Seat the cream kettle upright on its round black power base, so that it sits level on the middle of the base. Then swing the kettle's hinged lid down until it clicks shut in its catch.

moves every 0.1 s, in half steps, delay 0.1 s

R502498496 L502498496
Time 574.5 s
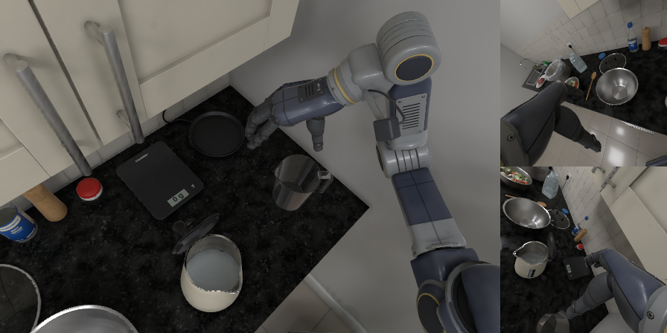C559 R528615327500600500400500502096t515488623i521606624m504606625r487607622l472604602e593629335 L492610212500600500600500498096t515512623i521394624m504394625r487393622l472396602e525600144

Rt500498499i500502499
R503498498t500492497i500509496m500505498r500503499 L503500498
Rt498485492i500516491m500514492r500510495l499505497 L503500498
Rt498481487i500522485m500519487r500513491l499511492
Rt502483486i500515488m500518486r500520485l498518484
Rt502490491i500510490r500514488l499513487
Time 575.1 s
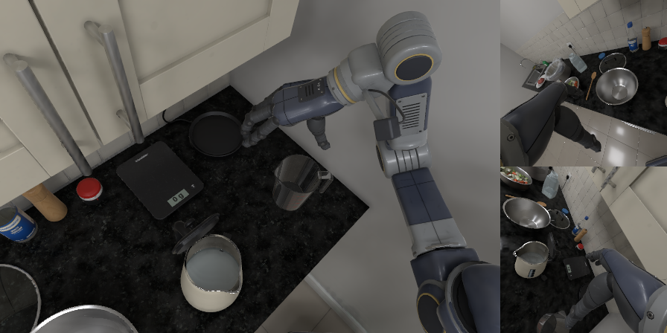C559 R528615327500600500400500502096t513470613i521623615m504622616r487617615l471612597e593629335 L492610212500600500600500498096t515512623i521394624m504394625r487393622l472396602e525600144

Rt500496496i500505494m500506495r500510492
Rt499499498l499505494
Rt500501500i500499501m500499501r500500501l500502498
R498504489504496502500t500504504i500496504m500495504r500495504l501498502e507502500
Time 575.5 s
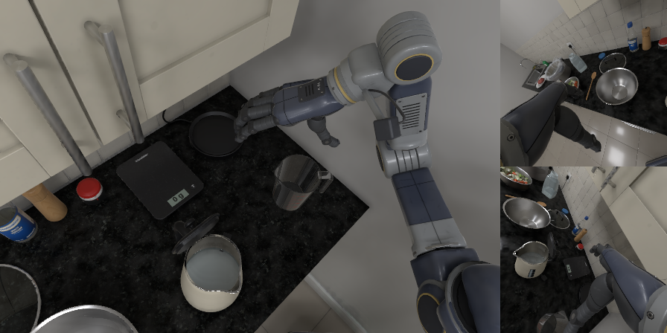C559 R528615327500600500400500502096t515464607i521629607m504630608r487630605l469624584e593629335 L492610212500600500600500498096t515512623i521394624m504394625r487393622l472396602e525600144

R491512477507490507500r500495505e519506500
R482522464512484512500t500504504i500496503m500496503r500496503l501498503e521514499
R476532449516478514500t500502500m500499500l500499502e522522498
R472540440517474516500t501509505i500493504m500497501e507534496
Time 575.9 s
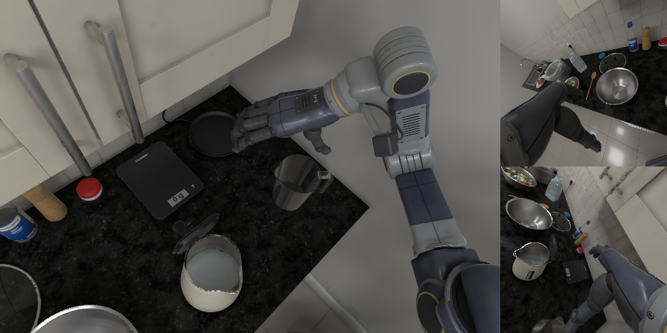C559 R525619322494600506400494493096t515468611i521625612m504625613r487625610l470621588e597632335 L492610212500600500600500498096t515512623i521394624m504394625r487393622l472396602e525600144

R472542435518472515500t500501501i500499500m500500501e490544495
R471544433516470511500t500506504i500496502m500498501
R472546432515468509500t500496498i500503498m500501500
R476548430513466506500
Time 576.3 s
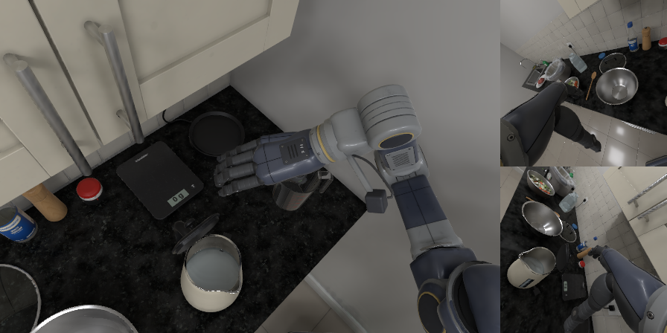C559 R518629308482597516406487470096t515473614i521621613m504624613r487625610l470620589e594642333 L492610212500600500600500498096t515512623i521394624m504394625r487393622l472396602e525600144

R478550427511466503500t500496498i500503499m500501500
R479556428512466500500e472530489
R482562429512464497500e475530490
R485568434512466497500e477536486
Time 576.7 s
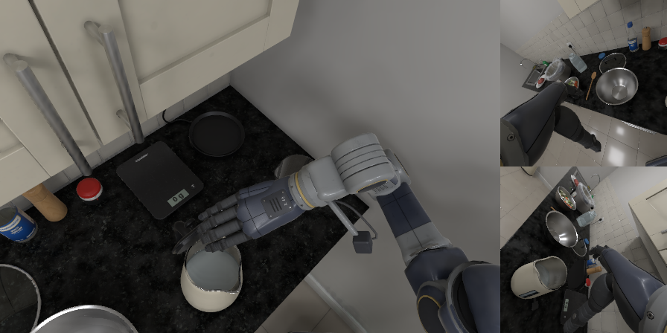C559 R512642292476595520417491445096t515470612i521624612m504624613r487625610l470620589e588649331 L492611212500600500600500498096t515512623i521394624m504394625r487393622l472396602e525600144

R489576441516468499500e487544482
R496570455517474501500e497542483
R500554474514482503500e508534486
R503532489509490504500e508522490
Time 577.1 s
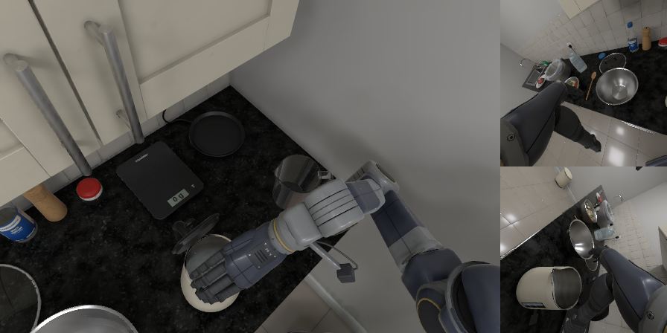C559 R510657281471592526432499427096t515469612i521624612m504624613r487625610l470620589e587658327 L492611212500600500600500498096t515512623i521394624m504394625r487393622l472396602e525600145

hold
R503500498
hold
hold
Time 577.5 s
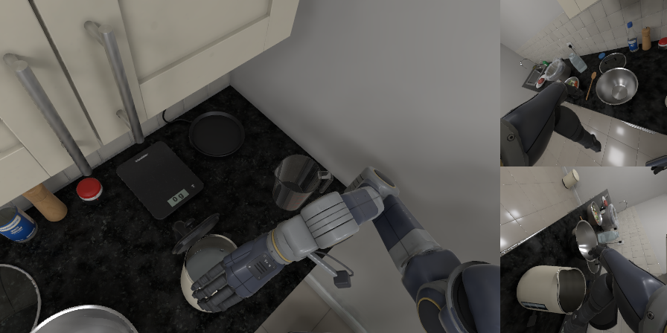C559 R510660281469591527434500425096t515469612i521624612m504624613r487625610l470620589e588659327 L492610212500600500600500498096t515512623i521394624m504394625r487393622l472396602e525600145

hold
hold
R504498495
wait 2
R500500500
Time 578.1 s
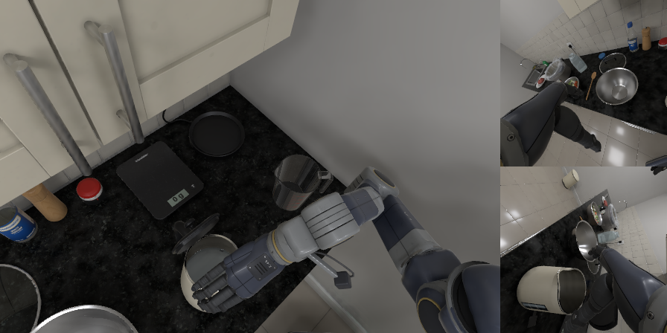C559 R510660281469591527434500425096t515469612i521624612m504624613r487625610l470620589e588659327 L492610212500600500600500498096t515512623i521394624m504394625r487393622l472396602e525600145

R494510506500498500500
R487522513
R479536520
R475544525
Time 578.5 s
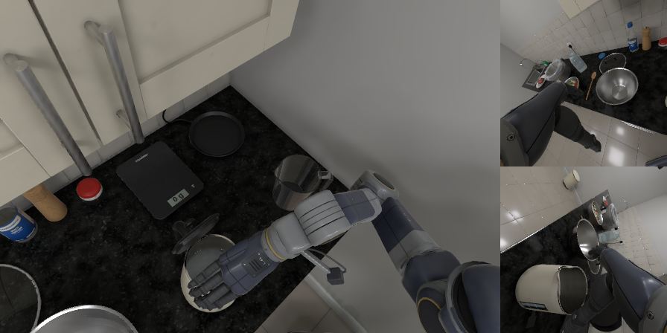C559 R507665284469591527434500425096t515469612i521624612m504624613r487625610l470620589e589663325 L492610212500600500600500498096t515512623i521394624m504394625r487393622l472396602e525600145

R479546523
R483542515
R489536509
R494528506
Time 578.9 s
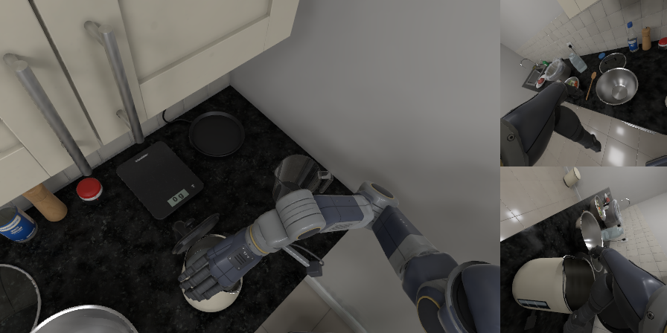C559 R502675288469591527434500425096t515469612i521624612m504624613r487625610l470620589e592669322 L492610212500600500600500498096t515512623i521394624m504394625r487393622l472396602e525600145

R498516501
hold
hold
Rt500504503i500495504m500496504r500496503l501496504
Rt500510507i500487509m500488509r500488509l501489510
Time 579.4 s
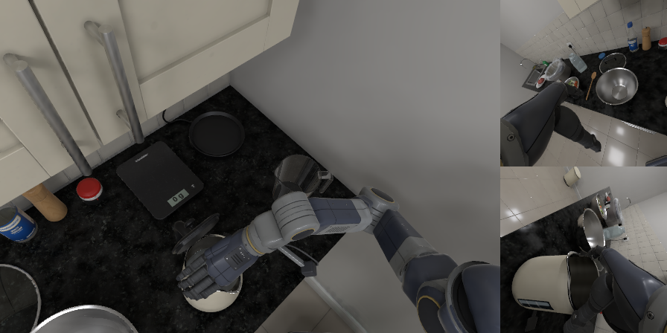C559 R502677288469591527434500425096t515469612i521624613m504624613r487625610l470620589e592670321 L492610212500600500600500498096t515512623i521394624m504394625r487393622l472396602e525600145

Rt500512507i500487509m500488509l501489510
Ri500486508m500487508r500488508l501488509
Ri500492503m500487504r500487505l501491506
R503500501t500504502i500492503m500497500r500492503l500495503
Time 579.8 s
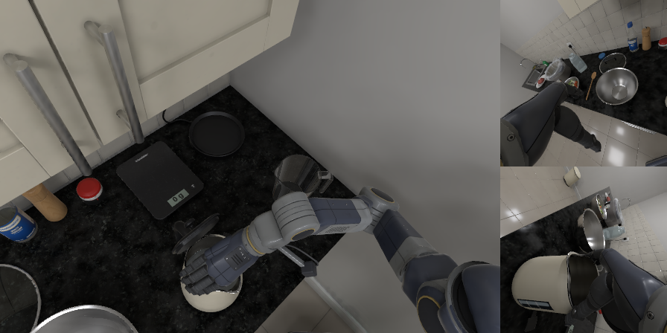C559 R501677288469591527434500425096t515480619i521613621m504611624r487611620l472607601e592670321 L492610212500600500600500498096t515512623i521394624m504394625r487393622l472396602e525600145

Rt501513504i500485504m500496500
Rt502531507i499480505m500492501r500494501
Rt503537506i499476505m500489501r500493502
Rt502536506i499474506m500485502r500492502l500502499
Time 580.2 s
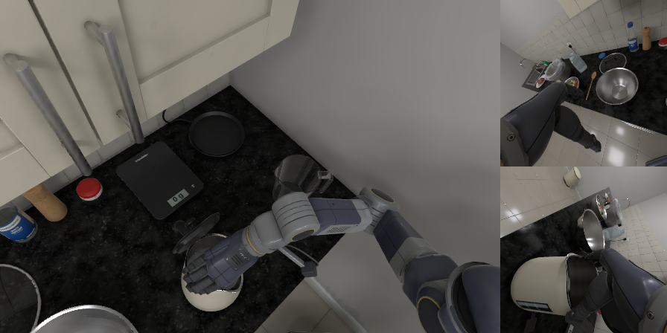C559 R502677288469591527435500424096t515483621i521609622m504609624r487606621l472600604e592670321 L492610212500600500600500498096t515512623i521394624m504394625r487393622l472396602e525600145

Rt502543503i499469506m501481502l500498501
R498500501500506500500e498494504
R495498503500512500500t501542503m501482502r501492502
R489498502500518500500
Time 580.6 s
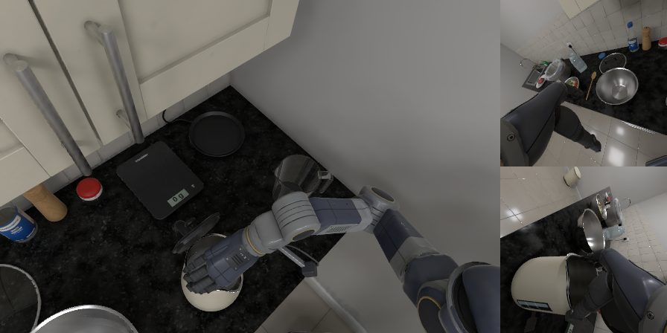C559 R501677288470591528433500426096t516485621i522609623m504609624r487607621l472599605e592669321 L492610212500600500600500498096t515512623i521394624m504394625r487393622l472396602e525600145

R485500502498524501500
R482500504498530501500
R480500505499534503500t498539502m500480502r501492502
R477500505499536503500
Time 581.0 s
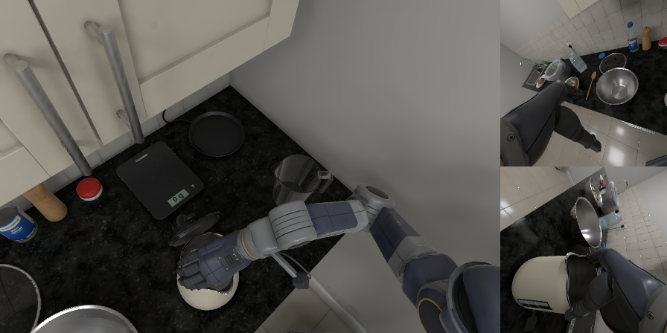C559 R498676289476591533420501440096t516485622i522610622m504610624r487607621l472599605e586668321 L492610212500600500600500498096t515512623i521394624m504394625r487393622l472396602e525600145

R477502505499536503500
R475502506499536503500
R477502505498536501500e460492496
R478502506499538503500i497466507m500478502r501491502e459490495
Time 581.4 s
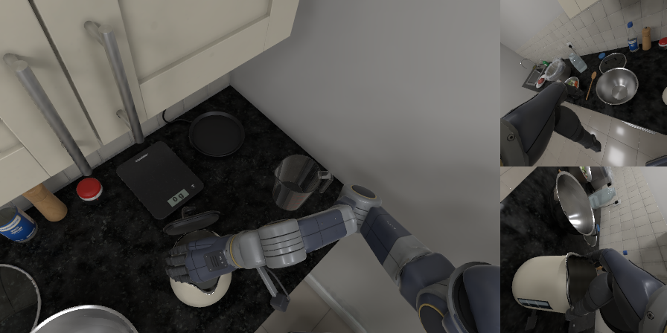C559 R493676290486591538407501464096t515485622i522611622m504611624r487608621l472599605e577666320 L492610212500600500600500498096t515512623i521394624m504394625r487393622l472396602e525600145

R476502507499538503500e459492490
R476502507499536503500
R476502507501536502500t500537503r502491502
R476502507500538500500m501478502r502490502
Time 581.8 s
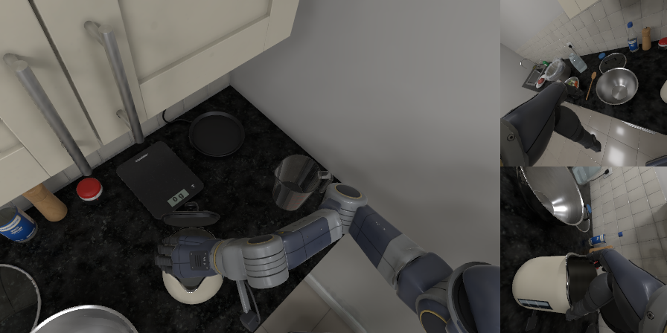C559 R488676292496591541400500490096t515486622i522611622m504611624r487607621l472599605e568664318 L492610212500600500600500498096t515512623i521394624m504394625r487393622l472396602e525600145

R476504507500538500500t500536503i498466507
R478504506500536500500
R479504508500536500500t499535503m501479502
R479504508499536498500
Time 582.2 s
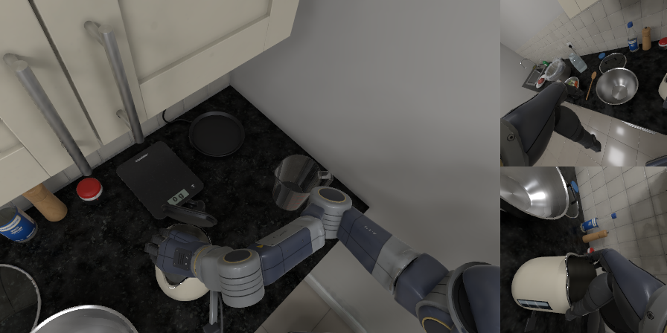C559 R483676293506591540402499518096t516486622i522610622m504610624r487603622l472599605e558662314 L492610212500600500600500498096t515512623i521394624m504394625r487393622l472396602e525600145

R477504509499536498500e455478481
R477504509499536498500
R480504510499538498500t498534503i497468507
R480502510499538498500
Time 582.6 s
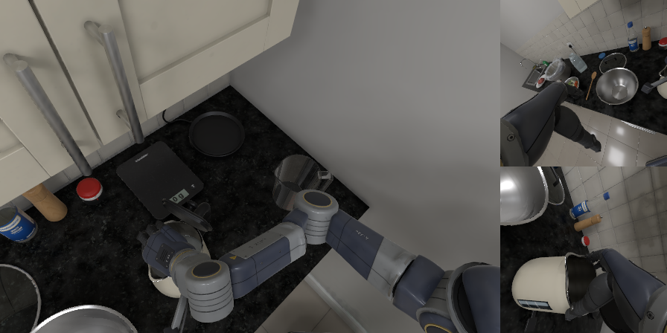C559 R477676295517591537410499544096t516486622i522610622m504610625r487602622l472599605e549658309 L492611211500600500600500498096t515512623i521394624m504394625r487393622l472396602e525600145

R479502508499536498500t497533503
R480502510499536498500t497533503i497468507
R479506508497536499500t499532503i498469507m501480501r502497500
R477506509496536498500
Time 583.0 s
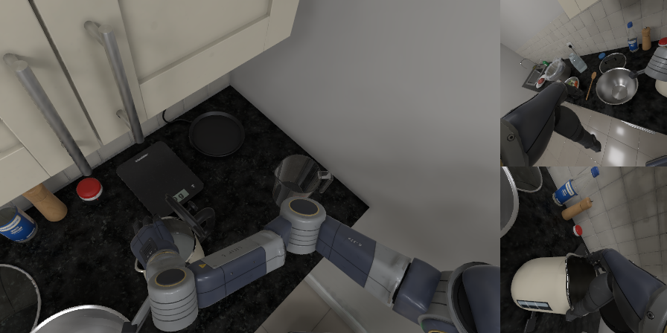C559 R473676297526591532425498567096t515485622i521612622m504610625r487601622l472599605e541654302 L493610212500600500600500498096t515512623i521394624m504394625r487393622l472396602e525600145

R479506508498534497500t499531503
R484506508498528497500
R490506506496520498500t499523504i498477507m501485502
R497506502497512499500t500508502i500493503m501495501r500499500
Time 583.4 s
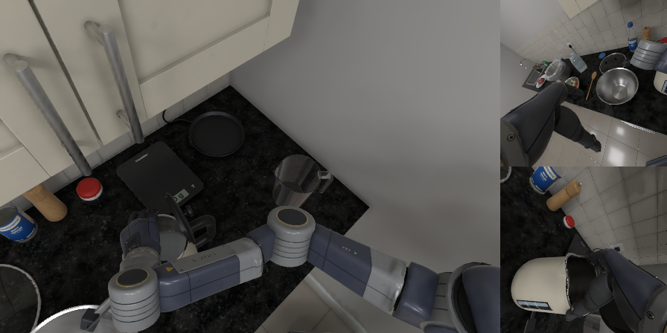C559 R468676298533591525442499582096t515485622i520611622m503610625r488601622l472599605e535650296 L492610211500600500600500498096t515512623i521394624m504394625r487393622l472396602e525600145

R503506501t500499500i500501500m500501500r500501500l500501500
Rt501499500i500503499m500502499r500502500l500502499
Rt501498499i500504498m500503498r500503500l500503499
Rt501498499i500505497m500504497r500505500l500503498
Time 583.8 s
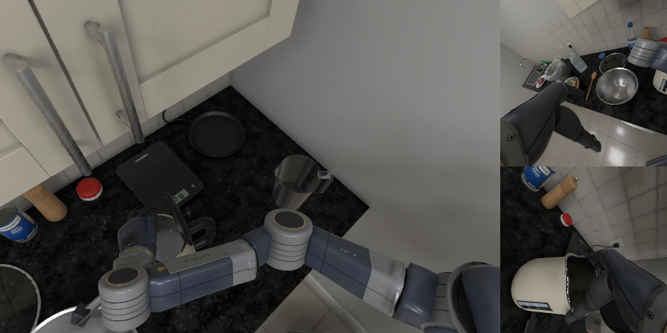C559 R468676298533591523445498584096t515481621i521613621m503612624r487601622l472599605e535650295 L492610212500600500600500498096t515512623i521394624m504394625r487393622l472396602e525600145

Rt501491495i500509493m500510492r501514495l500513491
Rt498492495i500505496m501507494r501520490l500513491
Rt498496496i500501498m501502497r501518490l500511492
Rt499500499r500506496
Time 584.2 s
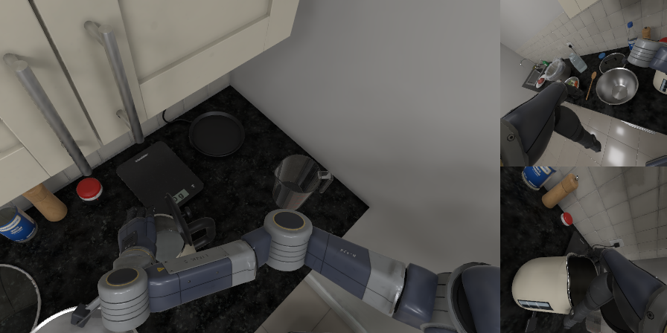C559 R468677298534591523445499584096t515474616i521621616m504620617r488618615l472612597e535650295 L492611212500600500600500498096t515512623i521394624m504394625r487393622l472396602e525600145

R502496496t500497497i500503497m500504497r500504497l499507494
R499486494t501494496i500505496m500505496r500502497l499506494
R495474491
R485460488t501498498r500501499
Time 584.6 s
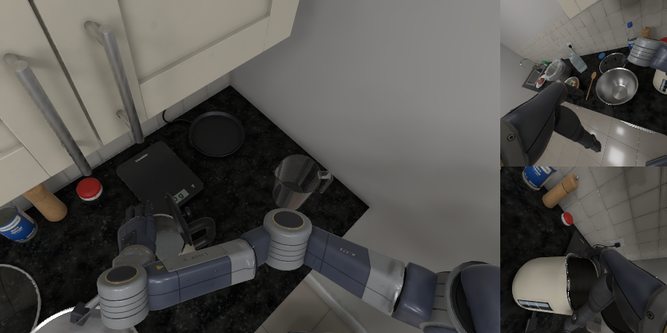C559 R467675298534591522445500584096t515470613i521623613m504623614r488624610l471619590e534648294 L492610212500600500600500498096t515512623i521394624m504394625r487393622l472396602e525600145

R478448483l500501499
R470446478
R466452476
R471462480
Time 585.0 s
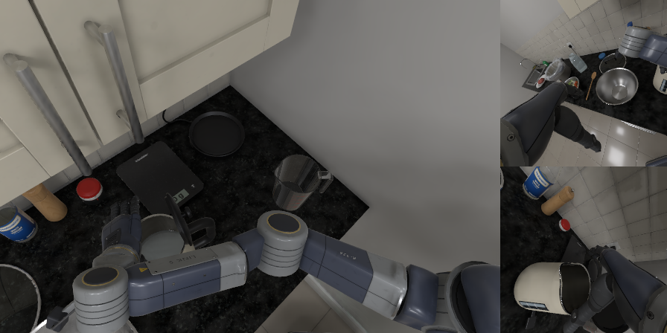C559 R461665294534591522445500584096t515469612i521624612m504624613r488625610l471621588e528639287 L492610212500600500600500498096t515512623i521394624m504394625r487393622l472396602e525600145

R480474487
R493486493
R501496497
hold
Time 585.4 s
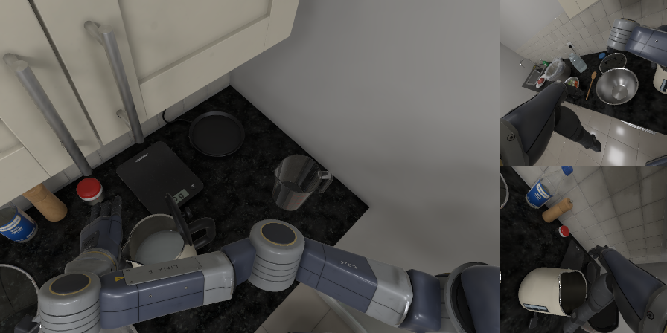C559 R457660292534591522445500584096t515469612i521624612m504624613r488625610l471621588e526635283 L492610212500600500600500498096t515512623i521394624m504394625r487393622l472396602e525600145

hold
R503498498
hold
Rt504502502i501501499m500501500
Rt533524508i502506496m500506500r499502499
Rt558555501i504512492m500515498r498505498l498500500
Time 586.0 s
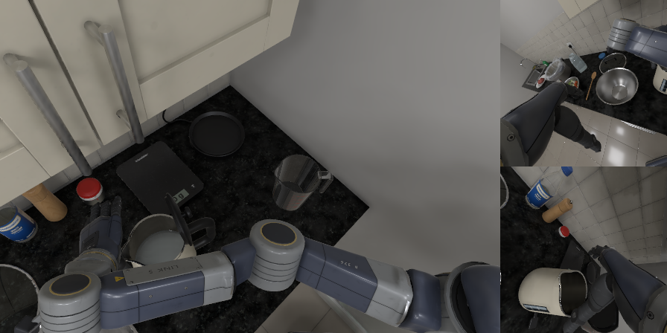C559 R457660292534591522445500584096t518471613i521624612m504625613r488625610l471621588e526635283 L492610212500600500600500498096t515512623i521394624m504394625r487393622l472396602e525600145

Rt560584482i504515489m500520494r497514493l494501499
Rt527597462i504511491m500521489r496515492l491502497
Rt488584458i502507493r497513490l492502497
Rt471552475i501504496
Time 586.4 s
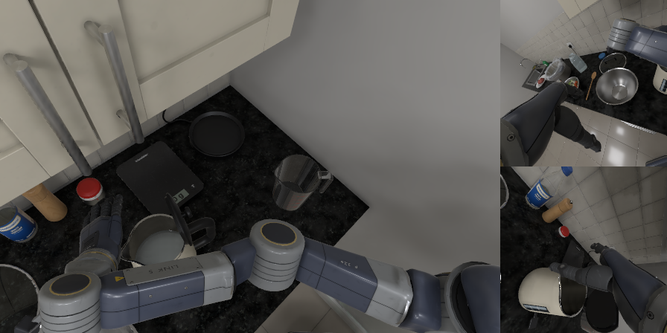C559 R457660292534591522445500584062t585568591i526640600m504649605r484640602l464622587e526635283 L492610212500600500600500498096t515512623i521394624m504394625r487393622l472396602e525600145

Rt479521492i500499500m500501500r499503497
Ri499483511m501490509r500497503l499499500
Rt501497503i497458515m501466517r501479514l501491507
Rt502497503i497450506m501445511r503455515l504471513
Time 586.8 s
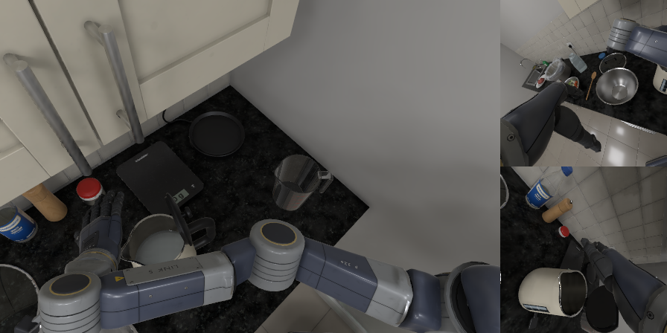C559 R457660292534591522445500584022t560602575i526631606m504646609r483642600l461622586e526635283 L492610212500600500600500498096t515512623i521394624m504394625r487393622l472396602e525600145

Rt503496504i498460496m500449500r503444505l506459508
Rt503496503i499480494m500469494r502458494l506461499
Rt503497502i500491497m500488497r501479492l503477495
Rt501498501i500496498m500494497l501490497
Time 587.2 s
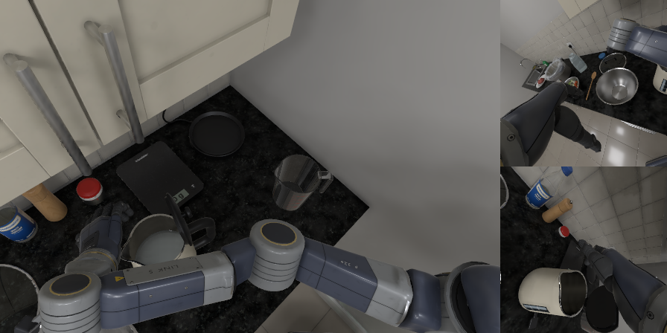C559 R457660292534591522445500584000t563597579i523583606m505589614r486582608l467576595e526635283 L492610212500600500600500498096t515512623i521394624m504394625r487393622l472396602e525600145

Rl501495497
R501492502500500504500l501497498e500490504
R499480506500498512500
R500466512499496522500
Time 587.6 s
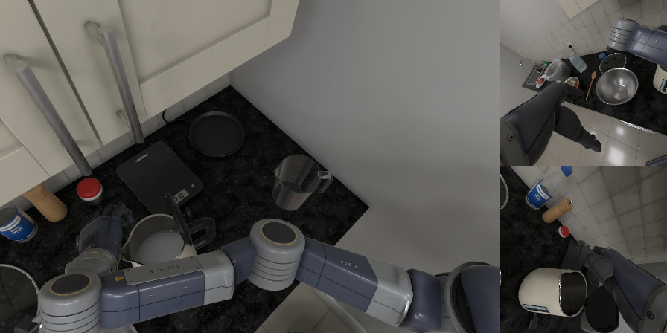C559 R457659292532592523445498584000t564596580i523580605m505584611r486579605l468569591e526634286 L492610212500600500600500498096t515512623i521394624m504394625r487393622l472396602e525600145

R501456516499494529500
R501450521499492533500
R504452521500492535500
R508456521500492535500
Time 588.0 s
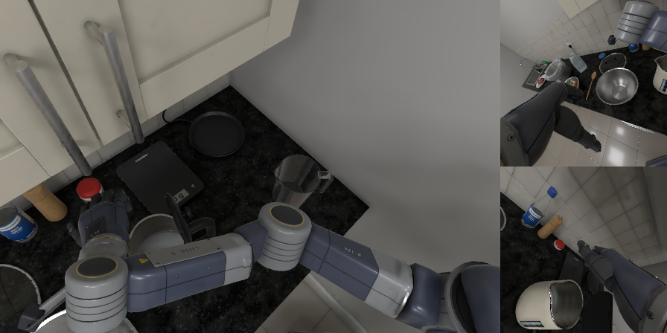C559 R455649296509597523443486581000t564596580i523580605m505584611r486579605l468569591e531637296 L492610212500600500600500498096t515512623i521394624m504394625r487393622l472396602e525600145

R513460520500490535500
R515462521501490537500
R521466522501490537500
R527470525502492534500e549534545
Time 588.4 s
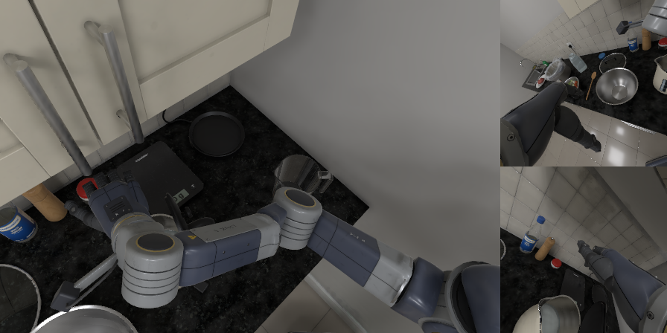C559 R456641302480595523443470576000t564596580i523580605m505584611r486579605l468569591e540643306 L492610212500600500600500498096t515512623i521394624m504394625r487393622l472396602e525600145

R534474528502492534500
R544480529503492536500
R554488530500492535500
R562496532498492534500
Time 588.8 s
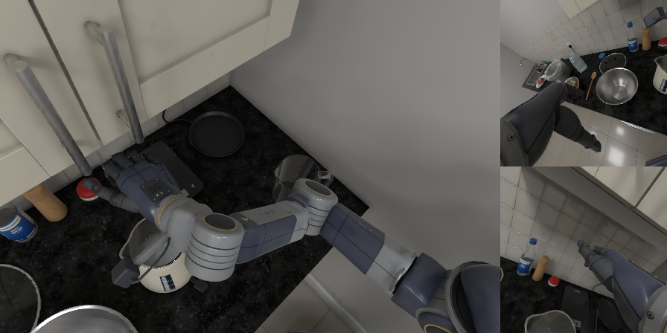C559 R463636308453586522449454572000t564596580i523580605m505584611r486579605l468569591e554655315 L492610212500600500600500498096t515512623i521394624m504394625r487393622l472396602e525600145

R568502531492490533500e594574515
R569508528487488532500e598574503
R564512524482486528500
R558514521480484524500
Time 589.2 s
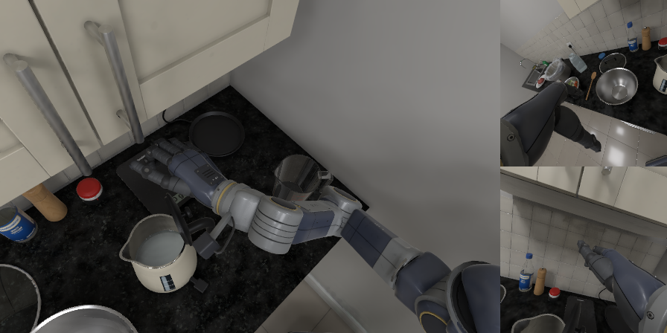C559 R477636315432573511455447572000t564596580i523580605m505584611r486579605l468569591e575672316 L492610212500600500600500498096t515512623i521394624m504394625r487393622l472396602e525600145

R551514518477484524500
R546514514476484522500
R542516511475484520500
R541516513473484521500
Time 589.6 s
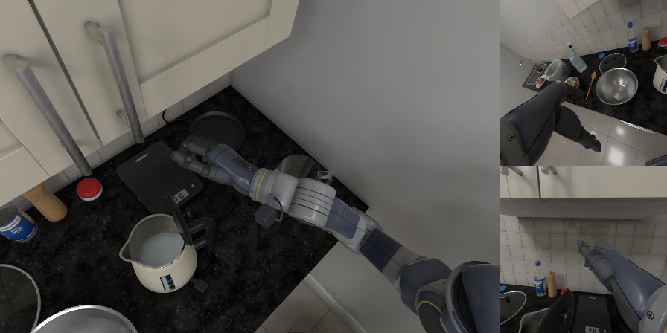C559 R487639319420560490455453576000t564596580i523580605m505584611r487579605l468569591e591684307 L492610212500600500600500498096t515512623i521394624m504394625r487393622l472396602e525600145

R538514512473484521500
R535514511474484518500e540526461
R533516508474484518500e534522463
R530516507472484520500e518524453
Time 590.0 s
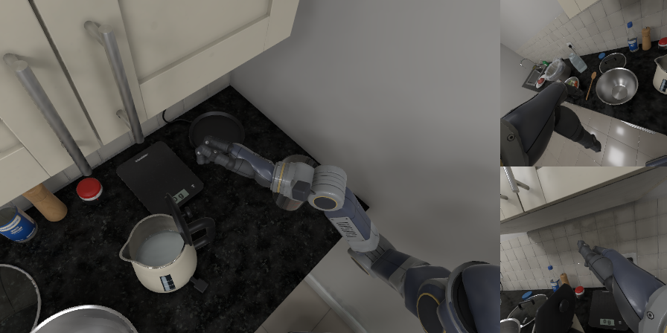C559 R495642321415543469452462579000t564596580i523580605m505584611r486579605l468569591e600691297 L492610212500600500600500498096t515512623i521394624m504394625r487393622l472396602e525600145

R530516507471484518500e502526450
R529514505471486518500e497522453
R528514504472486520500e493520455
R528516504472486520500e491516459
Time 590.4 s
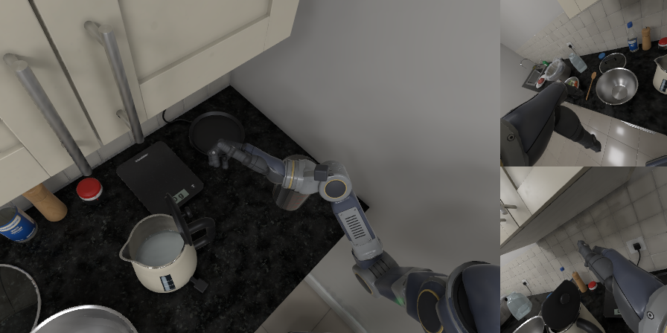C559 R501645323415521452448473581000t564596580i523580605m505584611r486579605l468569591e600696286 L492611212500600500600500498096t515512623i521394624m504394625r487393622l472396602e525600145

R525516503471486518500
R525514503471488518500
R525516503471488518500
R522514501474488516500
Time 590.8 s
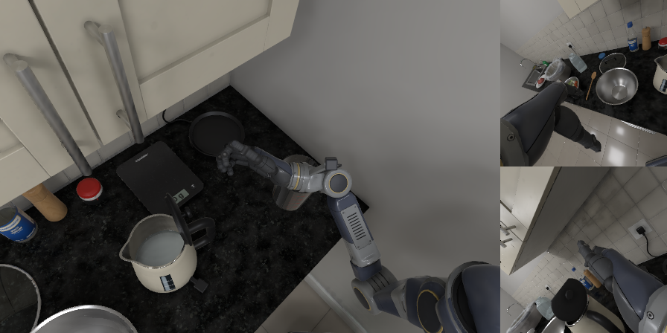C559 R506648324419498442443483580000t564596580i523580605m505584611r486579605l468569591e600699278 L492610212500600500600500498096t515512623i521394624m504394625r487393622l472396602e525600145

R516510499480492513500
R512504500488496507500
R506502499495498503500
hold
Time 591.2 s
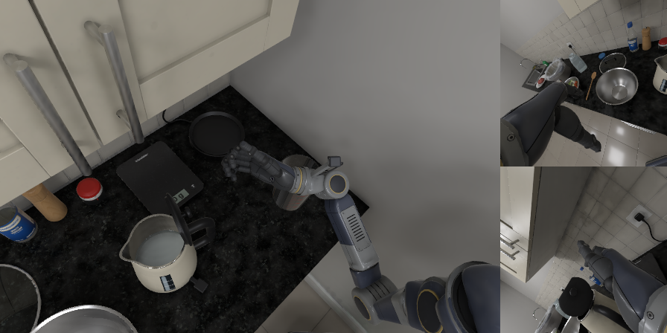C559 R509650324423483439440489579000t564596580i523580605m505584611r486579605l468569591e600700275 L492610212500600500600500498096t515512623i521394624m504394625r487393622l472396602e525600145

hold
hold
R487506487
R471516476
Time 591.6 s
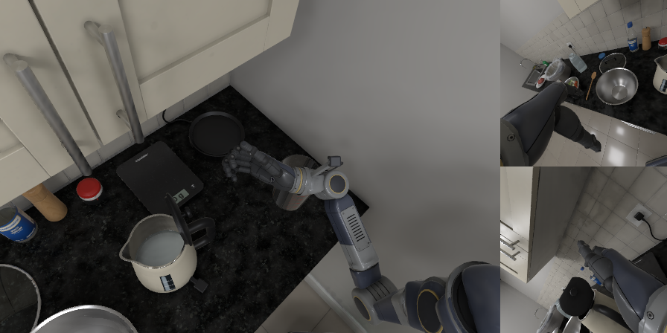C559 R508650323423483439440489579000t564596580i523580605m505584611r486579605l468569591e599700275 L492610212500600500600500498096t515512623i521394624m504394625r487393622l472396602e525600145

R455532465
R446546458
R451560459
R465568465
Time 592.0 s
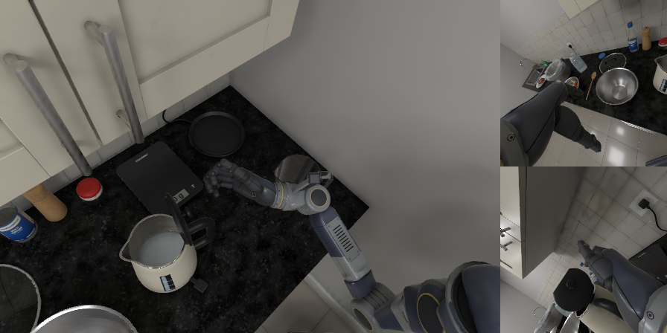C559 R497661315423483439440489579000t564596580i523580605m505584611r486579605l468569591e598701269 L492611212500600500600500498096t515512623i521394624m504394625r487393622l472396602e525600145

R477572474
R484572482
R490566483
R493560481
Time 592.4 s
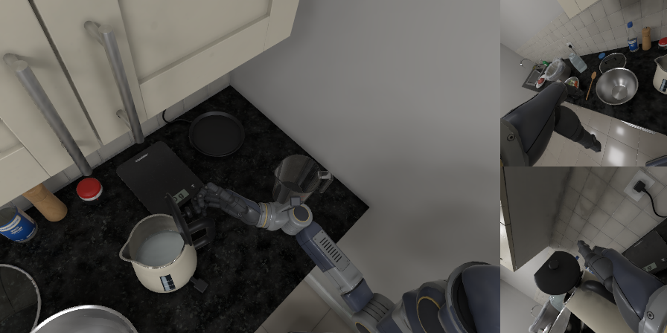C559 R493677311423483439440489579000t564596580i523580605m505584611r486579605l468569591e599701263 L492610212500600500600500498096t515512623i521394624m504394625r487393622l472396602e525600145

R493552476
R495544473i500494496m500493495r501493496l501495496
R499530468r501494496
R502516468t499501499i500494496m500493496r500494496l500495496
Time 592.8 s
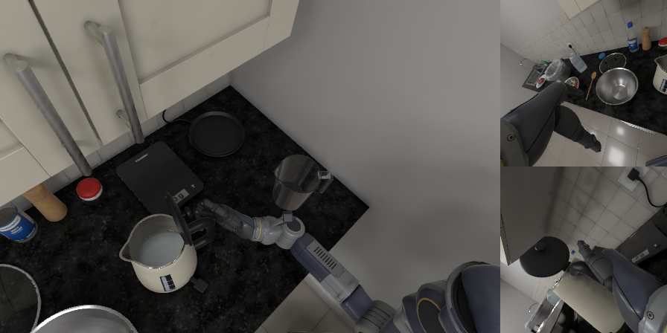C559 R491687305423483439440489579000t564596580i523575601m505579607r487574602l469565588e599701259 L492610212500600500600500498096t515512623i521394624m504394625r487393622l472396602e525600145

R502504480t497502499i500495497m500495497r500495497l500497498
Rt501500500i500498500m500497501r500497500l500498500
R502498496m500499501
Ri499490493m500489492r501489493l500499501
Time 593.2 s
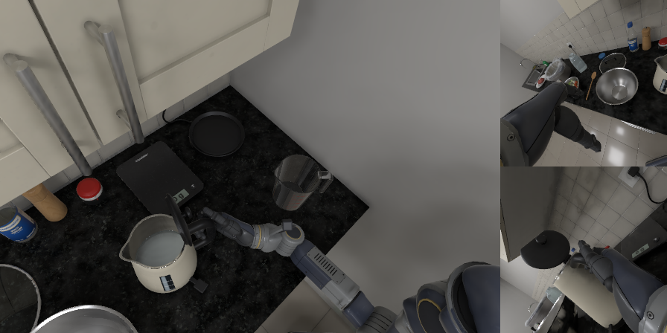C559 R491687303423483439440489579000t564596580i523572600m505575606r487570601l469562587e600701257 L492610212500600500600500498096t515512623i521394624m504394625r487393622l472396602e525600145

Ri499489491m500488490r501489491l500499500
Ri500490491m500489490r500490490
Ri500492490m500491489r500492489
Ri500501501m500493489r500493489
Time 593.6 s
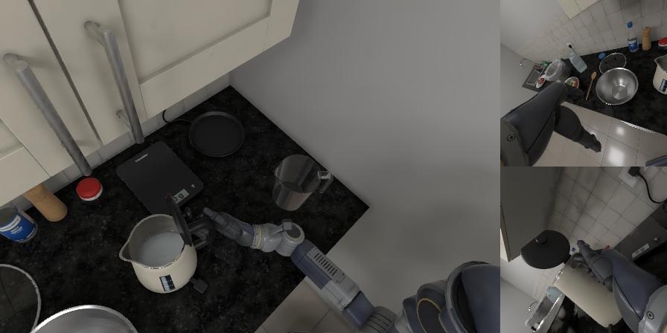C559 R491687302423484439440489579000t565596580i522559590m505560594r488557589l469562587e600701257 L492611212500600500600500498096t515512623i521394624m504394625r487393622l472396602e525600145

R502490499499500503500m500493489r500494489
R502482499499500506500m500493488r500494489
R500472500500502507500i500499499m500498498r500496493l501498498
R500462500499502510500t499500500i500498498m500500499r500500499
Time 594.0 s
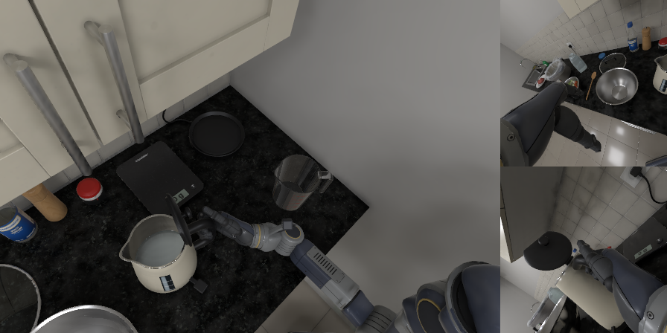C559 R491685302423481439440488579000t565596580i522562592m505551581r488549575l469561587e600701258 L492611212500600500600500498096t515512623i521394624m504394625r487393622l472396602e525600145

R501448502498502513500i500498497m500500499r500500499l500497498
R501444502500502512500t498501500i501497497r500500498l500497498
R504446500501502513500t496502499i501496496m500499497l500497497
R504452495499500514500m500499497l501497497
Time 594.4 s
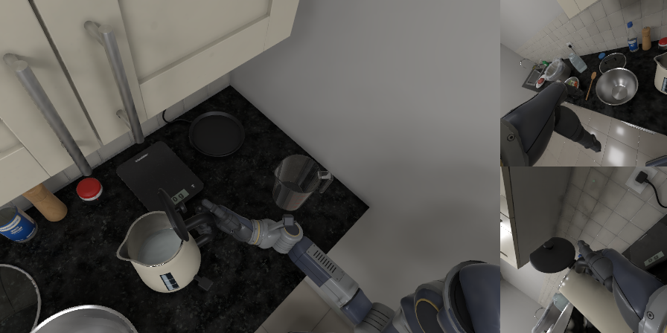C559 R490676304424476440442484580000t563597580i522559591m505551581r488548575l470557583e599701259 L492611212500600500600500498096t515512623i521394624m504394625r487393622l472396602e525600145

R502468496499500510500i500497496m500499497r500499498
Rt496501499
Rt496502499m500499497l500499499
R504490495t496502499r500500498
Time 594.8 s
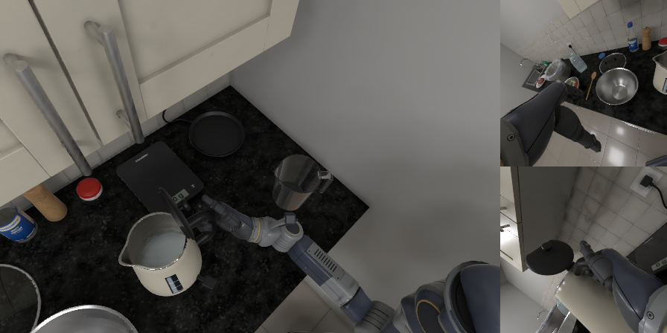C559 R490673304424475440442483580000t557599578i522557590m505549579r488546573l470555581e599701260 L492611212500600500600500498096t515512623i521394624m504394625r487393622l472396602e525600145

R505488497498500508500t497501499i501498498r500500498
R507482503499504510500m500499498
R510472513498510508500t499500500r500500499
R513462525498514508500i500499498r500500499
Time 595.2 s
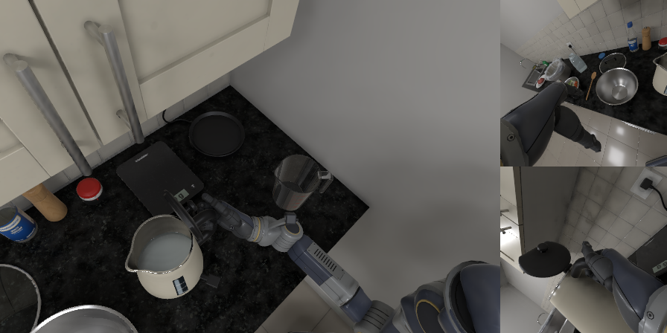C559 R490671306422474443446482582000t554600577i522553588m505547577r488545572l470555581e599701260 L492611212500600500600500498096t515512623i521394624m504394625r487393622l472396602e525600145

R514452534498518508500i500499499m500500498
R515442543498524508500i500499499
R519436550499530506500i500499499
R522438550499532506500m500500498
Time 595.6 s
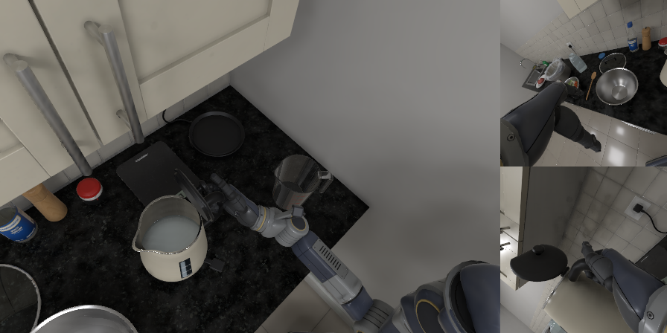C559 R492661317414473457461481590000t554600578i522551588m505545577r488544572l470555581e599701261 L492611212500600500600500498096t515512623i521394624m504394625r487393622l472396602e525600145

R523440549497530507500
R522444547497530507500i500499498r500501499
R522448547499532506500
R521456546499532506500i500500498m500501498e502498522
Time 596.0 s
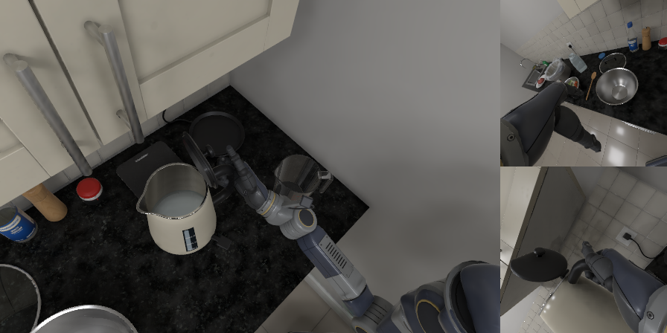C559 R496651329406472478484480597000t554600578i522549587m505544576r488544572l470555581e598701264 L492611212500600500600500498096t515512623i521394624m504394625r487393622l472396602e525600145

R523462545499532506500i500500497
R524466546499532506500
R523470542499530506500
R520474537499526506500t501500500i500500498r500501498
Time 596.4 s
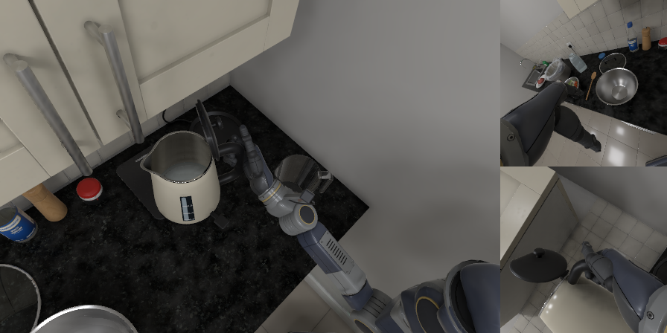C559 R499647342404472501507479598000t554600578i522549587m505544576r488543572l470555581e598701267 L492611212500600500600500498096t515512623i521394624m504394625r487393622l472396602e525600144

R517478532499524506500m500501498e478500502
R517482532500524507500e474500500
R519486535500528507500t501499500e477500505
R520492540500532507500
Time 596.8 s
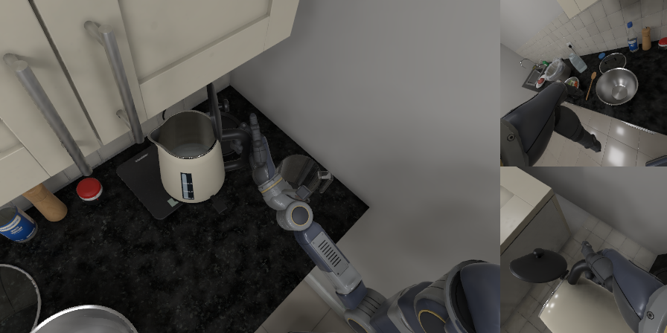C559 R503646351406471519526479594000t555600578i522548587m505543576r489543572l470555581e593701267 L492611212500600500600500498096t515512623i521394624m504394625r487393622l472396602e525600144

R517500543499532506500t501499501i500500498r500501499
R517506543499530506500t501500501
R516512544500532504500t501500501
R513516544501532506500t501500500
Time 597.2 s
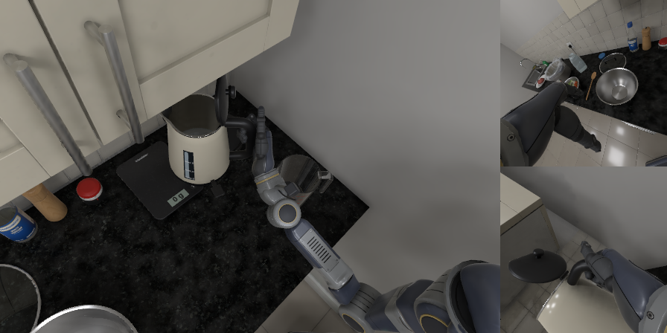C559 R506649362414471541548478585000t557599579i522548587m505543576r489543572l470555581e590700271 L492611212500600500600500498096t515512623i521394624m504394625r487393622l472396602e525600144

R512522542501530506500
R509526541499530506500t501500500
R508530544499532506500
R508534547500532504500
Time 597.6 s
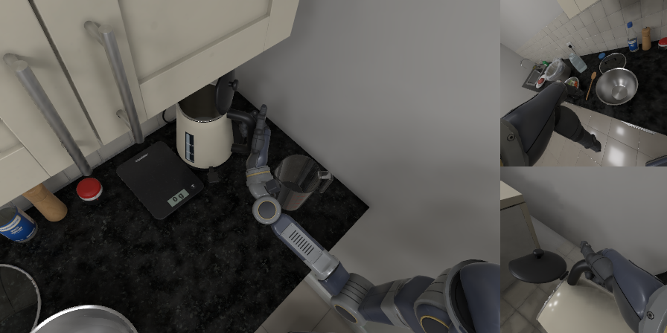C559 R508657374426471560566479572000t558599579i522548587m505543576r489543572l470555581e585698277 L492611212500600500600500498096t515512623i521394624m504394625r487393622l472396602e525600144

R506538548500530504500
R505536546501530506500r500501498
R503530538501526506500
R502522529502520503500t501499500
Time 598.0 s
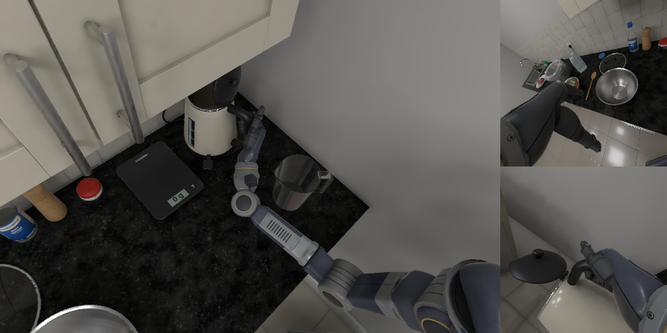C559 R508668385441471575580479556000t558599579i522548587m505543576r489542572l470555581e576694284 L492611212500600500600500498096t515512623i521394624m504394625r487393622l472396602e525600144

R503512520502516503500
R503504512503510505500
hold
hold
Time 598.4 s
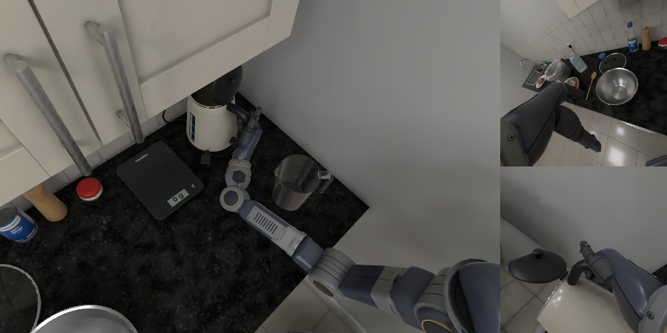C559 R508672389447471579584478549000t559598579i522548587m505543576r489542572l470555581e572691288 L492611212500600500600500498096t515512623i521394624m504394625r487393622l472396602e525600144

hold
hold
R504490495503500505500
hold
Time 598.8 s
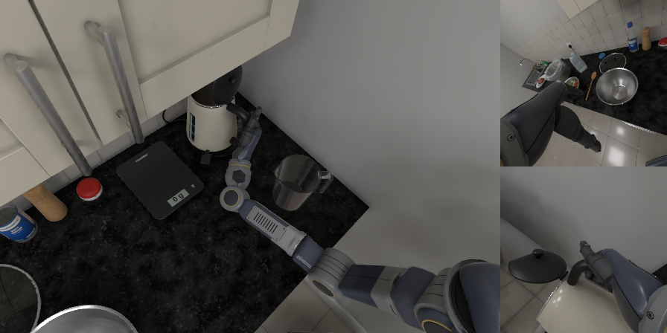C559 R508672389447471580584479549000t559598579i522548587m505543576r489542572l470555581e572691288 L492611212500600500600500498096t515512623i521394624m504394625r487393622l472396602e525600144

R507490500i500500498
R513490506504500507500
R518494510
R523500514504500510500m500501498
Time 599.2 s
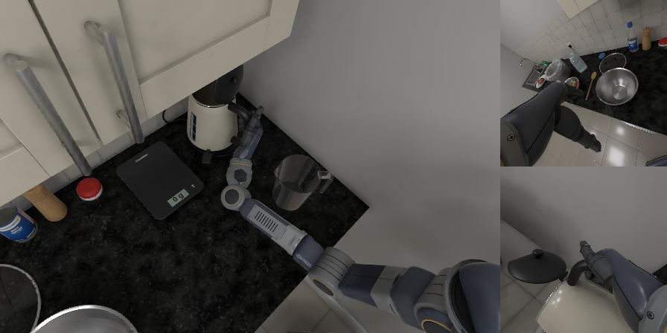C559 R510672391447470579585479549000t559598579i521547587m505543576r489542571l470555581e572691289 L492611212500600500600500498096t515512623i521394624m504394625r487393622l472396602e525600144

R522504512504500510500
R519502507505500509500i500500497
R513496502
R505492497
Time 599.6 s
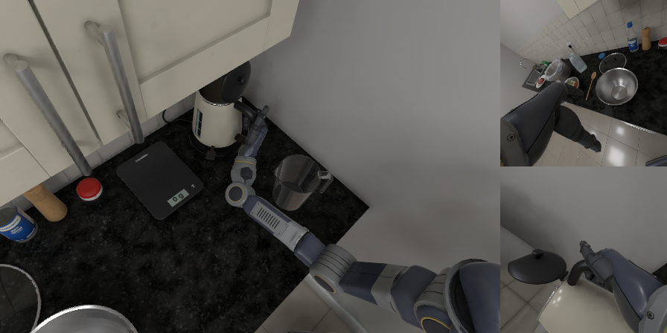C559 R514675394448468579585481549000t559598579i521547586m505543576r489542571l470555581e573691290 L492611212500600500600500498096t515512623i521394624m504394625r487393622l472396602e525600144

Rt501500500
hold
hold
hold
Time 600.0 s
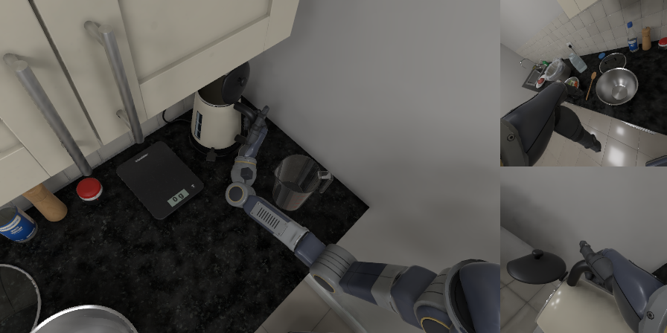C559 R513675394447468579585481549000t560598579i521547586m505542575r489542571l470555581e573691290 L492611212500600500600500498096t515512623i521394624m504394625r487393622l472396602e525600144

R505488497
R506484494
R505484492505500504500
R503486493
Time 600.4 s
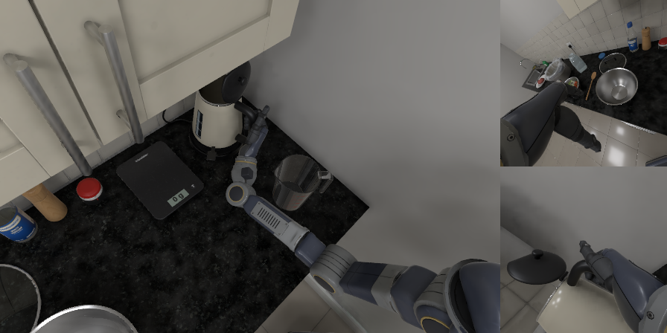C559 R514675394447468579585480549000t560598579i521547586m505542575r489542571l470555581e573691290 L492611212500600500600500498096t515512623i521394624m504394625r487393622l472396602e525600144

R504488495
hold
Rt501500500
R504492500
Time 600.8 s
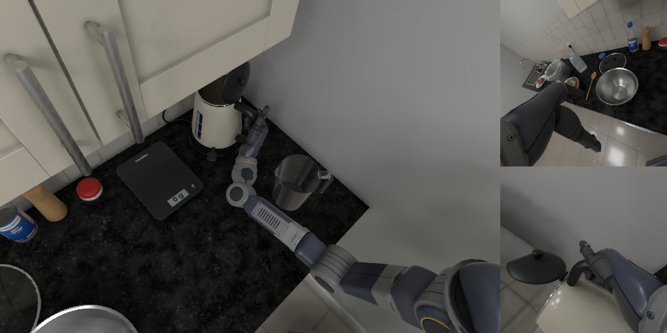C559 R514674393447468579585480549000t560598579i521547586m505542575r489542571l470555581e573691290 L492611212500600500600500498096t515512623i521394624m504394625r487393622l472396602e525600144

R507496503501500506500
R507498503
R506500501501502506500
R506500499
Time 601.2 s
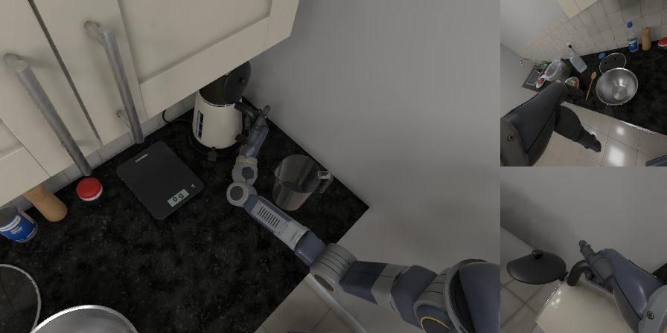C559 R514677395448468579585481548000t561598579i521547586m505542575r489542571l470555581e573690291 L492611212500600500600500498096t515512623i521394624m504394625r487393622l472396602e525600144

R505498497
R505496497
R502496496
R502498496
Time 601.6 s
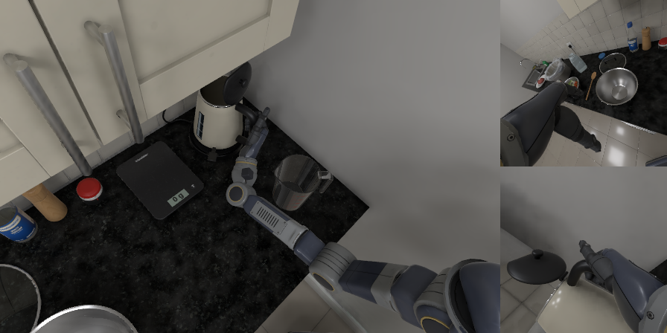C559 R514679395448469580586481548000t561598579i521547586m505542575r489542571l470555581e572690291 L492611212500600500600500498096t515512623i521394624m504394625r487393622l472396602e525600144

R504502495500498500500
R504500495t500499500i500503502m500503504r500502504l500501502
Rt502499501i501513511m500515522r499513521l499507506
Rt503498501i502526515m500531530r499526530l498511509
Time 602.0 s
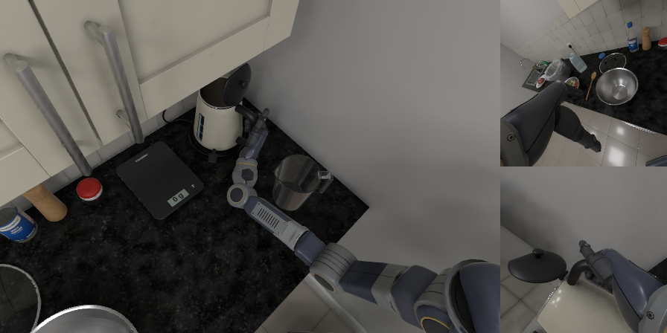C559 R514680395447470579585481549000t561597579i522549590m505546583r489545578l470557583e573690291 L492610212500600500600500498096t515512623i521394624m504394625r487393622l472396602e525600144

Ri502527514m500537528r498530526l499509505
Ri501522508l499507504
Ri500514504m500514505r499512505
Ri500506501r500507502l499503502
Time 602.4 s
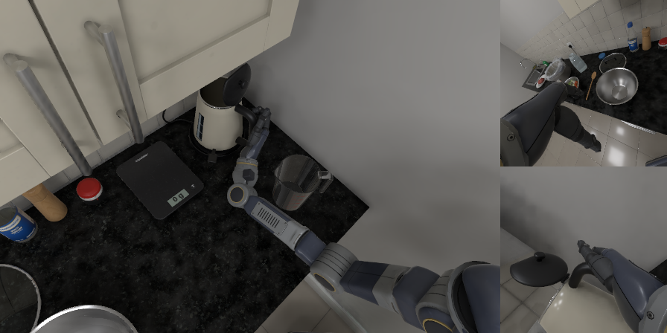C559 R515679395448468579585481549000t564596580i523579605m505582611r487574605l469567591e572690291 L492610212500600500600500498096t515512623i521394624m504394625r487393622l472396602e525600144

Ri500501500r500504501
hold
hold
R505498497490512504500
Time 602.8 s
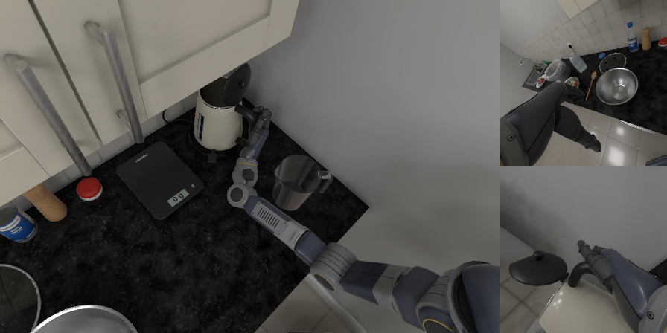C559 R515679395447469579585481549000t564596580i523580605m505584611r487578606l468569591e572690291 L492611212500600500600500498096t515512623i521394624m504394625r487393622l472396602e525600145

R509496495480520505500e480496494
R507490493475522506500
R513486494473522505500
R516480495470518504500
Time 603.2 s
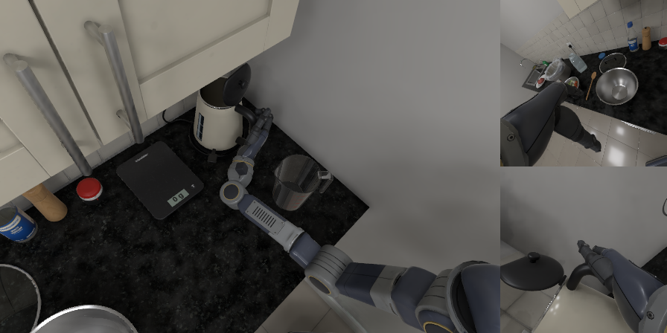C559 R517678395462483591592492537000t564596580i523580605m505584611r487578606l468569591e568689289 L492611212500600500600500498096t515512623i521394624m504394625r487393622l472396602e525600144

R519476493470512504500
R526466484468504506500
R528456473468496506500
R519444458475488506500
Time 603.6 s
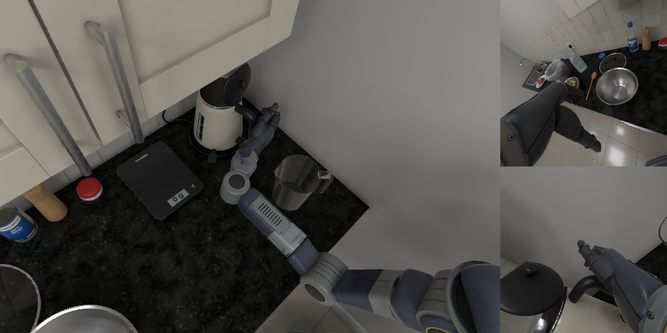C559 R522672392465504594594504534000t564596580i523580605m505584611r487578606l468569591e566691283 L492611212500600500600500498096t515512623i521394624m504394625r487393622l472396602e525600145

R507432451484484505500
R496420463492478502500e502502496
R483414484497474502500
R469418510498474501500
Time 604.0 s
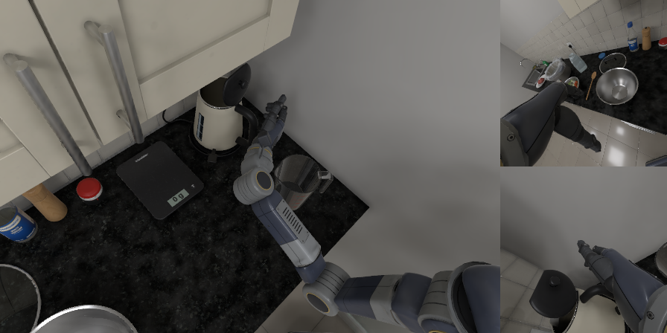C559 R520656384450511586587510549000t564596580i523580605m505584611r487578606l468569591e567691281 L492610212500600500600500498096t515512623i521394624m504394625r487393622l472396602e525600145

R453428527500474500500
R446442534501474502500
R444454535501472502500
R445470536501474502500
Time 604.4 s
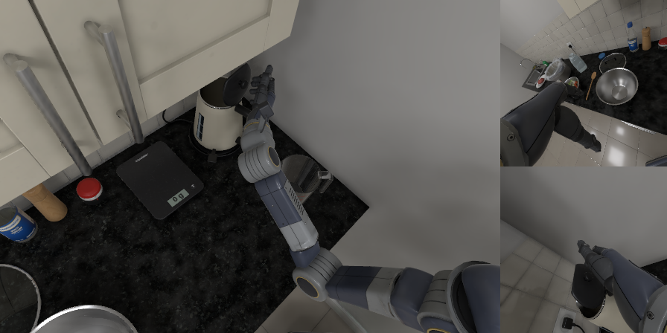C559 R507643391434511574575511566000t564596580i523580605m505584611r487578606l468569591e559684289 L492611212500600500600500498096t515512623i521394624m504394625r487393622l472396602e525600145

R447484535501476502500
R448498534500480500500
R453506534500484500500
R456512532500488500500
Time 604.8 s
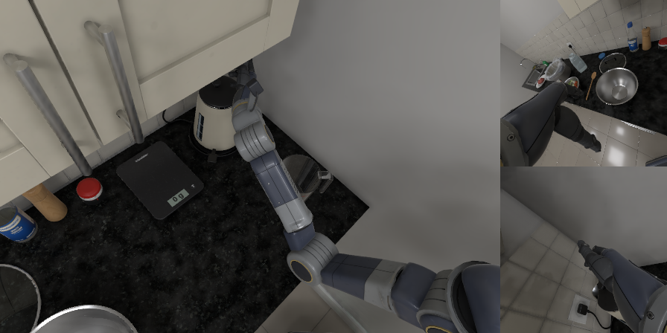C559 R494642399423510563564511576000t564596580i523580605m505584611r487578606l468569591e556678295 L492610212500600500600500498096t515512623i521394624m504394625r487393622l472396602e525600144

R460518530
R467526523500498500500e494482518
R477528516
R489528509
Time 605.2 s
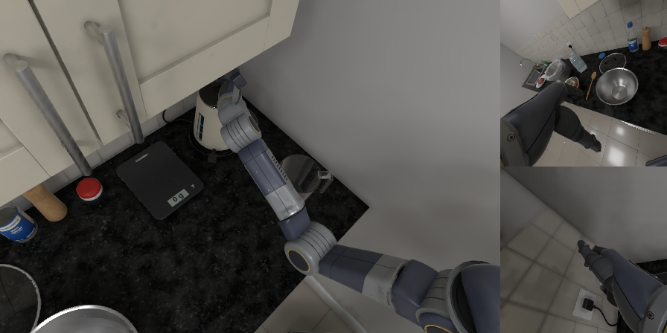C559 R486647404421510560561511578000t564596580i523580605m505584611r487578606l468569591e554675299 L492611212500600500600500498096t515512623i521394624m504394625r487393622l472396602e525600144

R495522503
R499514498
hold
hold
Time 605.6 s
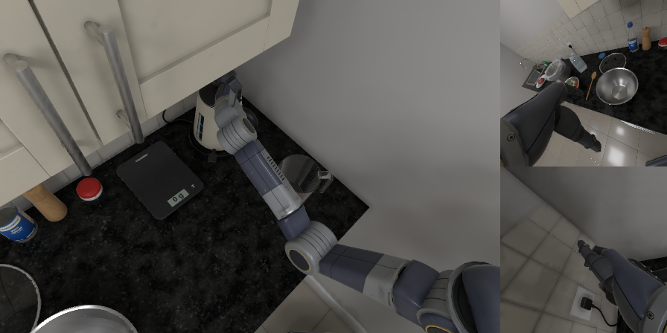C559 R485650405421510560561510578000t564596580i523580605m505584611r487578606l470569591e554675298 L492610211500600500600500498096t515512623i521394624m504394625r487393622l472396602e525600144

hold
R507488496
R516472488l497500500
R539464471501502502500l499500500
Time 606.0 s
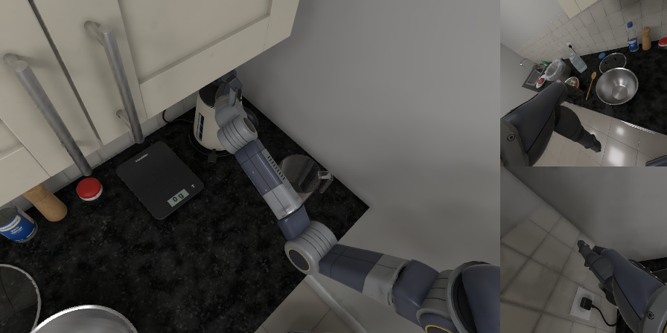C559 R486647404421510560561511578000t564596580i523580605m505584611r487578606l468569591e554675298 L492611212500600500600500498096t515512623i521394624m504394625r487393622l472396602e525600145

R559468454500506500500
R568474446500508500500
R569480448500508500500
R570486450500508500500
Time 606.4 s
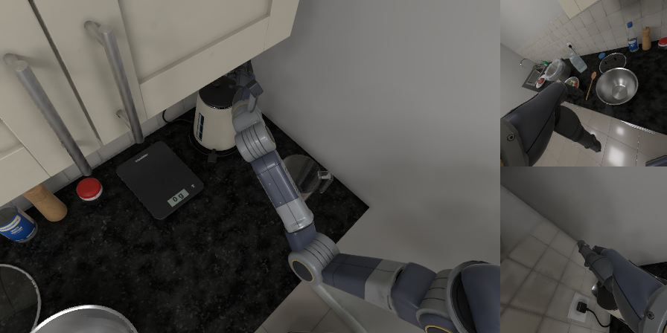C559 R500642394424511565565511575000t564596580i523580605m505584611r487578606l468569591e559682292 L492610212500600500600500498096t515512623i521394624m504394625r487393622l472396602e525600144

R567486449501506502500
R569486448500506500500
R567486449500506500500
R556490458500506500500
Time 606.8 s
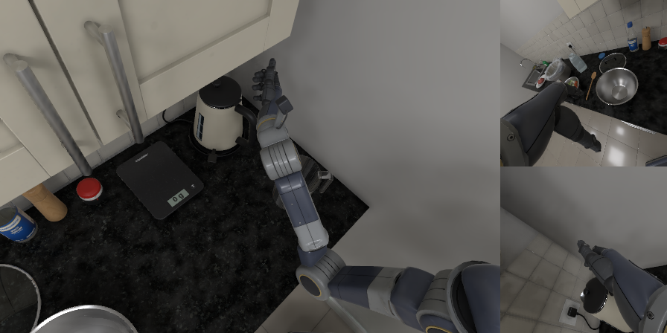C559 R515639383427510568569511572000t564596580i523580605m505584611r487578606l468569591e565689286 L492610212500600500600500498096t515512623i521394624m504394625r487393622l472396602e525600145

R540492470
R521496485
R509498495
hold
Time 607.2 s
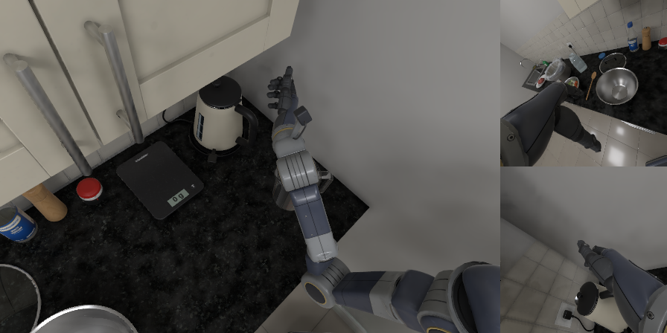C559 R521638380429511569570511571000t564596580i523580605m505584611r487578606l468569591e567690284 L492610212500600500600500498096t515512623i521394624m504394625r487393622l472396602e525600145

hold
hold
hold
R501498497
R500502500
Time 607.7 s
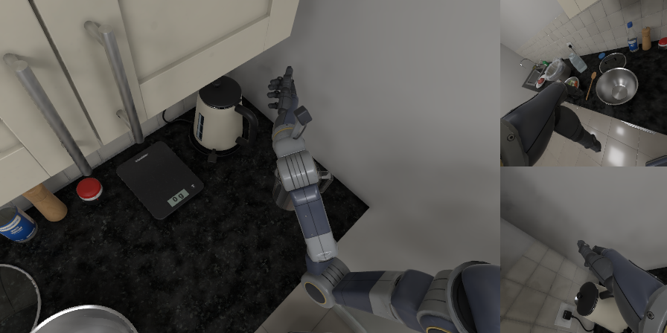C559 R521638380429511569570511571000t564596580i523580605m505584611r487578606l468569591e567690284 L492610212500600500600500498096t515512623i521394624m504394625r487393622l472396602e525600145

hold
hold
hold
hold
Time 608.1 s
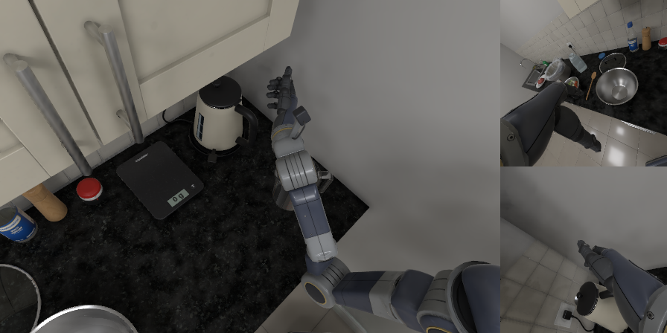C559 R520639380429511569570511571000t564596580i523580605m505584611r487578606l468569591e567691284 L492610212500600500600500498096t515512623i521394624m504394625r487393622l472396602e525600145

hold
hold
hold
hold
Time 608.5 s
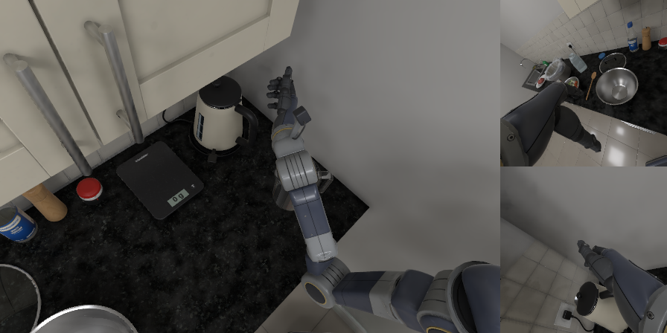C559 R520639380429511569570511571000t564596580i523580605m505584611r487578606l468569591e567691284 L492610212500600500600500498096t515512623i521394624m504394625r487393622l472396602e525600145

hold
hold
hold
hold
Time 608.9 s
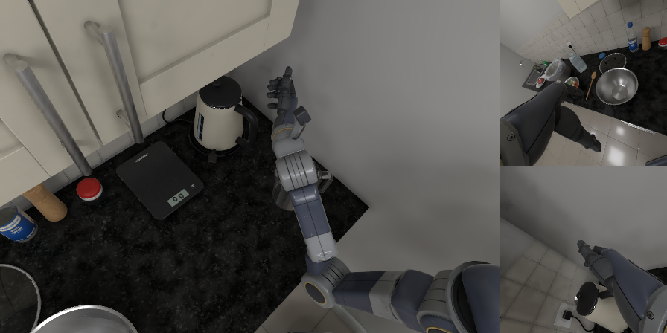C559 R520639380429511569570511571000t564596580i523580605m505584611r487578606l468569591e567691284 L492610212500600500600500498096t515512623i521394624m504394625r487393622l472396602e525600145

done
